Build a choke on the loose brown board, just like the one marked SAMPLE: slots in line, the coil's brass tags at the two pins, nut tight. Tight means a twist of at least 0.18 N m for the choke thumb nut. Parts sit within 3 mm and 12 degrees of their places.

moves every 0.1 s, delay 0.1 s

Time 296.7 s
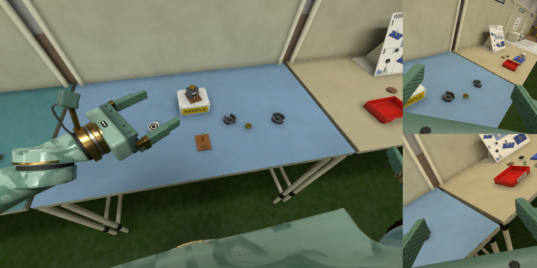C553 R625589297537520591591511460110e567587187 L479567320572508569569498428110e379577244

hold
B501496500
B503485500
B506472500
B508461500
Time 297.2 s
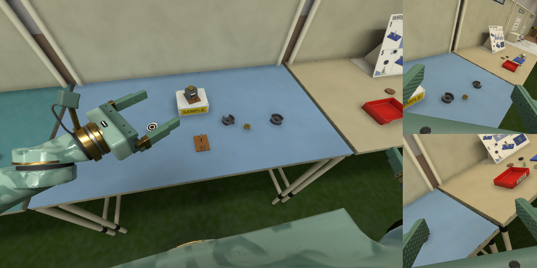C553 R626588297537520591591511460110e567587187 L479567320572508569569497428110e379577244

B510456500
B510456500
B508462500
B505472500
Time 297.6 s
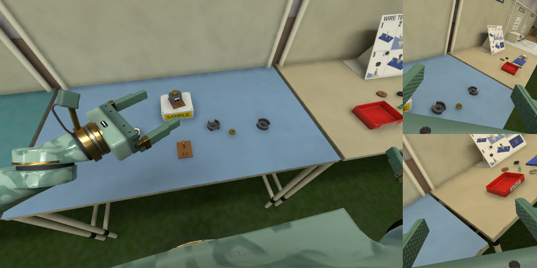C553 R625589297537520591591511460110e565587185 L479567320572508569569498428110e377577243

B503486500
hold
hold
hold
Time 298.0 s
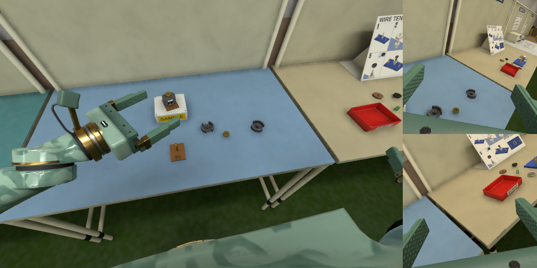C553 R625589297537520591591511460110e567587187 L479567320572508569569498428110e380577244

hold
hold
L499499501
L498497502501500498500
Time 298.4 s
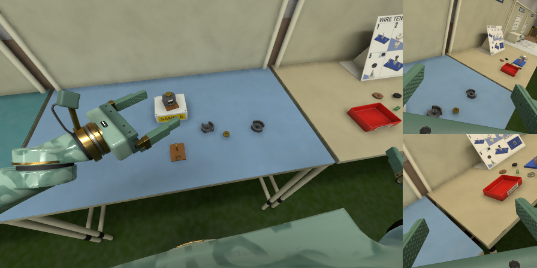C553 R625589297537520591591511460110e567587187 L479567320572508569569498428110e379577244

L500494505501500496500e501500503
L502491508502500494500e501499505
L501488511503501492500e502498507
L501486512504502491500e503499507
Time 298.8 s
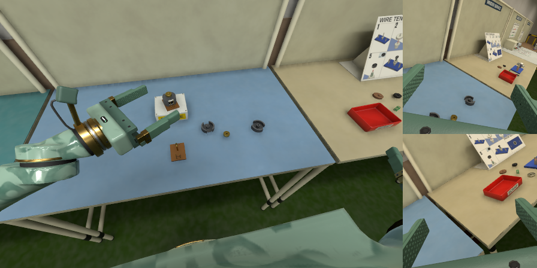C553 R625589297537520591591511460110e567588187 L479564323572502569569495428110e380577245

L502484512504503490500e503499509
L505484511504505489500e504498511
L507486509503508490500e504497512
L509490506502512492500e504496513
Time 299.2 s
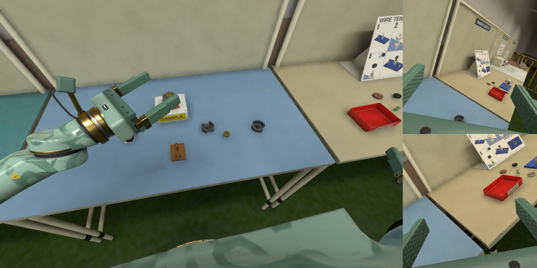C553 R625589297537520591591511460110e567588187 L480558327576487564563489423110e381576249

L511495503501514495500e504496514
L512502501499516498500e505495515
L514512500495518502500e506494516
L513522500491519507500e506492517
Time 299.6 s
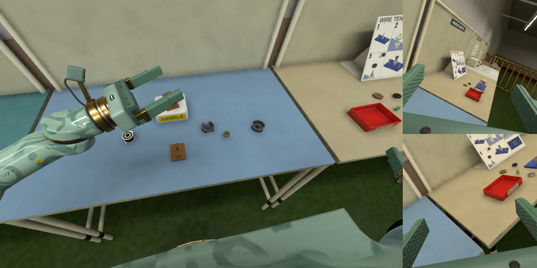C553 R625589297537520591591511460110e567588187 L486558329589484544541484410110e384574257

L510532501488518513500e506491518
L504542503484515518500e505489518
L497551506480511523500e505488517
L487556509477506527500e506487517
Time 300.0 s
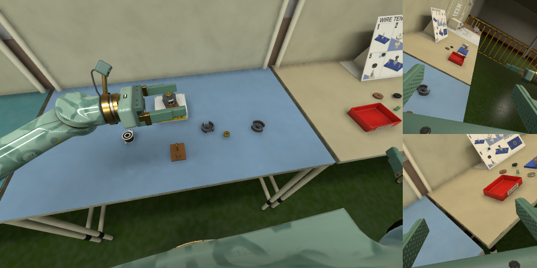C553 R625589297537520591591511460110e567587187 L489572329596508525526474407110e386571262

L477559513475501530500e506486517
L467558517473494531500e506486516
L458554520474488532500e507486516
L449547522476482533500e507485515
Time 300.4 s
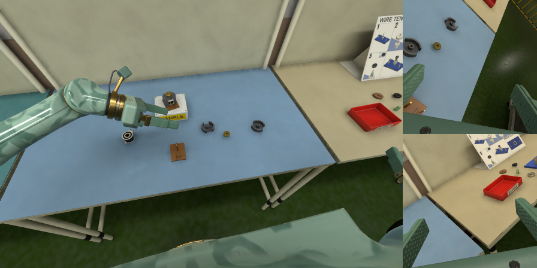C553 R625589297537520591591511460110e567588187 L478596336583554515543455422110e389567269

L444539522478478532500e507486514
L441530521481474530500e506486513
L441521518484472528500e506487512
L443513516488472526500e506488511
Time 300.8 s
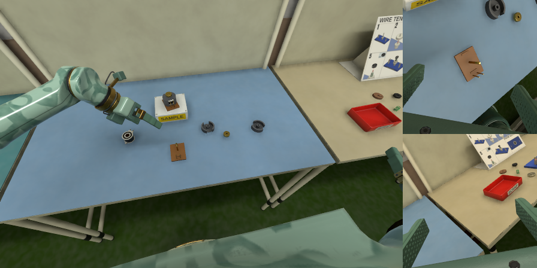C553 R625589297537520591591511460110e567587187 L455612345547587515582463457110e391561274

L448507513491473523500e506490509
L455502511494475519500e505491508
L462499509496478516500e504492506
L469498506497482513500e504494505
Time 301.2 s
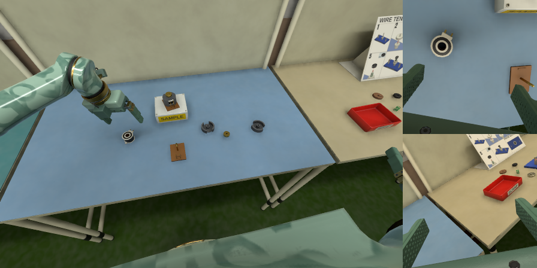C553 R625589297537520591591511460110e567587187 L434614351513598515599488496110e393557278

L478497504499487509500
L487497502500492506500
hold
L499499500
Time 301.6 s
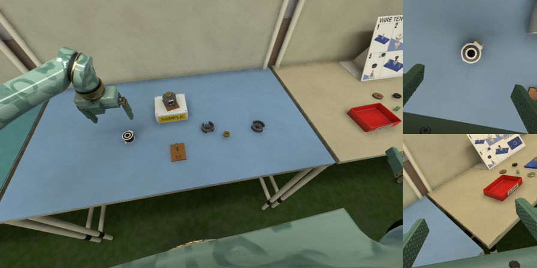C553 R625589297537520591591511460110e567588187 L425614352498599514599500514110e394555279

hold
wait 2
R499500500
R496503504501499502500 L500500500
R491508512501497505500
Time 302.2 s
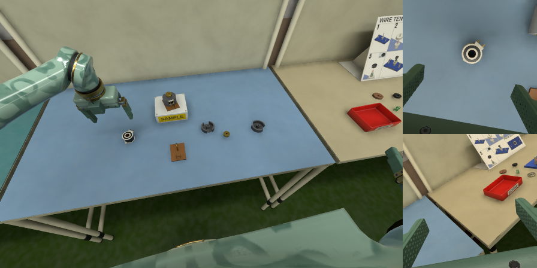C553 R625589297537520591591511460110e567588187 L425613352498599514599500514110e394555280

R484514521502495509500
R476519529503493512500
R466521538503490514500
R455522546503487517500
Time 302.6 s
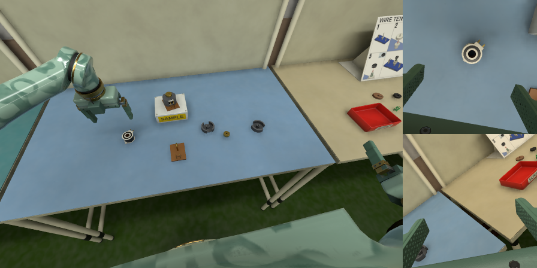C553 R617595307527521594591525468110e568592192 L425614352498599514599500514110e394555280

R443520553504484519500
R430516559503481519500
R416509561503477518500
R404501561502474517500
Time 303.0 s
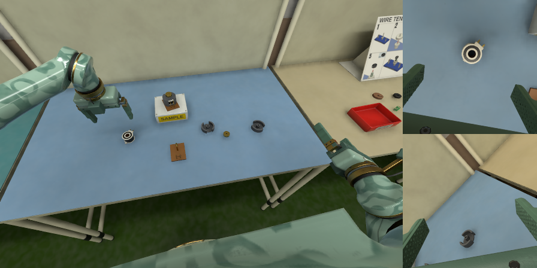C553 R592603331498519598586550492110e570603206 L425614352498599514599500514110e394555280

R393492556501470515500
R384484548501467512500
R380479536500465508500
R380478522500464503500
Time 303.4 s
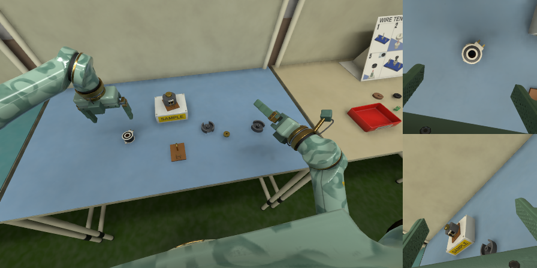C553 R546599353454512588570566528110e571612231 L425614352498599514599500514110e394555279

R385479509499464497500
R394484497499465491500e507489573
R408492488499467486500e509482572
R425503483498470482500e508476568
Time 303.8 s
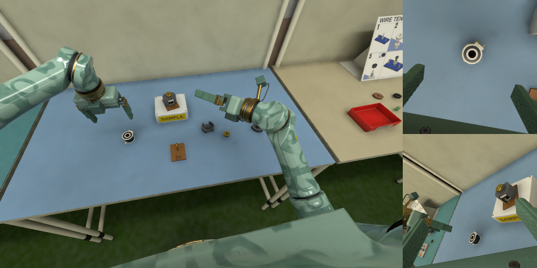C553 R500591356418518555553562558110e571611261 L425614352498599514599500514110e395555279

R442513483498474478500e507470564
R461521486499478474500e507465558
R481527492500483472500e508462552
R499530500500488471500e509460546
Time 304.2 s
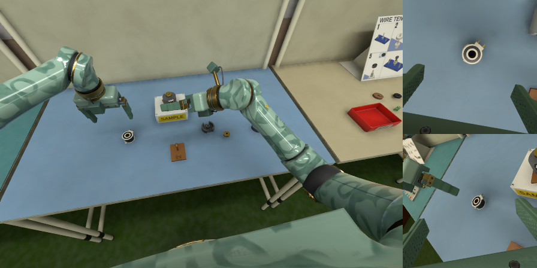C553 R477599350417551523548544576110e575596292 L425614352498599514599500514110e395555279

R514531508500492471500e509459540
R525528515500496472500e509460534
R534523519500499474500e509462528
R539518522500502476500e509464523
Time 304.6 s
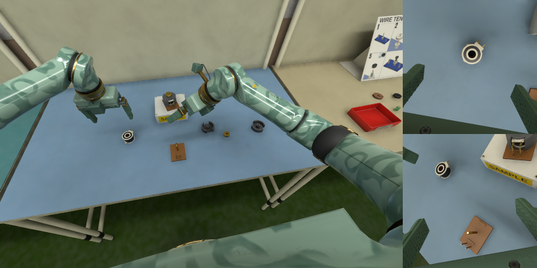C553 R484611354438577518555526580110e577584304 L425614352498599514599500514110e395555279

R540512522501503479500e508467518
R539508521501504482500e507472514
R535504519501504485500e506477510
R530502515501504488500e505481507
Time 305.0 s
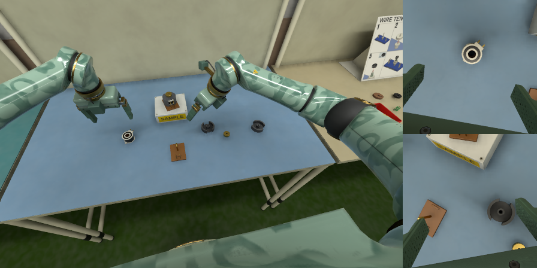C553 R501616363464591521563508577110e581570312 L425614352498599514599500514110e394555279

R522500511501503492500e504486505
R513499506500502495500
R506499502
hold
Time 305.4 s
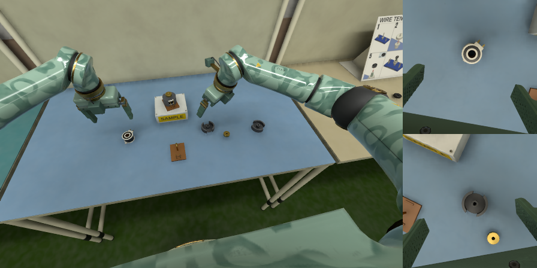C553 R509616367474594522567500575110e583564314 L425613352498599514599500514110e394555279

hold
hold
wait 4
R500510499501501500473 L500510499500500500460
R500521499 L500521499500500500460
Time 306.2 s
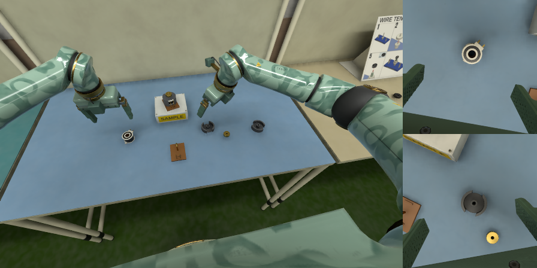C553 R509616367474594523567500575110e583564314 L425614352498599514599500514105e394555279

R500531499 L500531499500500500478
R500532500 L500532500
R501529500 L500529499
R501522499 L500522499500500501500
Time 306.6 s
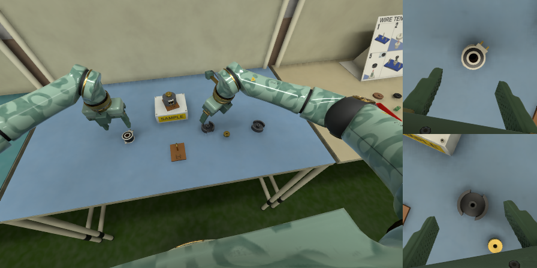C553 R509629367475594523567500574083e581569312 L425626352498599514599500514068e397560279

R500512499 L500512500
hold
hold
L500499499
R500501500500500500494
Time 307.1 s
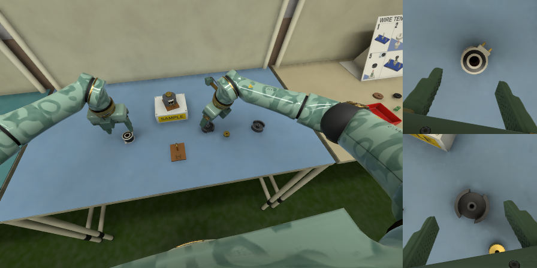C553 R509633367474594523567500574083e580572311 L425631352498599514599501514068e399563279

R499510501
R497521502
R497529502
R497530502
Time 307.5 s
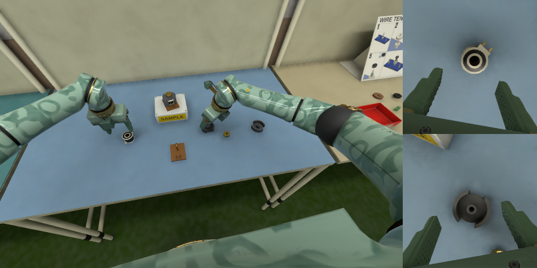C553 R508640368474594523567500574077e578574310 L425631352498599514599501514068e399563279

R498524501
R499516500
R501507500
R500502499500499499500
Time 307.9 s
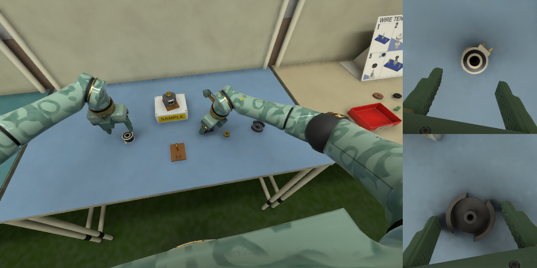C553 R507649369474594523567500574077e573579309 L425631352498599514599501514068e399563279

R500500500
R500499500500500500460
R500499499500500500460
R500500499500500500460
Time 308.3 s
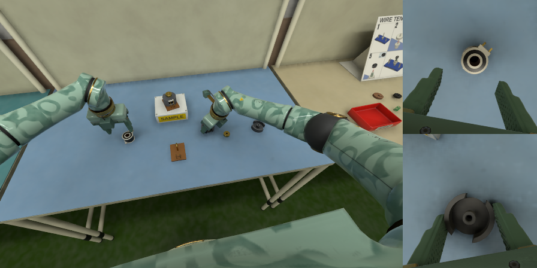C553 R507649369475594523567500575057e573579309 L425631352498599514599501514068e399563279

R500499499500500500490
R500499500500500500490
R500500500500500500490
hold
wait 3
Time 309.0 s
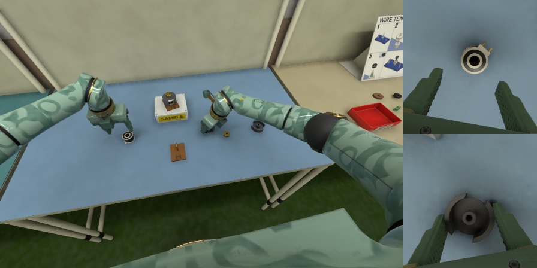C553 R507649369475594523567500575057e573579309 L425631352498599514599501514068e399563279

R498487498500501500500
R495475495
R485469486501502500500
R475471477500503500500
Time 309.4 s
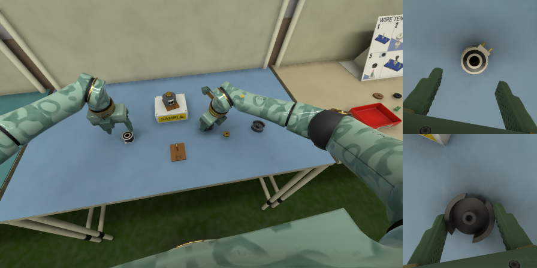C553 R505643367475594523568500574057e574577310 L425631352498599514599501514068e398563279

R468475471500504500500
R465478469500504500500e488489508
R464482467500504500500e484485511
R464484467500503500500e480482512
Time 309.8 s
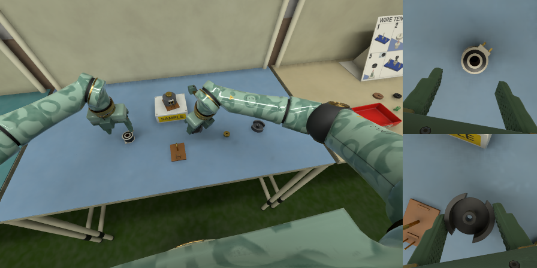C553 R493633355477594525572499570057e573574312 L425631352498599514599501514068e399563279

R465488466499503500500e476481512
R466491468499503500500e474483510
R475499476500503500500e477490506
R484506484e484495502
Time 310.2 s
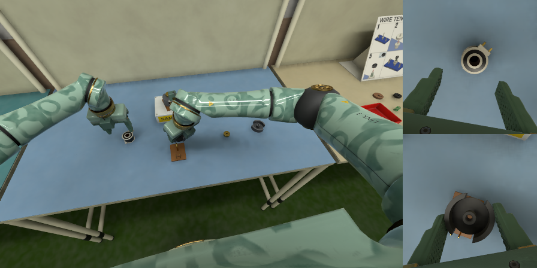C553 R478629342478594526575499566057e563566317 L425631352498599514599501514068e399563279

R492506492e492498500
Re497499500
hold
hold
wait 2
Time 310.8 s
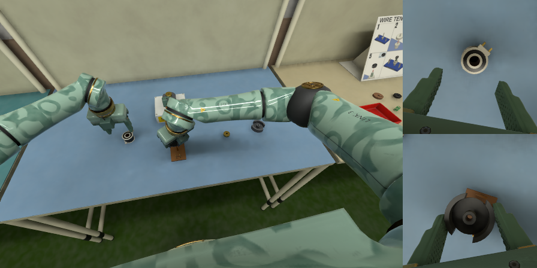C553 R475631339478594526576499565057e558565317 L425631352498599514599501514068e399563279

R501499500
hold
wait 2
R503505500499500501500
R505510501499499501500
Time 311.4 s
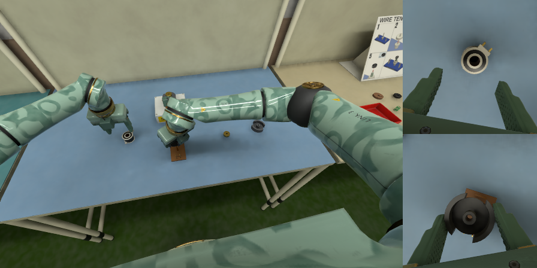C553 R476631339478594526576499566057e559565317 L425631352498599514599501514068e399563279

R505513501
R503513500
R501515499
R500519499
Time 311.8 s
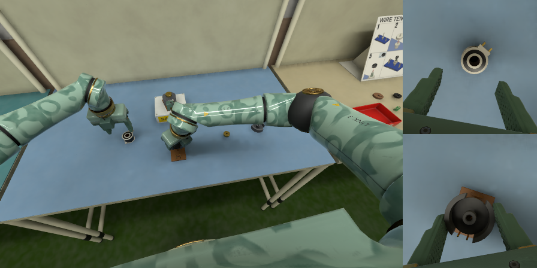C553 R477637340477594525575500566057e560568316 L425631352498599514599501514068e399563279

R501521499
R501521499
R501517499
R500512500
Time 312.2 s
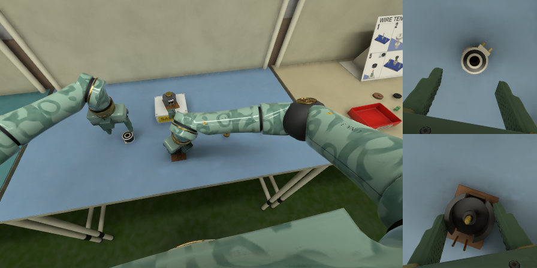C553 R477646339477594525575501566057e559573314 L425631352498599514599501514068e399563279

R500506500
hold
hold
R500499500500500500500
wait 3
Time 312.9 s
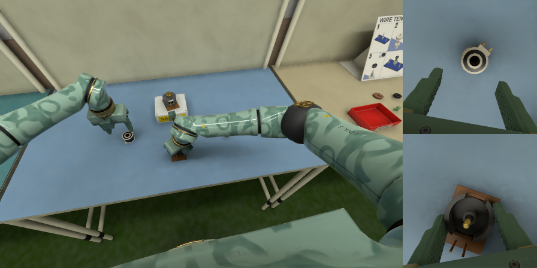C553 R477648340477594526575500566057e558574313 L425631352498599514599501514068e399563279

R500499499500500500520 L501509504500498500494
R500500499 L501520508500497500500
L502528510500497500500
R501498500 L502528509501496500500
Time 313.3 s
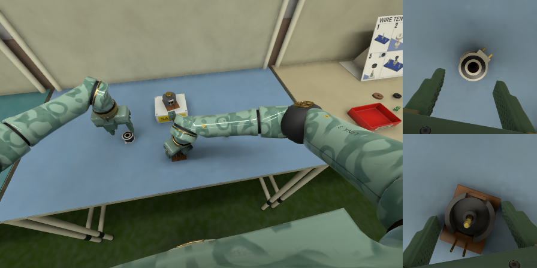C553 R477648340477594526575500566077e558574313 L425636355497599513599500517062e402565280

R502486500 L501523506501497500500
R506474501500501500506 L500516502
R518467506500502500500 L500508500
R532467511500503500500 L500503500500500500460
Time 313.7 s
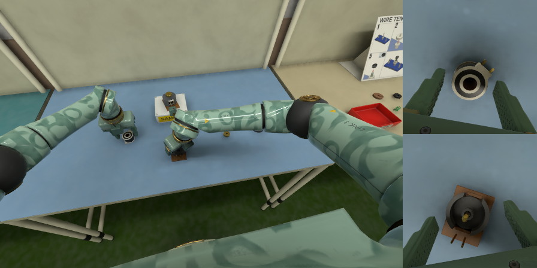C553 R479641340477594526575500566083e560571314 L426645357497599513598500520062e409570282

R543472515500503500500 L500500500500500500460
R548479516499503500500 L501499500500500500460
R550485517499503500500 L500499499501500500490
R552488516500503500500 L500499499501500500490
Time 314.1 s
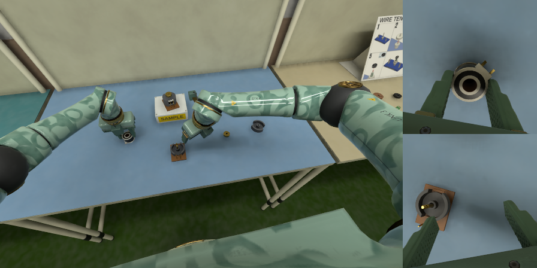C553 R497630346478594527578501562083e576564316 L426646357497599513598500520042e409570282

R553491517500503499500 L500499499500500500490
R552492518500503499500
R552495517500503500500
R552497517500503500500
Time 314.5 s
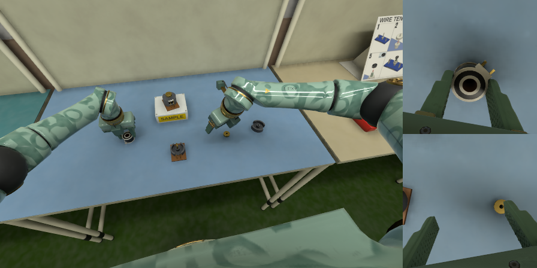C553 R518626354480594528581500559083e593559312 L426646357497599513598500520042e409570282

R553499517500504500500
R553501517500504500500 L500499500
R552504516500503499500
R552506517500503499500
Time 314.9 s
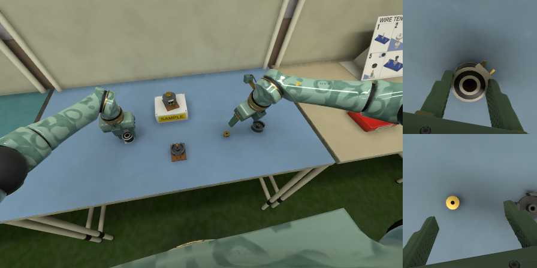C553 R540627361481594528584500555083e606556304 L426646357497599513598500520042e409570282

R549511516501503500500
R546515515501503500500
R534519510
R520519506500502499500
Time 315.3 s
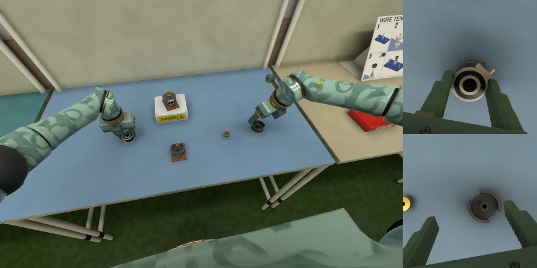C553 R560632368482594530586500551083e613556299 L426646357497599513598500520042e409570282

R508513502
hold
hold
hold
hold
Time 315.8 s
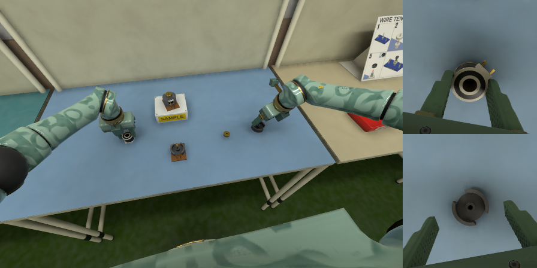C553 R563636368483594530586500550083e613557298 L426646357497599513598500520042e409570282

hold
L501490499500503500500
L502482499500508500500
L505481499500513500500
L509486497500517500500
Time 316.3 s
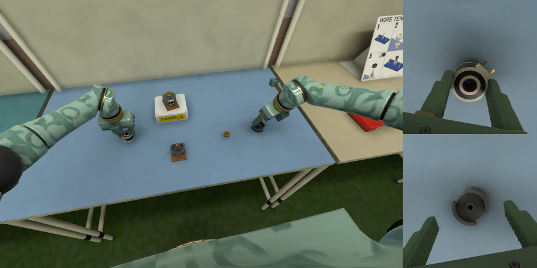C553 R563636368483594530586499550083e613557298 L426642357498599514599500515042e407568282

L512489497500519500500
L513490497500520500500
L514491496500520500500
L514493495500519499500
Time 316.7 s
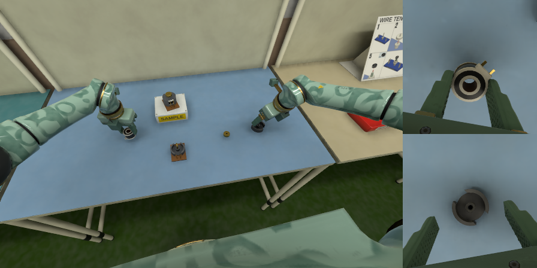C553 R563636368483594530586499550083e613557298 L431637356501599514599501488042e405566282

L514493496500519499500
L514493496499520500500
L514493496499520500500
L515494496500519500500
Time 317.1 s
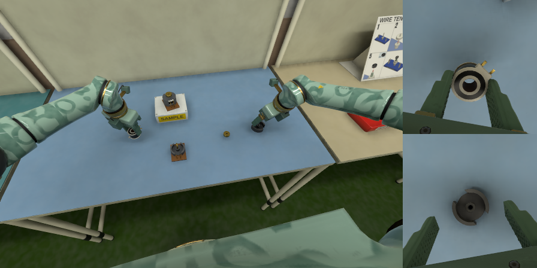C553 R563636368483594530586499550083e613557298 L436634354505599513592500460042e404564283

L515494496500519500500
L515494496500520499500
L515494496500520499500
L514495495500519500500
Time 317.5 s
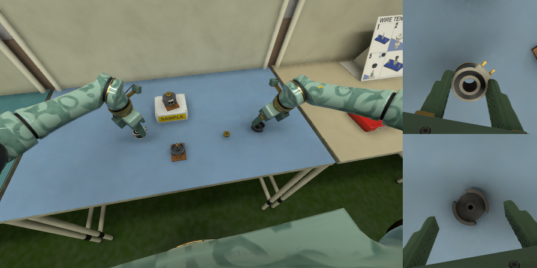C553 R563636368483594530586499550083e613557298 L443632352509599510574500433042e405561284

L514495495500519500500
L514495495500519499500
L515495495500519499500
L515495496500520500500
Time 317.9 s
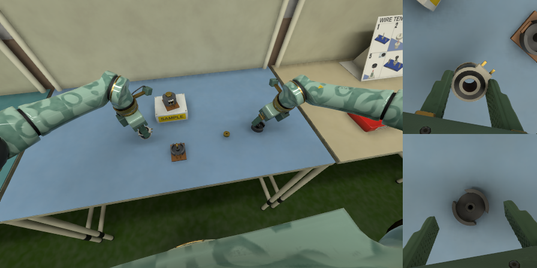C553 R563636368483594530586499550083e613557298 L449630350512599507553500415042e407560286

L515495496500520500500
L514495496500519500500
L514496495500519500500
L514496495500519500500
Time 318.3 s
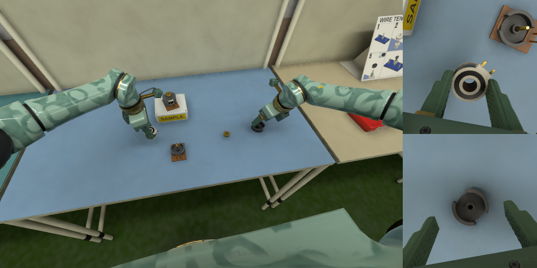C553 R563636368483594530586499550083e612557298 L455629349513599504530500405042e409558287

L515496495500519500500
L515496495499520500500
L515496495499520500500
L514496495500519499500
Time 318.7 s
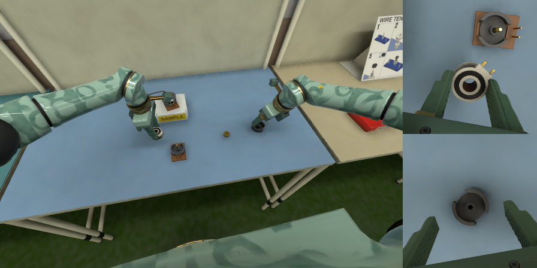C553 R563636368483594530586499550083e613557298 L461628347513599500501500400042e413557289

L514497496500519499500
L514497496500519500500
L514497496500520500500
L514497495500520500500
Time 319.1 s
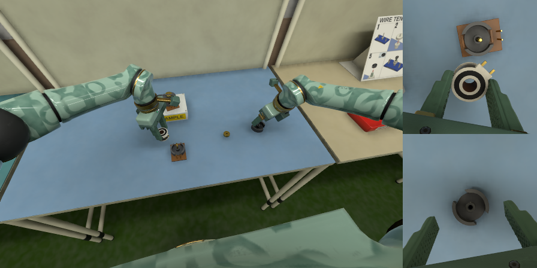C553 R563636368483594530586499550083e613557298 L468626345513599496470500405042e418554292

L515498495500519500500
L514498495500519500500e512501503
L514499495500520500500
L514501495500519500500
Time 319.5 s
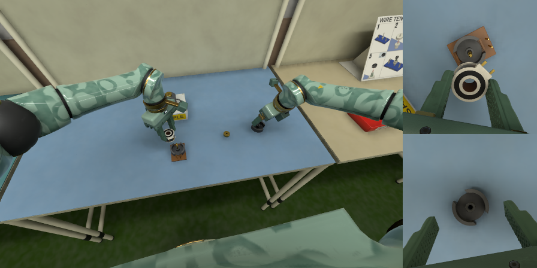C553 R563636368483594530586499550083e613557298 L473626343511599493447500415042e422554293

L512504496500517499500
L508507497500514499500
L504506499500508500500
hold
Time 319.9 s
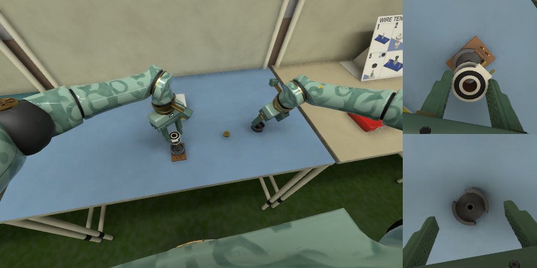C553 R563636368483594530586499550083e612557298 L478628342509599490426500432042e428555294

hold
L500499499501500500500
hold
hold
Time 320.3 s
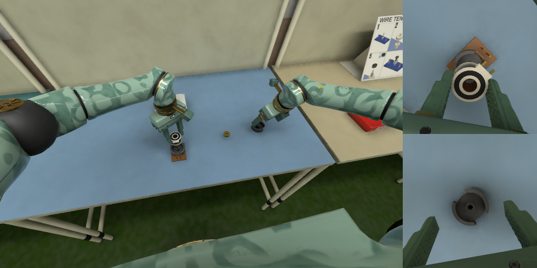C553 R563636368483594530586499550083e612557298 L478629342509599490426500433042e428555294

L500504498499501500500
L500509497
L501511497
L500511499
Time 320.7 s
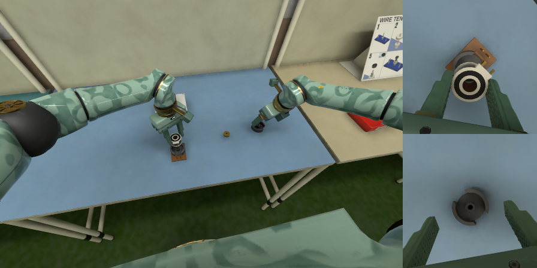C553 R563636368483594530586499550083e612557298 L478630341509599489425500434042e428556294

L500513500
L500515500
L500513499
L500509499
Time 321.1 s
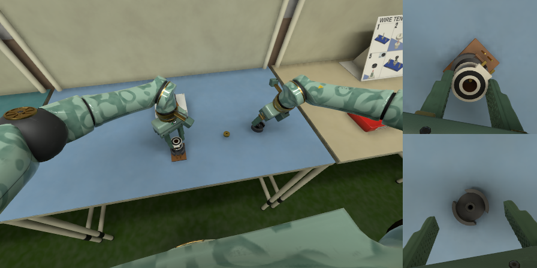C553 R563636368483594530586499550083e613557298 L479636341509599489425499433042e430559293

L500505500
L500501500
hold
hold
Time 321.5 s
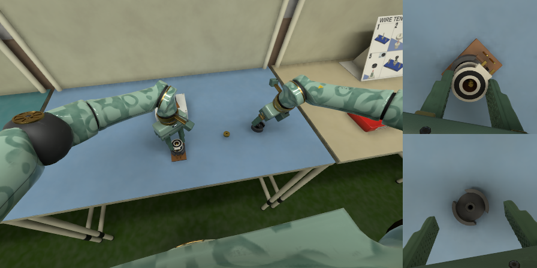C553 R563636368483594530586499550083e613557298 L479639341509599489425500434042e431561293

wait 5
L500500499
L500502499501500500500
L500504499501499500500
L500505499
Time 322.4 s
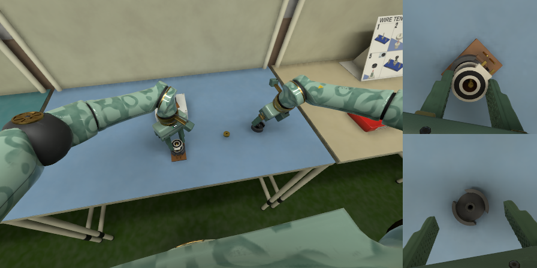C553 R563636368483594530586499550083e612557298 L479640341509599490425500433042e431561293

L500505499
L500505499
L500505500
L500505500
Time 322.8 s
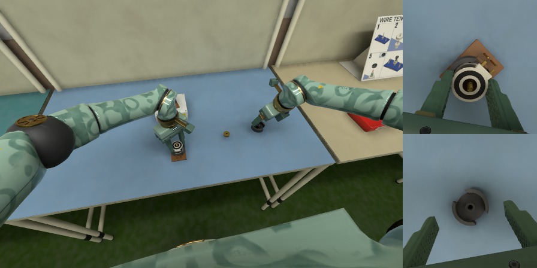C553 R563636368483594530586499550083e613557298 L479642341509599490426500433042e432563292

L500504499
hold
hold
R499509501500500500494e496501503 L500500499500500500520
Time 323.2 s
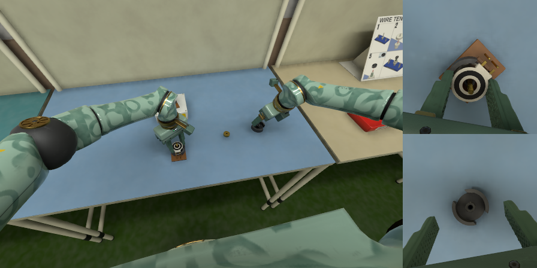C553 R563636368483594530586499550083e612557298 L479643341509599491426500433042e432563292

R498518503
R497523504
R498524503 L500497500
R499519502 L500484500
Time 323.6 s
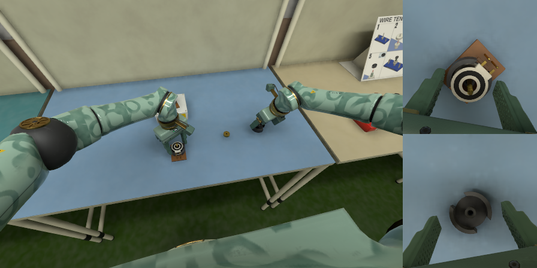C553 R562644370483594529586500550077e610560300 L479644341509599490426500433062e432563292

R500513500 L500470500
R500506499 L499465499
R500502499 L500468499
L500481500
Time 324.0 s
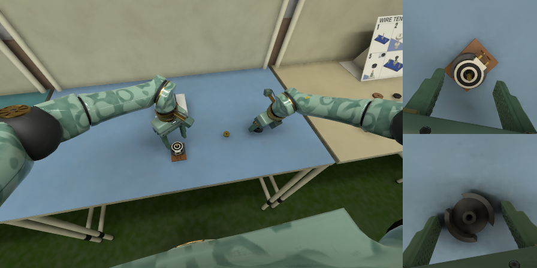C553 R562649370483594529586500550077e607563300 L478632341509599491426501433062e428558294

L500493500
L500499499
R500499500500500500460
R500499499500500500460
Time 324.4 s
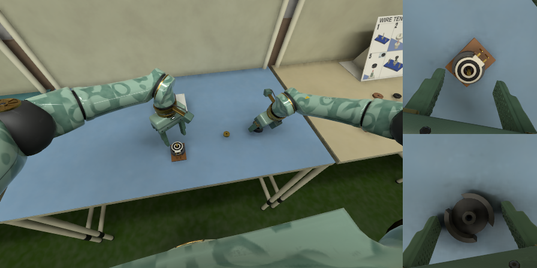C553 R562649370483594530586500550077e607563300 L478629341509599491426500433062e427555294

R500499499500500500460
R500499500500500500490
R500499500501500500490
R499499500501500500490
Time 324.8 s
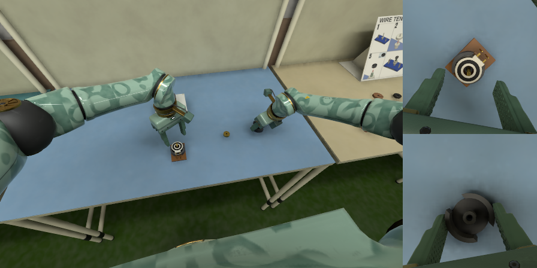C553 R562649370483594529586500550057e607563300 L478629341509599491426500433062e427555294

R500500499
hold
hold
hold
R498488498499500504500 L504497498498498493519
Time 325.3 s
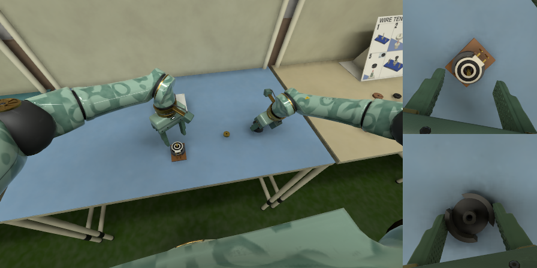C553 R562649370483594530586499550057e607563300 L479629341509599491426500433062e427555294

R494478496499500508500 L507495496496495486500
R487474494499499512500 L507494495495493483500
R481478490498498516500 L508493495495493483500
R478481487497498519500 L508493495495493482500
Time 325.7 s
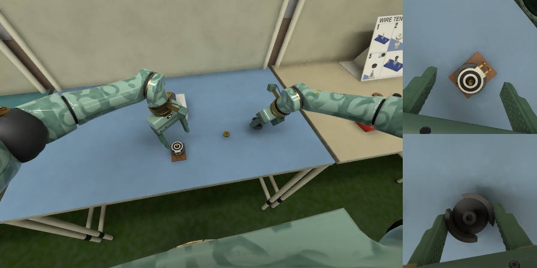C553 R558641368471591528585511551057e611561298 L481627340528595486432510427081e422557292

R477482486498498520500 L508492496495493482500
R476483486498499519500 L508492496495493482500
R475483486498499519500 L509492496495493482500
R476483485498498519500 L508492496495493483500
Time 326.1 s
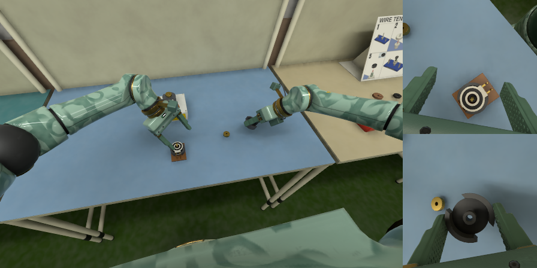C553 R548634363447581524578535552057e615561294 L484624338552584484443520420081e416563289

R476484485498498520500 L508492496495494483500
R476485485498498520500 L508491496495494482500
R476485485498499519500 L508491497495493482500
R476484485498499519500 L507491497495493482500
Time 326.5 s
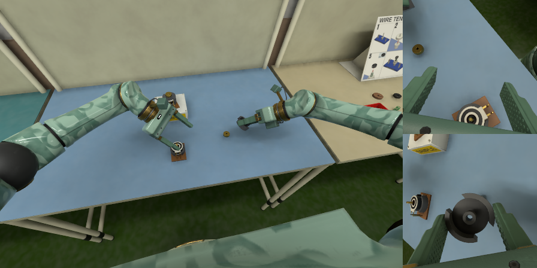C553 R538628356426564520564557552057e617565290 L488620337573567484457526414081e413570284

R476484484497498519500 L507491497495493482500
R476485484498498519500 L507491497495493483500
R476485485498498519500 L507491498495493483500
R477485485498498519500 L507491498495493482500
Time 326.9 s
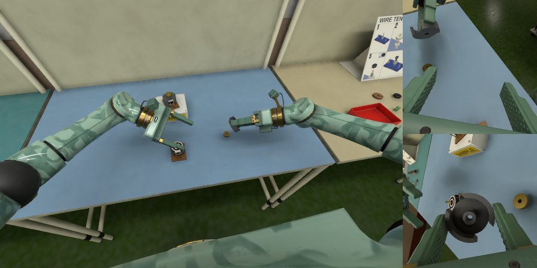C553 R528621350411542517545574551057e616571285 L491617336588545488473528408081e411578279

R477485484497498519500 L507491498495493482500
R477485484497499519500 L507490498496493483500
R478485485498499519500 L507490498496493483500
R478485484498499519500 L507491498495493482500
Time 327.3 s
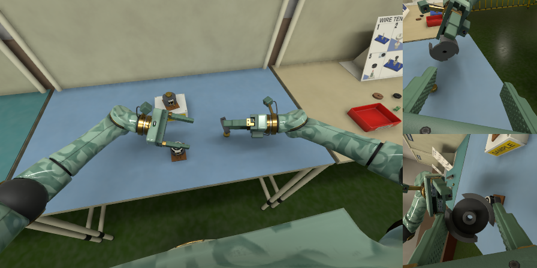C553 R519615344402517514522585548057e613579281 L493613335598521495489526404081e413585273

R478485484498498519500 L506492499495493482500
R479486485498498518500 L506491500495493482500
R482488487498499516500 L506491500495493483500
R489492492499500511500 L506492500495494483500
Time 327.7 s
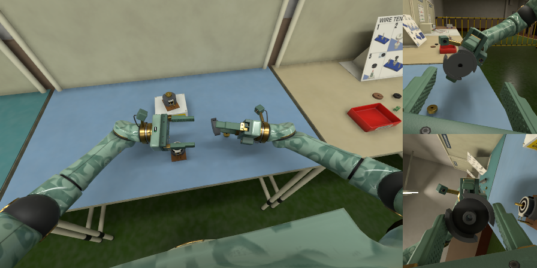C553 R509608337401489511495589546057e605591276 L496609335600493505507519402081e418594266

L506493500495493482500
L506494501495493482500
L506495502496494484500
L504496502497496490500
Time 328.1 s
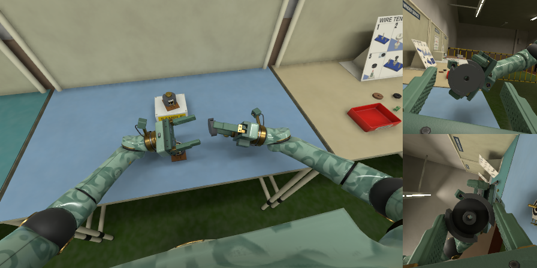C553 R508607337402485511491589546057e604593275 L498607335595472515518510402081e424599262

hold
hold
hold
L513503502500500500496
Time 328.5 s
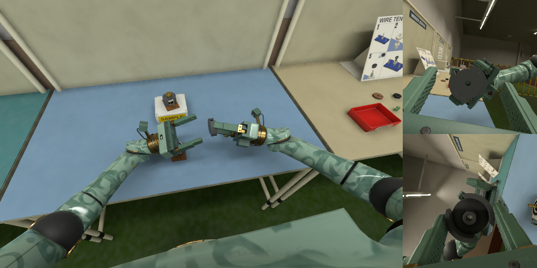C553 R508607337402485511492589546057e604592275 L499606336593466518521507402081e427601261

L526505504
L529504505
L522502504500501500500
R499499499 L512501502
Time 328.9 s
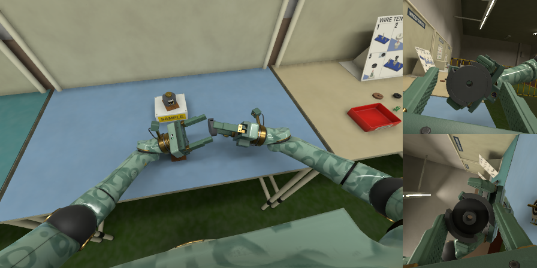C553 R508607337402485511492589546057e604592275 L508608337592466517521506402077e433600264

hold
hold
L500499499500499500460
L500499499500500500460
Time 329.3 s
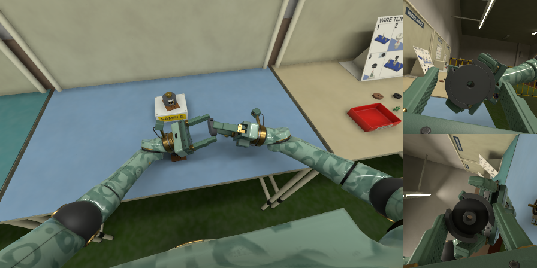C553 R508607337402485511492589546057e604592275 L510608338592466517520506402076e436599266

L499500500500500500460
L499500500500500500490
L500500500500500500490
L500499499500500500490
hold
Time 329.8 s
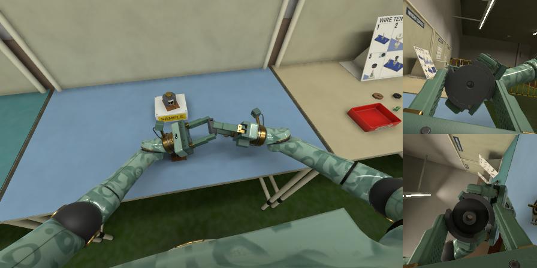C553 R508607337402485511492589546057e604593275 L510608338592466517520506402057e436599266

hold
L499500500
hold
hold
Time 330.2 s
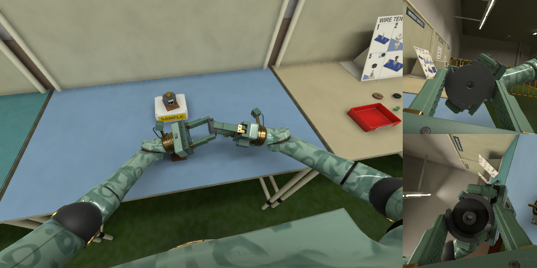C553 R508607337402485511492589546057e604593275 L510608338592466517520506402057e436599266

hold
R501499499500500500520
hold
hold
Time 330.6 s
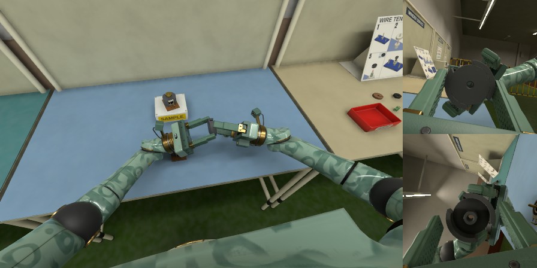C553 R508607337402485511492589546077e604592275 L510608338592466517520506402057e436599266

hold
R504500501500499499500 L496499499500499501500
R513501503501498496500 L487500497498498503500
R518502504503496492475 L483502497495497506500
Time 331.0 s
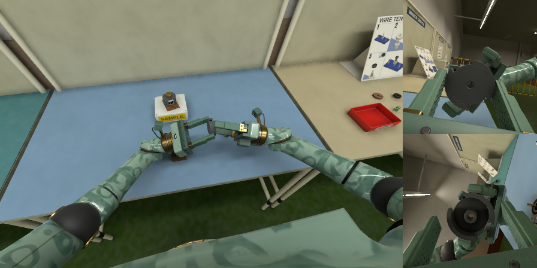C553 R510607337402486511492589546077e604592275 L509608338593467518521506402057e436599265

R515504504506494487500 L486504499491495510500
R510506504507493484500 L490505501489493512500e476508479
R508508506507493483500 L491506501489491512500e476506481
R507510506507493483500 L490506502489491513500e474500487
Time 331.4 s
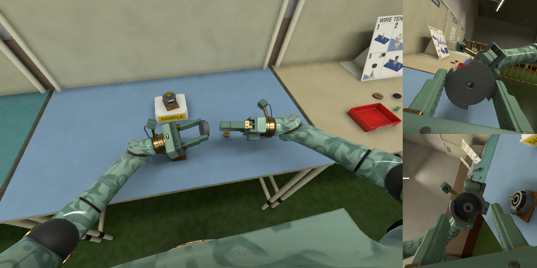C553 R515610339400504502505585553052e609585280 L503610338594484529529497404057e425602258

R506510507507492483500 L490506502489492513500
R505510507506492483500 L490507502489492513500
R505511508506492483500 L490507503488492513500
R504511508507493483500 L489508503488492513500
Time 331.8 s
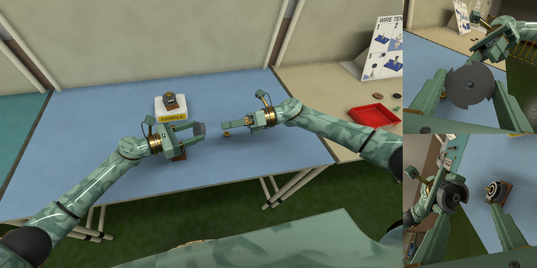C553 R518614342404529493518577562052e610577288 L499613339591507542542490410057e414600254

R504511508507493482500 L488508503488491513500
R503510507507493483500 L488508502489492512500e469460525
R503509507506494485500 L489506501490493511500e478465522
R502508506505494487500 L491506500490494510500e489480513
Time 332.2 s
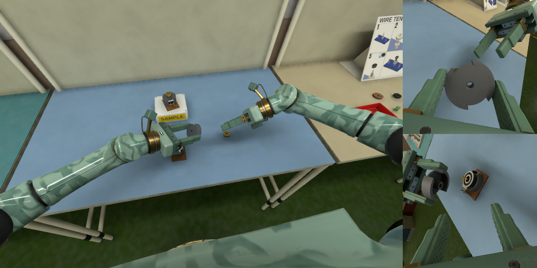C553 R519619345415552487528564571052e608572295 L495616340582530549555485418057e400587262

R503509506505494486500 L491506501490493510500e498495503
R503510507507493484500 L490507502489492512500
R503510508507492483500 L489507503489491513500
R502510509507492483500 L488508502489491513500
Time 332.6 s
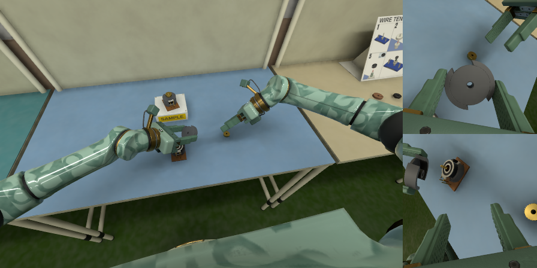C553 R521624348429569485534551579052e604568300 L491619341570549551565483426057e398583265

R503510509507493483500 L488508502489491513500
R503510508507493483500 L489508501489492513500
R503510508507493483500 L489508500489492513500
R503510508507493483500 L489508500488492514500
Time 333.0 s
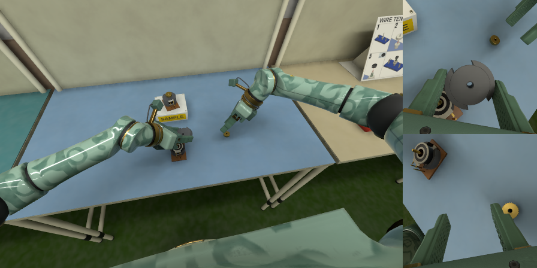C553 R522628352450585487535534587052e598563307 L486622342553569549577485438057e400581268

R503510509507493482500 L489507501488491514500
R503510509507492482500 L489508500489491513500
R503510508507492483500 L490509499489492513500
R503509508507493483500 L491509499489492513500
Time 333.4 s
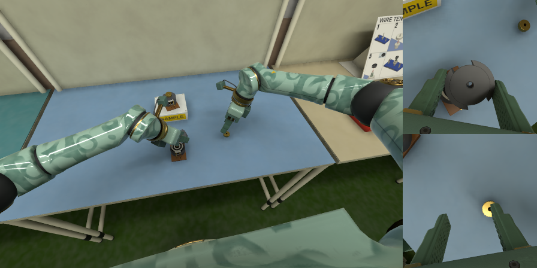C553 R523633356474596492531516594052e590560313 L482626342533585542586492450057e404576276

R503509508507493483500 L493509499490493512500e516484519
R503510507507493483500 L494510498491494510500e515486516
R502507504505495488500 L496507499494496507500
L499502499498498503500
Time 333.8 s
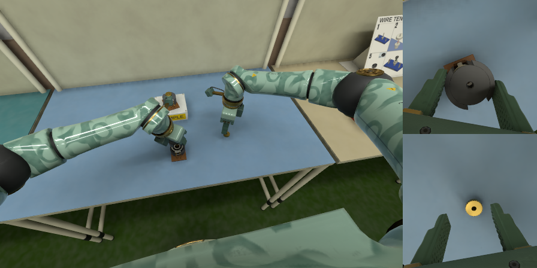C553 R525637359498600500524501597052e581557317 L479631342515594532591499459057e411570283

hold
hold
hold
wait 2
R499500499
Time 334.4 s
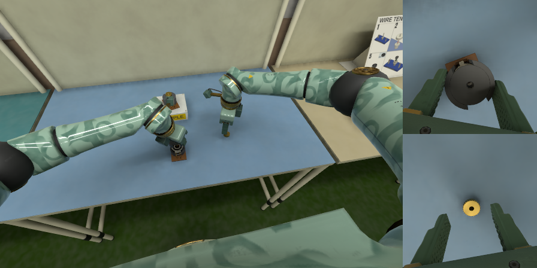C553 R525637359500600501523499597052e579557317 L479631342513594531592500460057e412569284

hold
hold
hold
L500506500500501500500
L500512500501502500500
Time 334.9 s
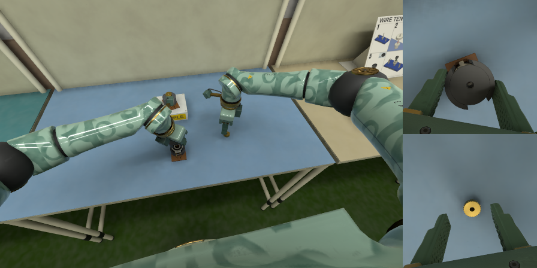C553 R524637359500600501523499597052e579557318 L479631342513594531592500460057e412570284

L500516500e502505499
L499516500e502501501
L499510500e501499501
hold
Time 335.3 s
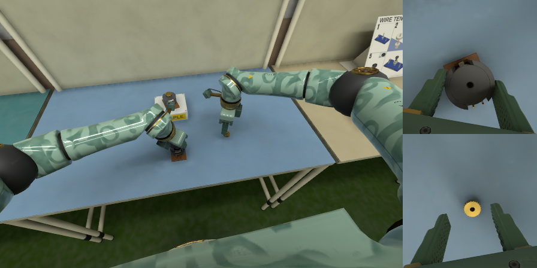C553 R524637359500600501523499597052e579557318 L479637342514594532591501459057e413571284

L500499499
hold
hold
L500502500
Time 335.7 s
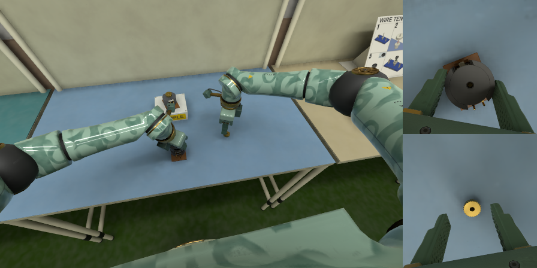C553 R524637359500600501523499597052e579557318 L479638342514594532591501459057e413571284

L500504499
L501504499
L500504499
L500505500
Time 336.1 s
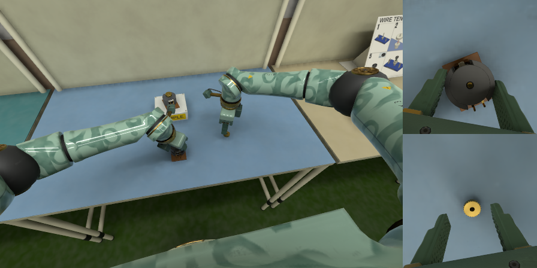C553 R524637359500600501523499597052e579557318 L479640342514594532591501459057e414572283

L500505500
L500505499
L500504499
L500502499
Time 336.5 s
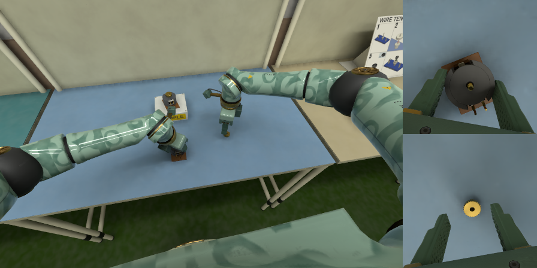C553 R524637359500600501523499597052e579557318 L479642342514594532591501459057e414573283

hold
L500501499500500500500
hold
hold
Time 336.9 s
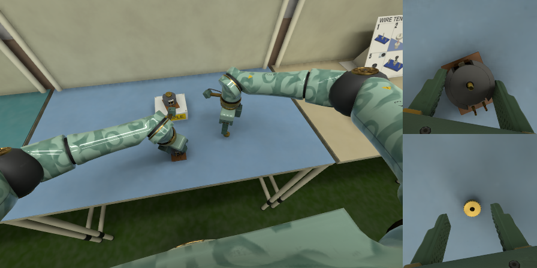C553 R524637359500600501523499597052e579557318 L479642342513594532591501459057e414573283

R503508499500500500494 L500501500500500500520
R506518499
R507524499
R506524499 L501498499500500499500
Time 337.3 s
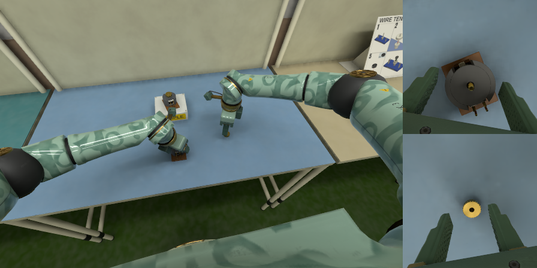C553 R526641359500600501523499597046e579559317 L479643342513594533591502459077e414573283

R504519499 L500489499501502498500
R502513499 L500481499503506496521
R500506499 L497481500505510493500
R500502499500500500460 L495485499506513491500
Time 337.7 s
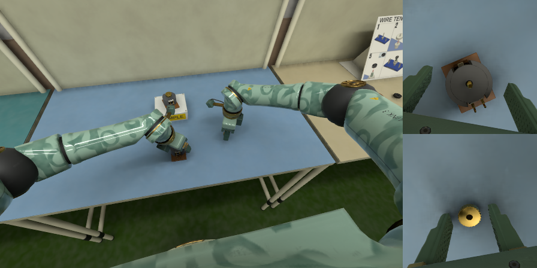C553 R527649359500600501523500597046e578563316 L479639342517593534589500455098e411572282

R500499500500500500460 L492489498507514490500
R500499500500500500465 L491491498508515489500
L490493498508515489500
L489494498508515489500
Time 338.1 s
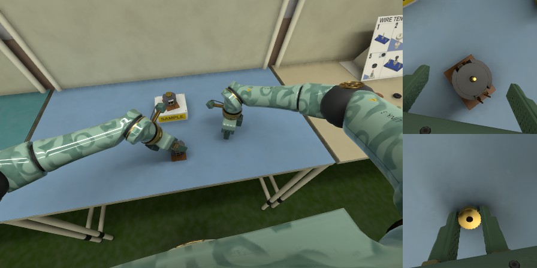C553 R527650359500600500523500597026e577564316 L476634341536585537578494438098e401572276

L488495497507515490500
L488496496507515490500
L488497496508515489500
L488497496508515489500
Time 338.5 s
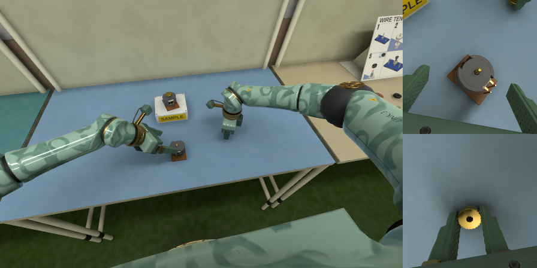C553 R527650359500600500523500597026e577564316 L471632340556575536562491422098e393573269

L488497496508515489500
L488498496508515490500
L488499496508516490500
L488500496508516489500
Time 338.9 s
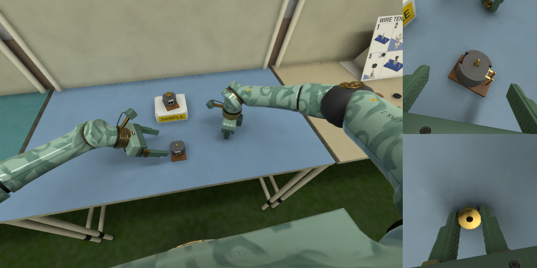C553 R527650359500600500523500597026e577564316 L466631339573562529542493410098e390576263

L490502495508515489500
L492504495508514490500
L495503497505509494500
L499500499502504498500
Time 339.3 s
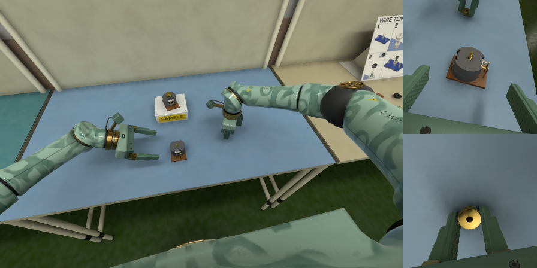C553 R527650359500600501523500597026e577564316 L460633337587546517519499402098e395582262

L500499500501501500500
hold
hold
R498489499500496500500 L511510501500500500497
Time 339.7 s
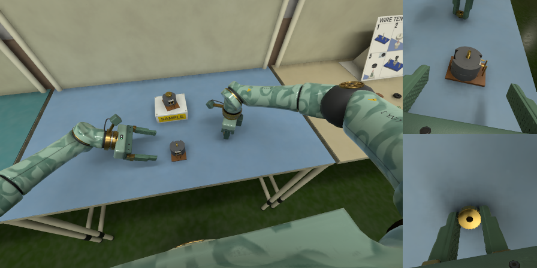C553 R527650359500600500523500597026e577564316 L460633337588545516518500402098e395582263

R495478498500493500500 L523520503
R489476495500488500500 L530527504
R482481492500483500500 L530530505
R478485491500481499500 L522526504
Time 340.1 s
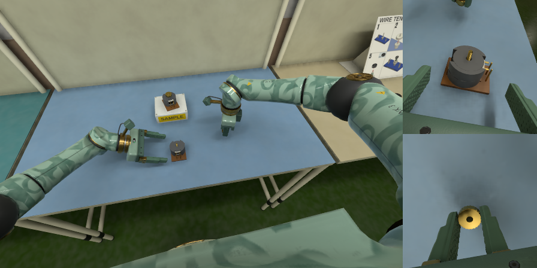C553 R524642358499600501510499600026e578560317 L469641338588545515517500401095e402585266

R476487491500481500500 L512519502
R476489490500482500500 L504510500
R475490489500481500500 L502504500500500501460
R475491490500481500500 L500500500500500501460
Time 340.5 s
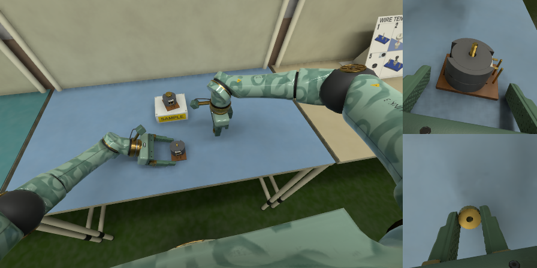C553 R514637354500600501482499598026e574556319 L474648339588545515517500401095e411589268

R475491490499481500500 L500499500500500500460
R475492490499481500500 L499499500500500500490
R475492490500482500500 L500499500500500500490
R475492490500482500500 L500499500500500500490
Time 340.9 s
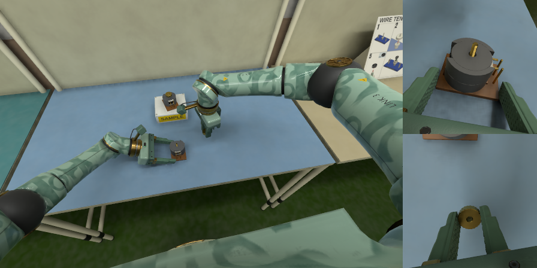C553 R504634350500600500456500590026e567554321 L474648339588546515517500401076e411589269

R475493489500481501500 L500499499
R474493489500481501500
R474494489500481500500
R475495490500481500500
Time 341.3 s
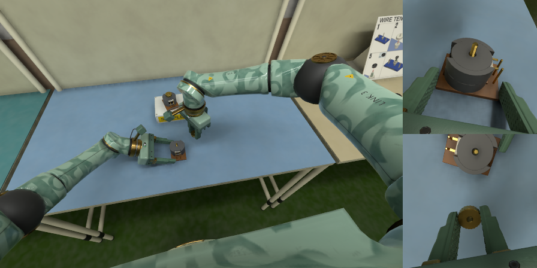C553 R493631345499600500433499574026e559552321 L474648339588546515517500401076e411589269

R475496489500481500500
R475496489501482501500
R475498489501482501500
R478503491500484500500
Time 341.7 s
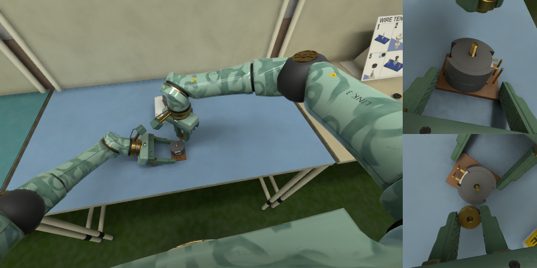C553 R483630341499600500416499554026e550551321 L475648339588546515517500401076e411589269

R483508493500487500500
R491507496500492500500
hold
hold
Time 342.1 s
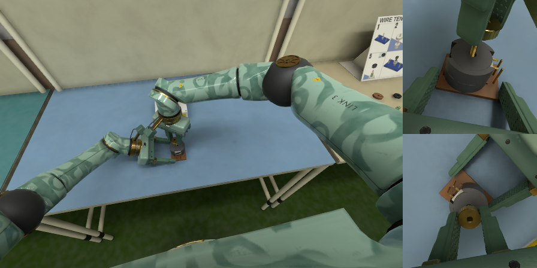C553 R477632339499600500408499539026e543552319 L475648339588546515517500401076e411589269

hold
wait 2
R501501500
R502503500
R502505501
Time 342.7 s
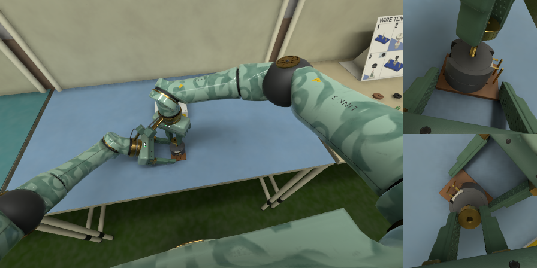C553 R477633339499600500408499539026e543552319 L474648339588546515517500401076e411589269

R502505501
R501505500
R501505500
R500505500
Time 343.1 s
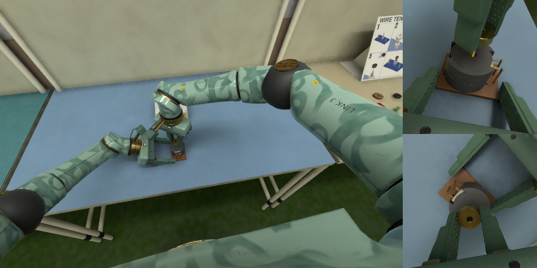C553 R478635340499600499408499539026e543553319 L474648339588546515517500401076e411589269

R500505500
R500505499
R500505499
R500505499
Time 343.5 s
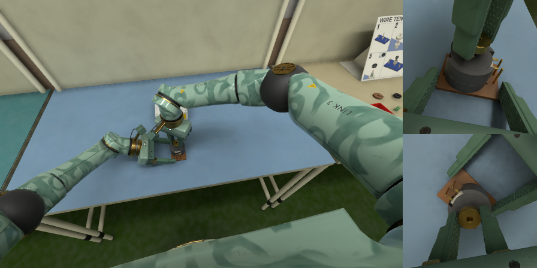C553 R478638340499600499408499539026e542555319 L474648339588546515517500401076e411589269

R500504500
R500499499
hold
hold
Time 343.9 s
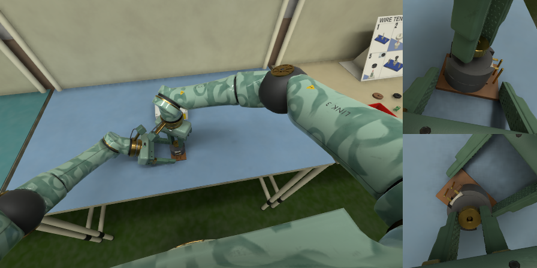C553 R478639340499600500408499539026e542556318 L475648339588546515517500401076e411589269

hold
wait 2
R501500499500519499500
R501500499499539499500
R501501499499551500500
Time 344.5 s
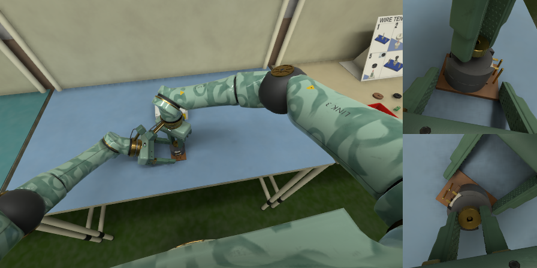C553 R478639340500600500417500555026e542556318 L475648339588546515517500401076e411589269

R501501499499554500500
R501501499499556500500
R501501499499557500500
R501501499499557500500
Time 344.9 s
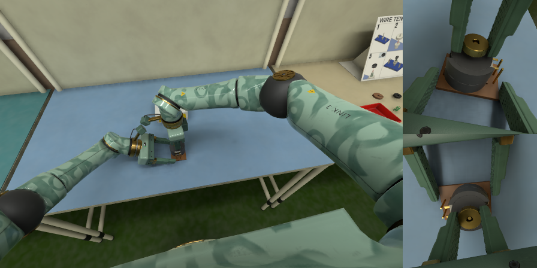C553 R478639340499600500480500598026e543558318 L474648339588546515517499401076e411589269

R501501499499557500500e503512497
R501501499499556500500
R501501499499556500500
R500501499498557500500
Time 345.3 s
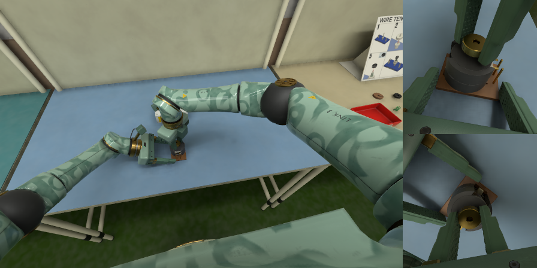C553 R478638339499600500558501581026e544562317 L475648339588546515517499401076e411589269

R500501500498557500500
R501501500499557500500
R501502500500557500500
R501502500499557500500
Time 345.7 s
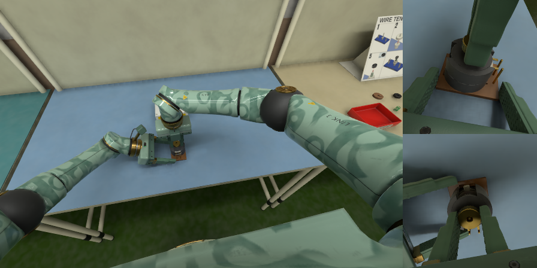C553 R477638339499600499599501512026e544566315 L475648339588546515517500401076e411589269

R501502500499556500500
R501502500499556500500e501507497
R501502500499557500500e500502499
R501502500499557500500e500500500
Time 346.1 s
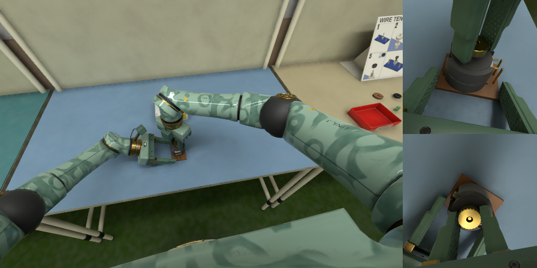C553 R477638339498600500577501436026e545569314 L475648339588546515517500401076e411589269

R502502500499556499500
R502502500499556499500e499501500
R502502500499557499500
R502502500499557499500
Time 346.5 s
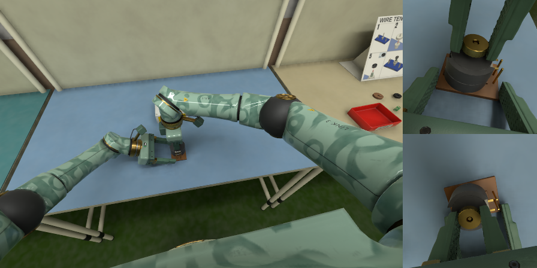C553 R477638340498600500506501400026e545570314 L475648339588546515517500401076e411589269

R502502499499553500500
R502502499499534500500
hold
hold
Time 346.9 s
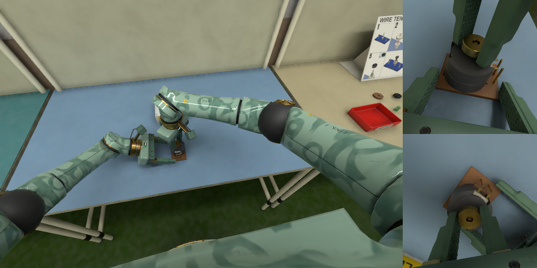C553 R477638340499600501448500415026e545572312 L475648339588546515517500401076e411589269

hold
R500499500500500500500
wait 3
R501500499500500500511
hold
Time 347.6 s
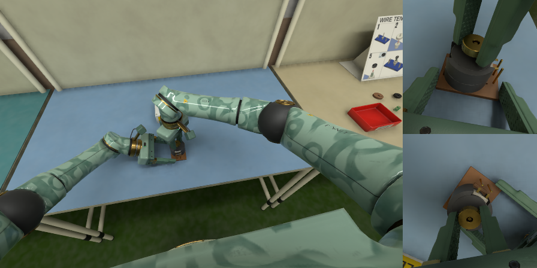C553 R477638340498600501447500415026e544572312 L475648339588546515517500401076e411589269

R500499499500499500500
R500500500500483499500
R501501500500461499500
R501501499501447500500
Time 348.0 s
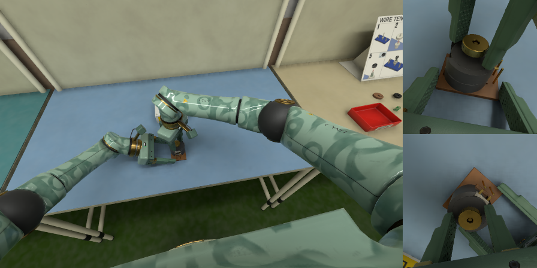C553 R477639340499600500462500407037e544572312 L474648339588546515517500401076e411589269

R501500499501443501500
R500499499501442500500
R500499500501442500500
R500499500500442500500
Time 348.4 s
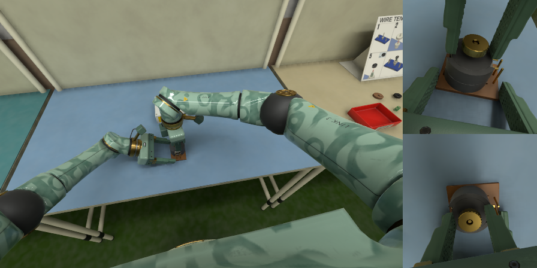C553 R477639339499600501542501409037e545568315 L474648339588546515517500401076e411589269

R500499500500443500500
R500499500501443500500
R500499499501442500500
R500499499501442501500
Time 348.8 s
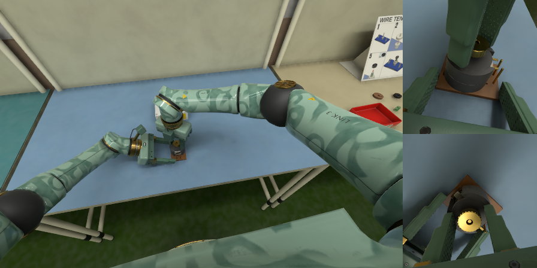C553 R478639340499600500596501471037e544563316 L474648339588546515517500401076e411589269

R500500499501443501500
R500499500501443500500
R500499500501442500500
R500499500501442500500
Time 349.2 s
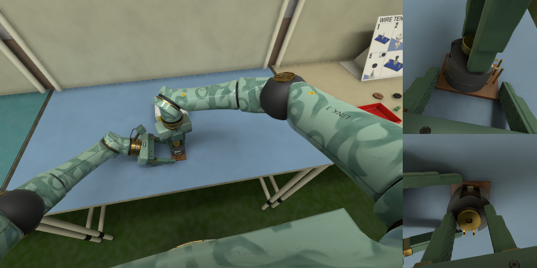C553 R477639340499600499586501551037e543559318 L474648339588546515517500401076e411589269

R500499499501442500500
R500499499501443500500
R500499500501443500500
R500499500501442500500
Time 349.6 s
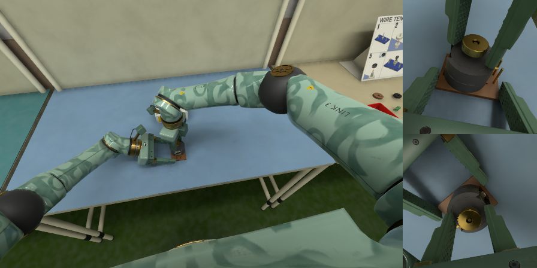C553 R478639339499600499520501598037e542556318 L474648339588546515517500401076e411589269

R500499500501442500500
R500500499500443500500
R500499500501443500500
R500499500501442500500
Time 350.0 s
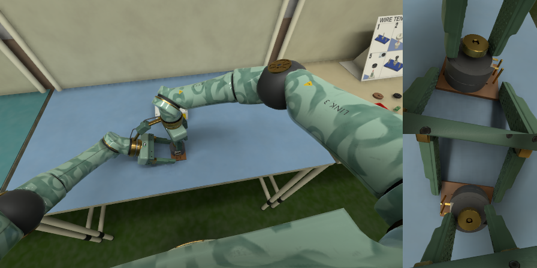C553 R478639340499600500432500574037e540552319 L475648339588546515517500401076e411589269

R500499499501442500500
R500499499501442500500
R500499499501442500500
R500500500501442500500
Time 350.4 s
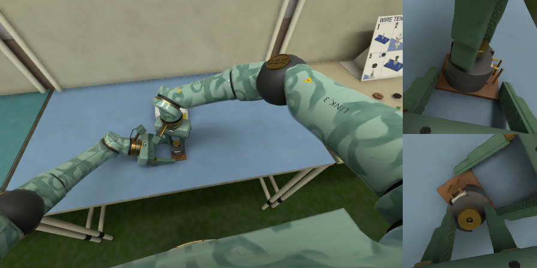C553 R478639340499600500400499509037e539551319 L475648339588546515517500401076e411589269

R500500500501443500500
R500499500501460500500
R500499499500482500500
hold
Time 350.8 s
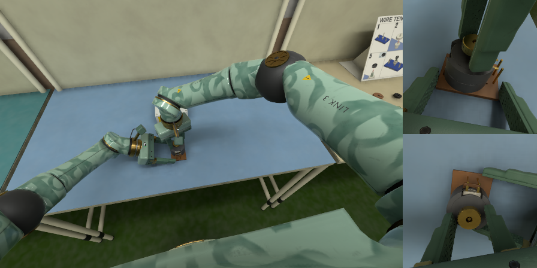C553 R478639340499600500416499445037e538549319 L475648339588546515517500401076e411589269

hold
R501499500500520499463
R501499500500539499500e503505499
R500500499499550500500
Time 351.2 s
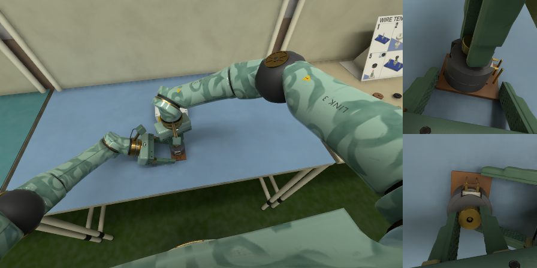C553 R478639340500600500408500460026e538549319 L475648339588546515517499401076e411589269

R500500499499553500500
R500500499499554500500
R500500499499554500500
R500500499499554500500
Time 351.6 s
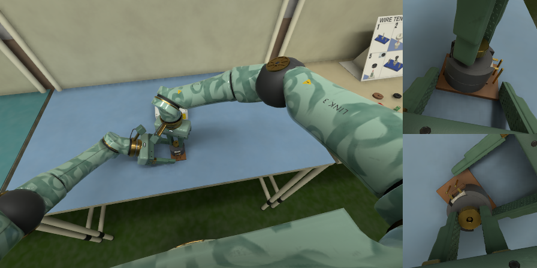C553 R478639340500600500406500534026e539552319 L474648339588546515517500401076e411589269

R500500499499554500500
R500500499499554500500
R500500499499554500500
R500500499499554500500
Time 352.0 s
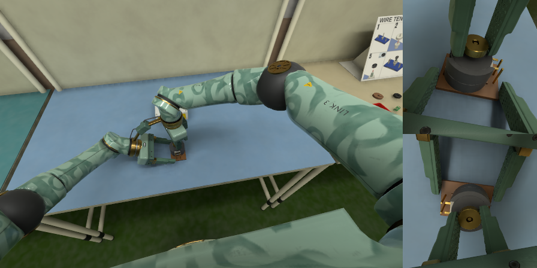C553 R478639340500600499458501591026e540554318 L474648339588546515517499401076e411589269

R500500500499554501500
R500500500499554501500
R500500500499554500500
R500500500499554500500
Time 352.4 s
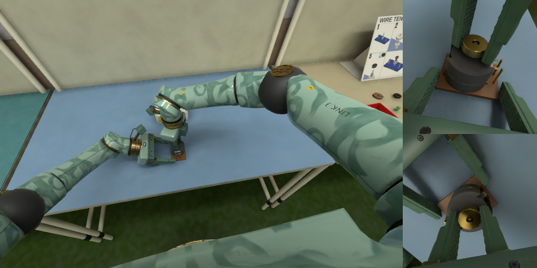C553 R478639340499600499534501594026e542556318 L474648339588546515517499401076e411589269

R500501500499554500500
R500501500499554500500
R500501500499554500500e505511497
R501501500499554500500
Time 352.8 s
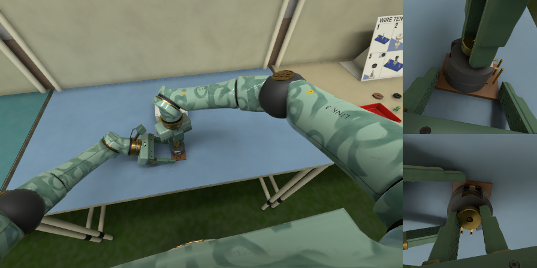C553 R477639339499600499590501543026e542558318 L474648339588546515517499402076e411589269

R501501500499554500500
R501501500500554500500
R501501500500554500500
R501501500499554500500
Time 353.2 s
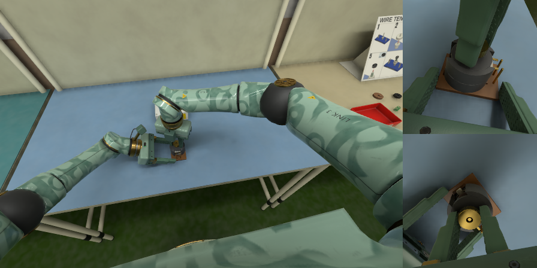C553 R477639339498600500594501467026e544562317 L475648339588546515517500401076e411589269

R501501500499554500500
R502501500499554500500
R502501500499554499500
R502501500499554499500
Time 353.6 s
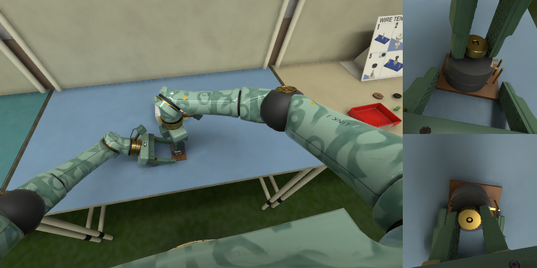C553 R477639339498600500543501410026e545566315 L475648339588546515517500401076e411589269

R502502500499554499500
R502502500499554500500
R502502499499550500500
R502502499499532500500
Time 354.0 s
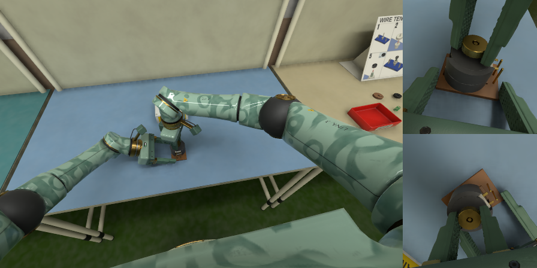C553 R477639340499600501467500405026e545570314 L475648339588546515517500401076e411589269

R502502499499513499500
hold
hold
R500500500500500500500
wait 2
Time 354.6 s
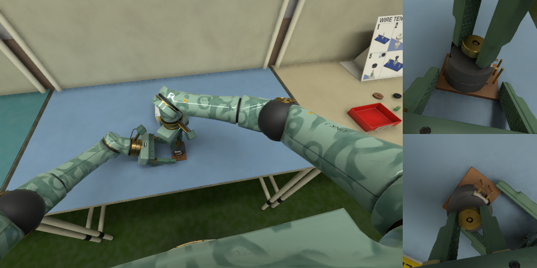C553 R477639340499600500449500414026e544571313 L475648339588546515517499401076e411589269

hold
R501500499500499500511
hold
R501500499500500500500
R499499500
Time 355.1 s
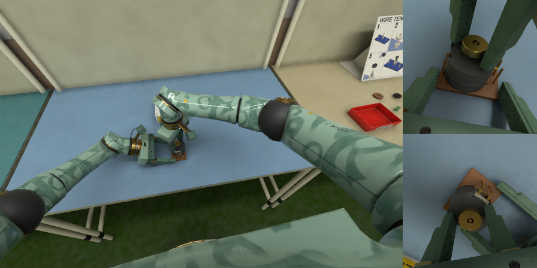C553 R477639340499600500449500414037e545571313 L474648339588546515517500401076e411589269

R499499500500498500500
R500500499500480500500
R501501499501459500500
R501500500501446500500
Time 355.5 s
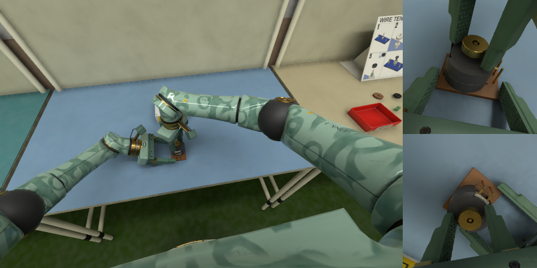C553 R477639340499600500459500409037e544571313 L475648339588546515517500401076e411589269

R500499499501443500500
R500499500501442500500
R500499499500442500500
R500499500500443500500
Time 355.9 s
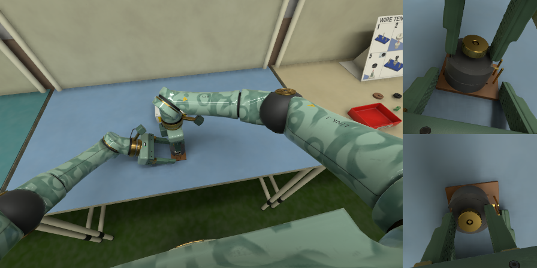C553 R478639340499600500537501407037e544566315 L475648339588546515517500401076e411589269

R499499499501443501500
R500499499501442501500
R500499500501442500500
R500499500501443500500
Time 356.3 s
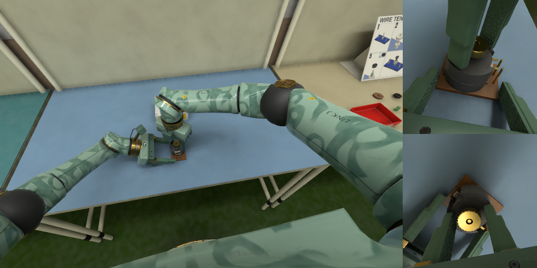C553 R477639339498600500594502466037e544562317 L475648339588546515517500401076e411589269

R500499500501443500500
R501499499501442500500
R500498500501442500500
R500499500501442500500
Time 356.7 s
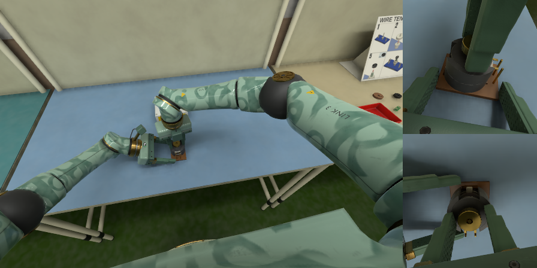C553 R478639340499600499589501546037e543558318 L475648339588546515517500401076e411589269

R500499500501443500500
R500499499501443500500
R500499499500442500500
R500499500500442500500
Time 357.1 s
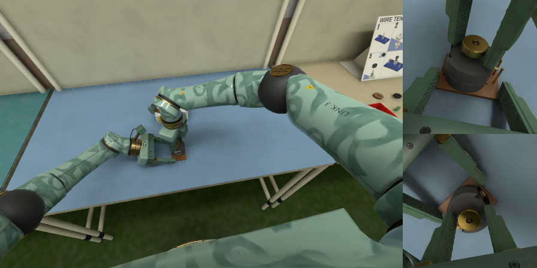C553 R478639340499600500525501597037e541555318 L475648339588546515517500401076e411589269

R500499500501443500500
R500499500501443501500
R500499499501442500500
R500500499501442500500
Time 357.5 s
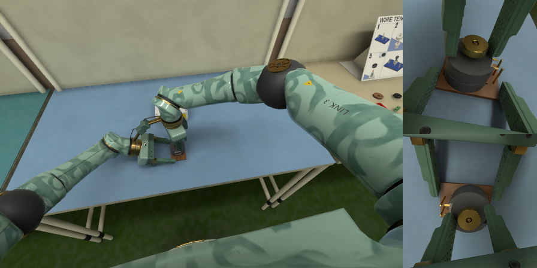C553 R478639340499600499445500583037e540552319 L475648339588546515517500401076e411589269

R500499500501442500500
R500499500501443500500
R500499499501444500500
R500500499500461500500
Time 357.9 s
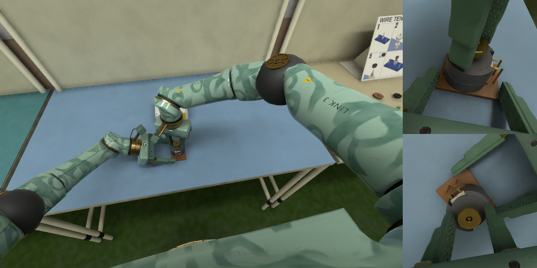C553 R478639340499600500400499505037e539550319 L475648339588546515517500401076e411589269

R500499500500483500500
hold
hold
R500500499500520500463
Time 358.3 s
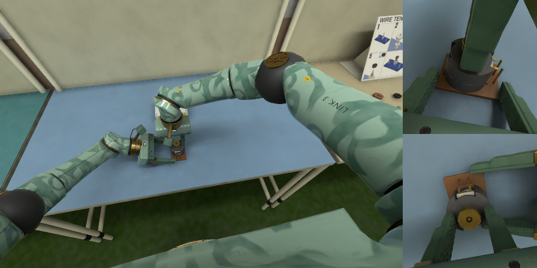C553 R478639340499600500402499479037e538549319 L475648339588546515517500401076e411589269

R500500499500540500500
R501500499499550500500
R500499500499552500500
R500500500499554500500e504508499
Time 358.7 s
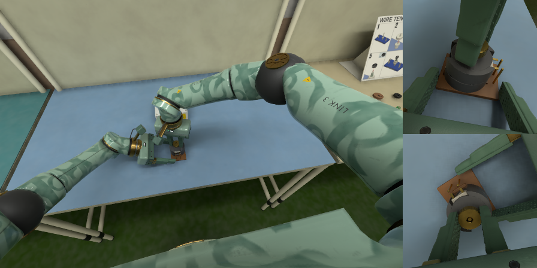C553 R478639340499600500406500534026e539551319 L474648339588546515517499401076e411589269

R500500499499554500500
R500500499499554500500
R500500499499554500500
R500500499499554500500
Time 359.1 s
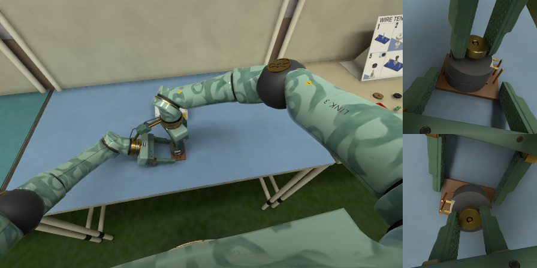C553 R478639340500600500449500586025e540553319 L474648339588546515517499401076e411589269

R500500499499554500500
R500500500499554501500
R500500500499554501500
R500500500499554500500
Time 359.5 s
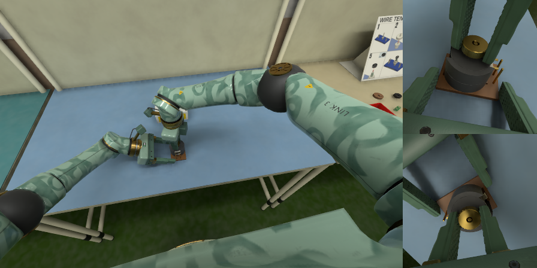C553 R478639339499600499524501597025e541555318 L474648339588546515517499401076e411589269

R500500500499554500500
R500500500499554500500
R501500500499554500500
R501500500499554500500
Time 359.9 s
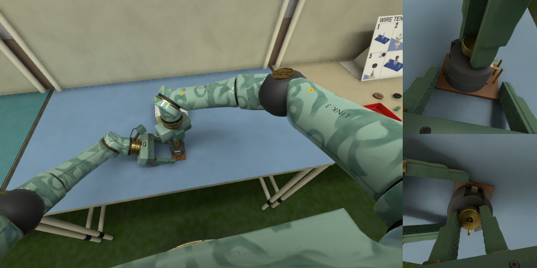C553 R477639339499600499586501551025e542558318 L474648339588546515517499401076e411589269

R501500500500554500500e504511497
R501500500500554500500
R501500500499554500500
R501501500499554500500
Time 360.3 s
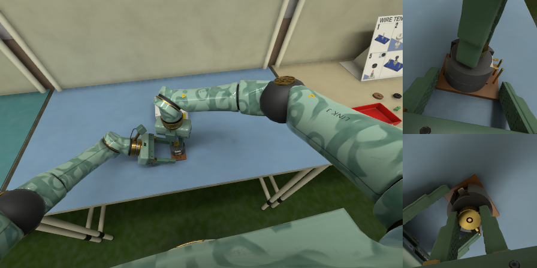C553 R477639340498600500597501476025e544562317 L475648339588546515517500401076e411589269

R501501500499554500500
R501501500499554500500
R501501499499554500500
R501501499499554499500
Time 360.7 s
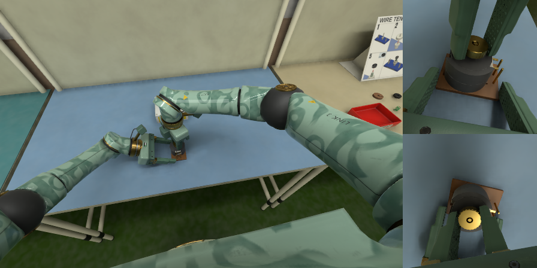C553 R477639340498600500552501414025e545565316 L475648339588546515517500402076e411589269

R501501499499554499500
R501501499499554500500
R501501499499550500500
R501501499499532500500
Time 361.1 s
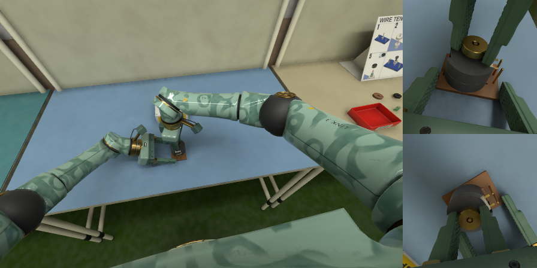C553 R477639340499600501476501403025e545569314 L475648339588546515517500401076e411589269

R501501499499513500500
hold
hold
R500500500500500500500
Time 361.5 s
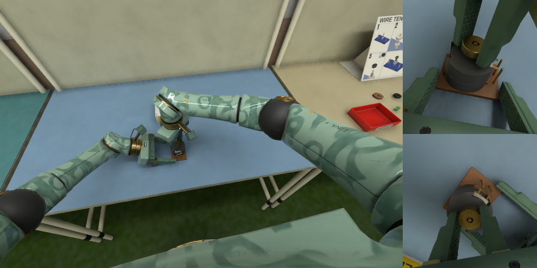C553 R477639340499600501449500414025e545571313 L475648339588546515517500401076e411589269

hold
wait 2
R500500500500499500511
hold
hold
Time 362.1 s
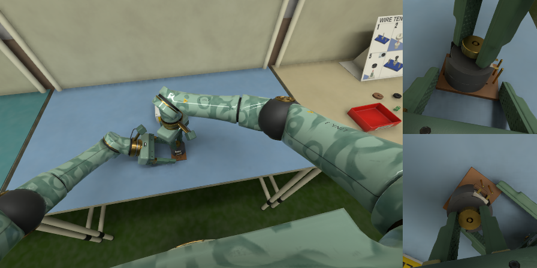C553 R477639340499600501449500414027e544571313 L475648339588546515517499401076e411589269

R500499498
R500499498500498500500
R500500499500481500500
R500500499500458500500
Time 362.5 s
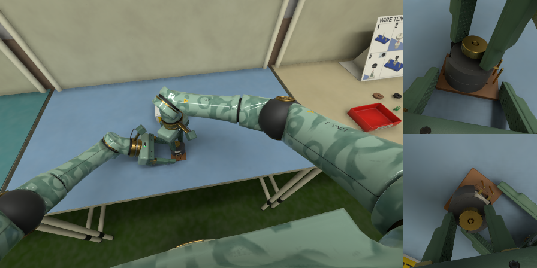C553 R477639340499600501450500414036e545571313 L475648339588546515517500401076e411589269

R500500500501445500500
R500499500501443500500
R500499499501443500500
R500499499501442500500
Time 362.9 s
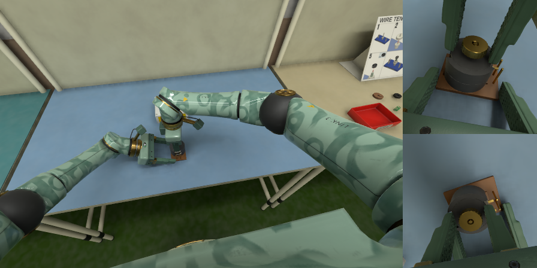C553 R478639340499600500517501401036e544567315 L475648339588546515517500401076e411589269

R500499500500442500500
R500499500500442500500
R500499500501443500500
R500499499501443501500
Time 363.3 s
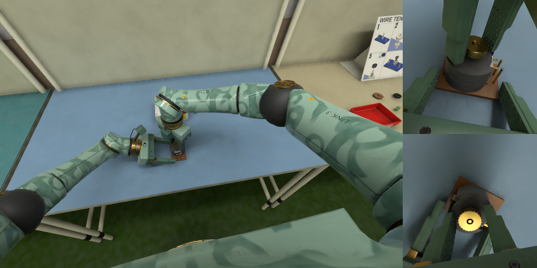C553 R478639340499600499590501456036e543562317 L475648339588546515517500401076e411589269

R500499499501442501500
R500499500501442500500
R500499500501442500500
R500499500501443500500
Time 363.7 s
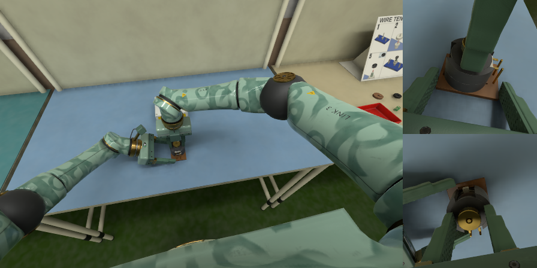C553 R478639340498600500596502527036e543559318 L474648339588546515517500401076e411589269

R500499499501443500500
R499499499501443500500
R500499499501442500500
R500499500501442500500
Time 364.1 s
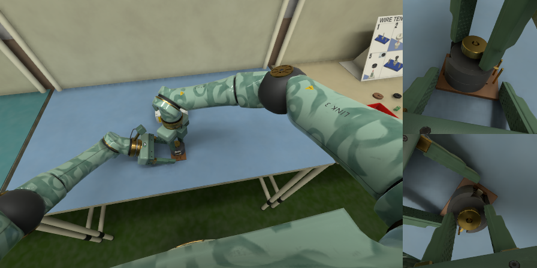C553 R477639339499600499545501589036e541556318 L474648339588546515517500401076e411589269

R500499500501442500500
R500499500500442500500
R500499500501443500500
R500499500501443500500
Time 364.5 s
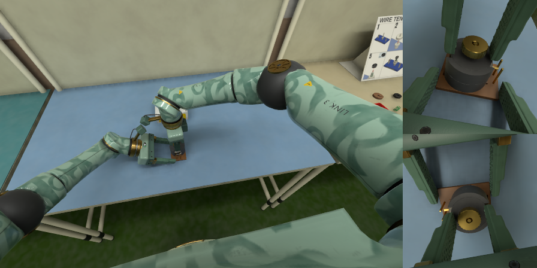C553 R478639340499600499463500593036e540553319 L475648339588546515517500401076e411589269

R500500499501442500500
R500499499501442500500
R500499499501442500500
R500499500501444500500
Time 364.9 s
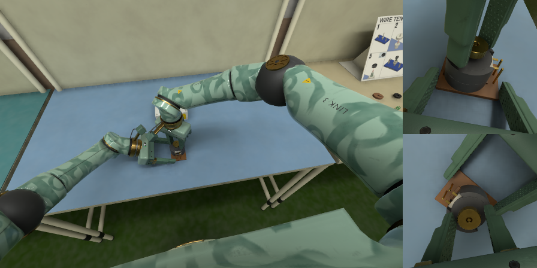C553 R478639340499600500406499535036e539551319 L475648339588546515517500401076e411589269

R500499500501461500500
R500499500500483500500
hold
hold
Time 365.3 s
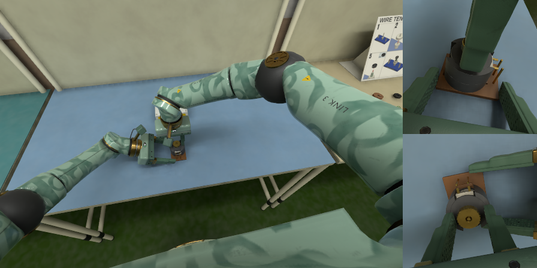C553 R477639340499600500402499479036e538549319 L475648339588546515517500401076e411589269

R501500499500520500463
R501500499500540500500
R500500499499550500500
R500500499499553500500
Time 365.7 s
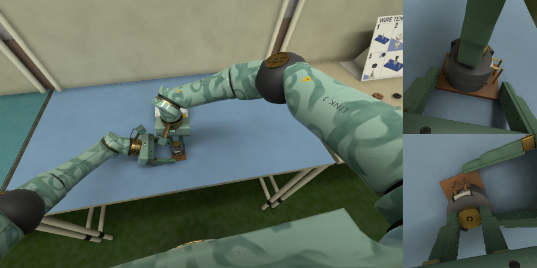C553 R478639340499600500400499507026e539550319 L474648339588546515517500401076e411589269

R500500499499554500500e503508499
R500500499499554500500
R500500499499554500500
R500500499499554500500
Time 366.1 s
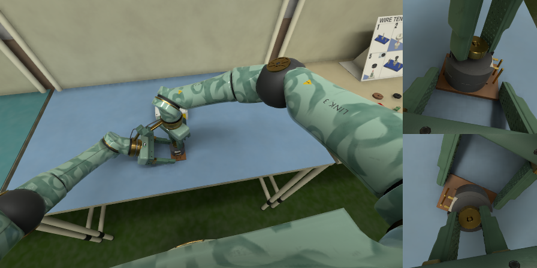C553 R478639340500600500433500574025e540552319 L474648339588546515517500401076e411589269

R500500500499554501500
R500500500499554501500
R500500500499554500500
R500500500499554500500
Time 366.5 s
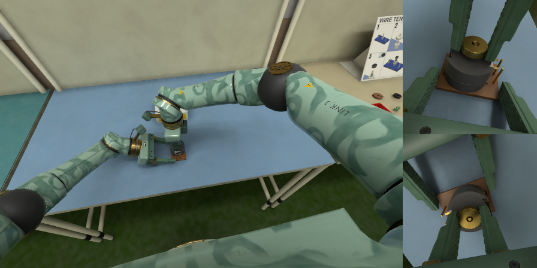C553 R478639340499600499515501599025e541555318 L474648339588546515517499401076e411589269

R500500500499554500500
R500500500499554500500
R500501500499554500500
R500501500499554501500
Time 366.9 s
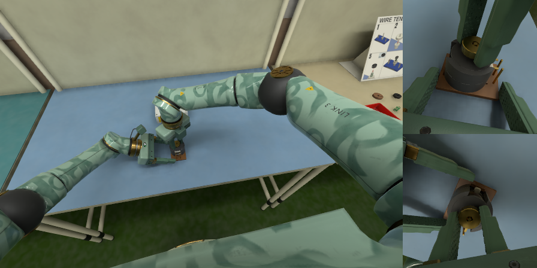C553 R477639340499600499580501560025e542557318 L474648339588546515517499402076e411589269

R501501500499554501500
R501501500499554500500
R501501500499554500500
R501501500499554500500
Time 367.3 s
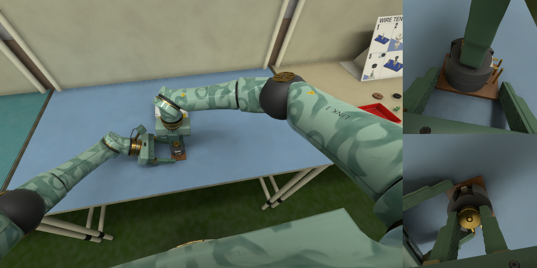C553 R477639339499600500600501496025e543560317 L474648339587546515517500402076e411589269

R501501500499554500500e504513496
R501501500499554500500
R501501500499555500500
R501501500499554500500
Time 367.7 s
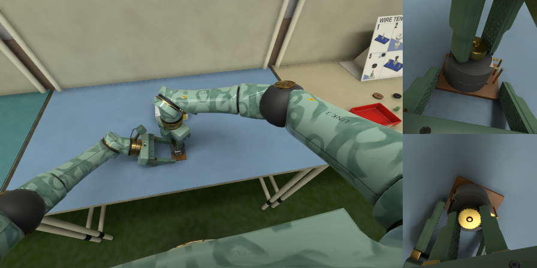C553 R477639340498600500560501420025e544565316 L475648339588546515517500402076e411589269

R502501500499554500500
R502501500499554500500
R502502499499554499500
R502502499499551499500
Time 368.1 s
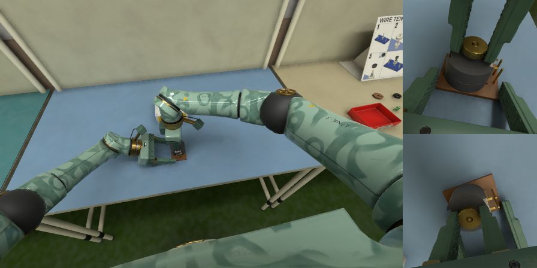C553 R477639340498600500496500400025e545568315 L475648339588546515517500401076e411589269

R502502499499532499500
R501502499499512500500
hold
hold
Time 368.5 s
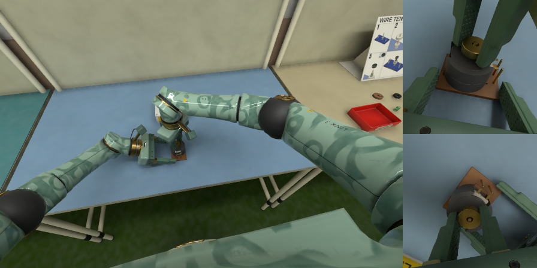C553 R477639340499600500450500414025e544570313 L475648339588546515517500401076e411589269

R500500500500500500500
hold
hold
hold
R500499500500500500500
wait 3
R500500499500500500511
L500500499
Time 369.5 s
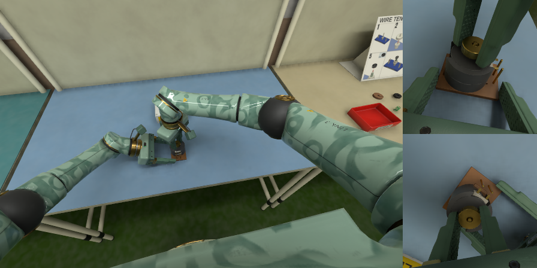C553 R477639340499600500449499414028e544570313 L475648339588546515517499401076e411589269

hold
R501500499500485500500
R501501499501462500500
R501500500501447500500
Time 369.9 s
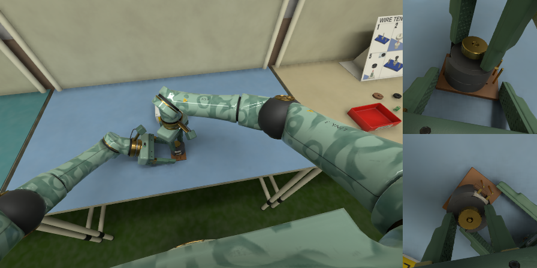C553 R477639340499600500462500407036e544569314 L475648339588545515517500401076e411589269

R500499500501443500500
R500499500501443500500
R500499499501442500500
R500499499501442500500
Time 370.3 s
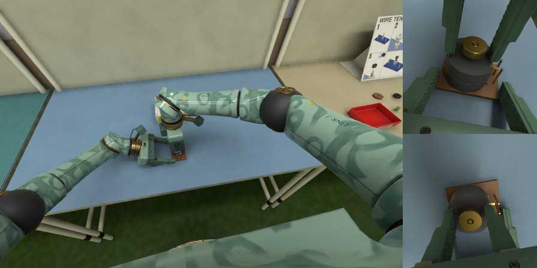C553 R477639340499600500533501405036e544566315 L475648339588545515517500401076e411589269

R500499500501442500500
R500499500500443500500
R500499500500443500500
R500499500501442500500
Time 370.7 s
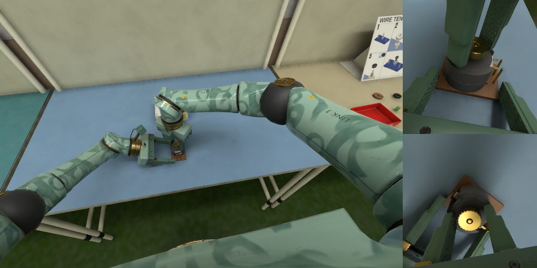C553 R477639340499600499596501471036e543561317 L475648339588545515517500401076e411589269

R500499499501442500500
R500499499501442501500
R500499500501443501500
R500500500501443500500
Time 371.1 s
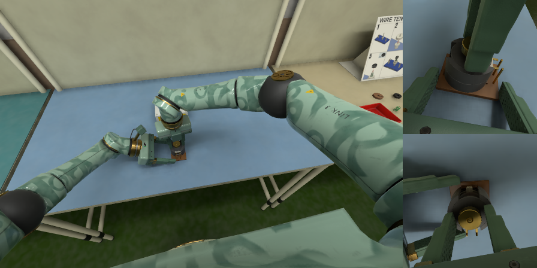C553 R477639340499600499590502543036e542558318 L475648339588545515517500401076e411589269

R500499500501443500500
R500499499501442500500
R500499500501442500500
R500500500501442500500
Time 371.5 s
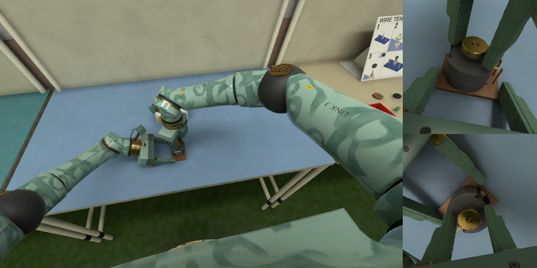C553 R478639340499600499529501596036e541555318 L475648339588545515517500401076e411589269

R500499500501443500500
R500499499501443500500
R500499499501442500500
R500500499501442500500
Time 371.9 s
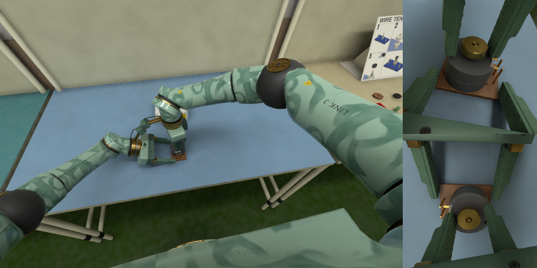C553 R478639340499600500449500586036e540552319 L475648339588545515517500401076e411589269

R500499500501443500500
R500499500501442500500
R500499500501442500500
R500500500501457500500
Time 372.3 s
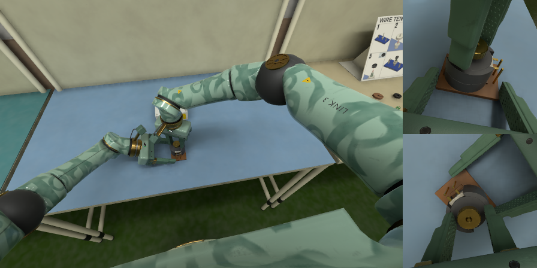C553 R478639340499600500402499519036e539550319 L475648339588545515517500401076e411589269

R500500500500480499500
hold
R500499499500500500500
hold
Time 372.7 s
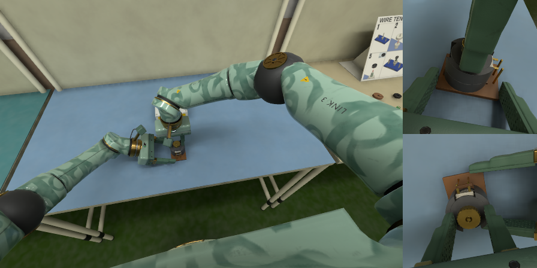C553 R478640340500600500402500480036e538550319 L475648339588545515517500401076e411589269

R501499500
R501500500500500500464
R500500500500512500500
R500500499499531500500
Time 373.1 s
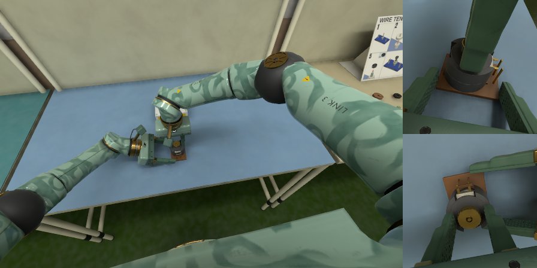C553 R478639340499600500402499480026e538549319 L475648339588545515517500401076e411589269

R500500499499546500500
R500500499499552500500
R500500499499554500500
R500500499499555500500e504508499
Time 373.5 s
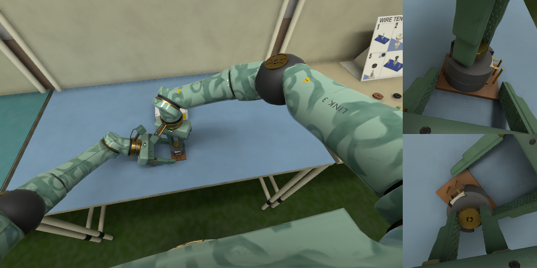C553 R478639340500600500407500537026e539550319 L474648339588546515517500401076e411589269

R499500499499555500500
R499500500499555500500
R499500500499556501500
R499500500499556501500
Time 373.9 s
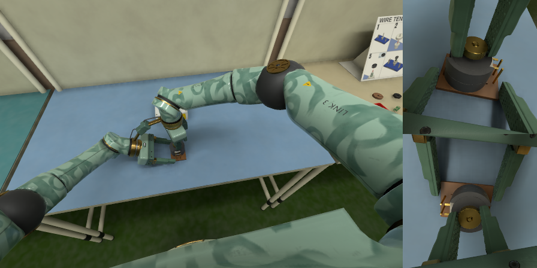C553 R478640340500600499461500592026e540553319 L474648339588546515517499401076e411589269

R500500500499555500500
R500500500499555500500
R500500500499555500500
R500500500499555501500
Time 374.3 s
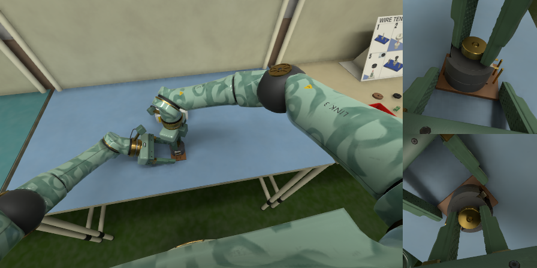C553 R478640339499600499548501587026e541556318 L474648339588546515517499401076e411589269

R500500501499555501500
R500500501499555500500
R500500501499555500500
R500501501499555500500
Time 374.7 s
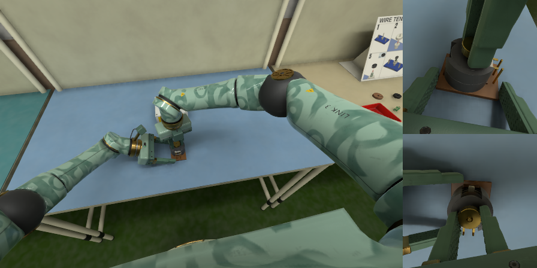C553 R477640339499600499596501527026e542559318 L474648339588546515517499402076e411589269

R501501501500551500500
R501501501500544500500
R501501501500539500500
R501501500499537500500
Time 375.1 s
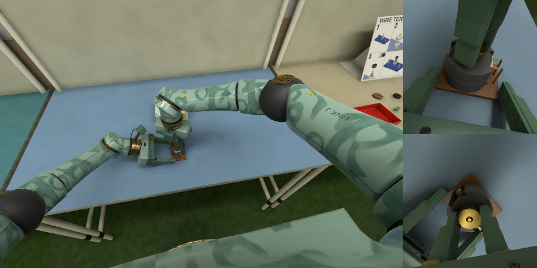C553 R477640340499600500594501465026e543561317 L475648339588546515517500402076e411589269

R501501500499531500500
R501500500500521500500
R501500500500515500500
R501500500500513500500
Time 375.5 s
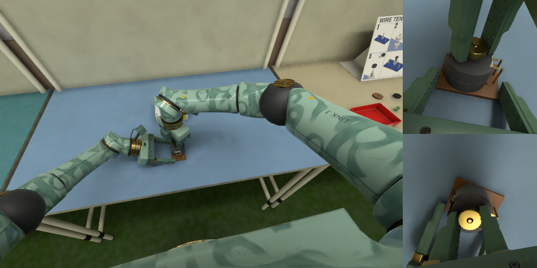C553 R477640340498600500570501429025e544563317 L475648339588546515517500401076e411589269

R501500500500513500500
R501500500500512500500
R500501500500512500500e501506498
R500501500500513500500
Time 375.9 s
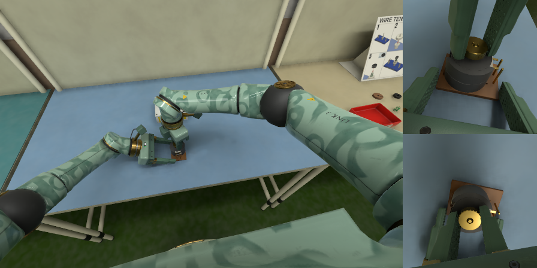C553 R478640340498600500556501417025e544563316 L475648339588546515517500401076e412589269

R500500500500498500500
hold
hold
hold
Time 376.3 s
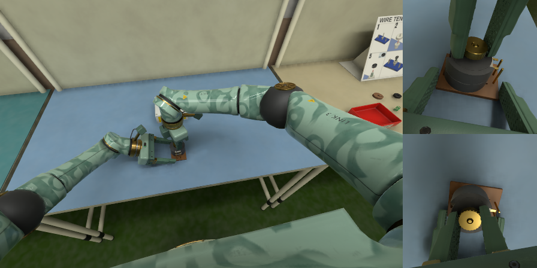C553 R477639340499600500554500416025e544564316 L475648339588546515518500402076e411589269

hold
R500500499500508500500
R500500499500517500500
R500500500500522500500
R500500500500523500500
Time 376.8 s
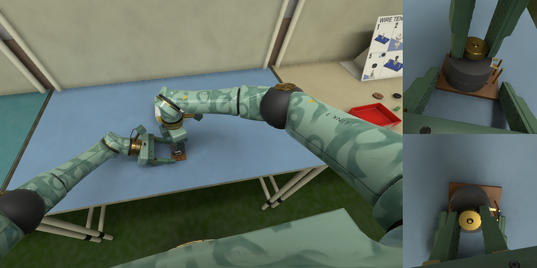C553 R478639340499600500544500410025e544565316 L475648339588546515517500401076e411589269

R500500500500524500500
R500500500500522500500
R500500500500514500500
hold
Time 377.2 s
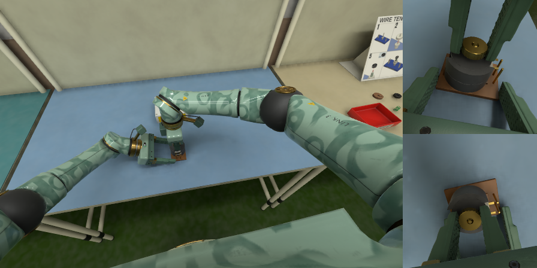C553 R478639340499600500514500401026e544566315 L475648339588546514516500401076e411589269

hold
R500500500500501500524
hold
hold
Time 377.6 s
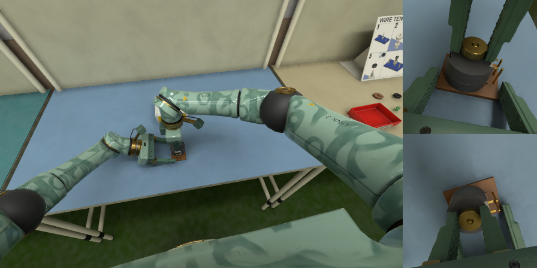C553 R478639340499600500509500400034e544566315 L475648339588546515517500401076e411589269

hold
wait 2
R500488499 L500500500500500500520
R501476498 L498498500
R506467493 L488492498
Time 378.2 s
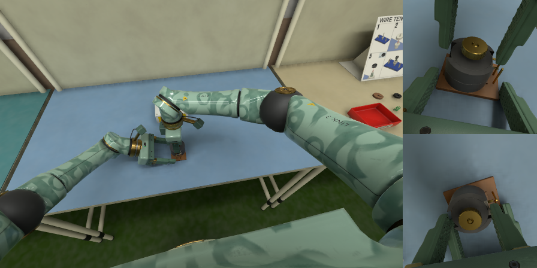C553 R478638339499600500509500400050e545566316 L475648339588546515517500401090e411589269

R511464488 L476484495
R513463485 L466475493
R513465484 L462470492
R511471486 L467472494
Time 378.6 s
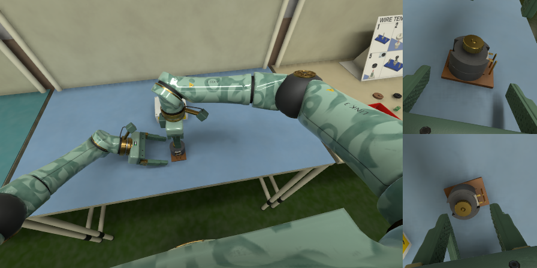C553 R481624335499600501509501400050e552558319 L466643337587546515517500401096e402586265

R508478490 L476478496
R505488495 L488487497
L496495499
hold
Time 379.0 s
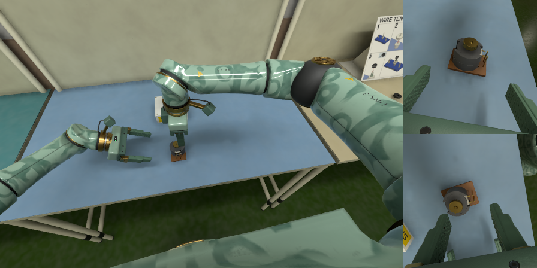C553 R485614331499600500509501400050e557553321 L455633336587546515517500401096e393581261

hold
hold
hold
hold
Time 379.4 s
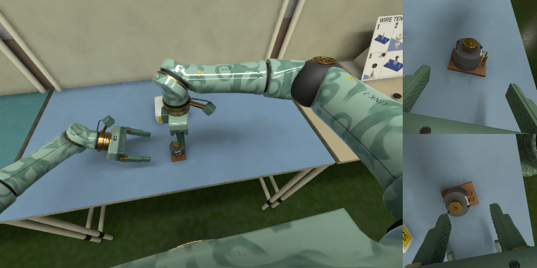C553 R485614331499600500509500400050e557553321 L455633336588546515517500401096e393581262

hold
hold
hold
hold
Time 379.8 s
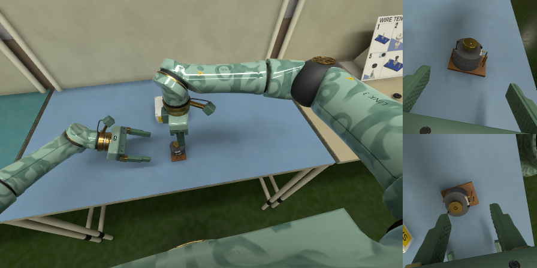C553 R485614331499600500509500400050e557553321 L455633336588546515517500401096e393581262

hold
hold
hold
hold
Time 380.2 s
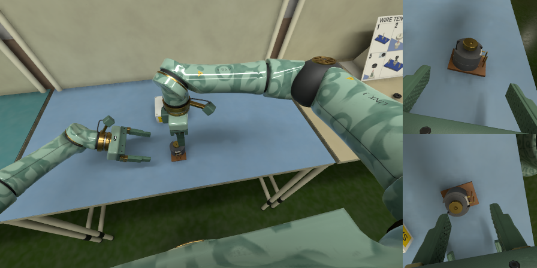C553 R485614331499600500509500400050e557553321 L455633336588546515517500401096e393581262

done
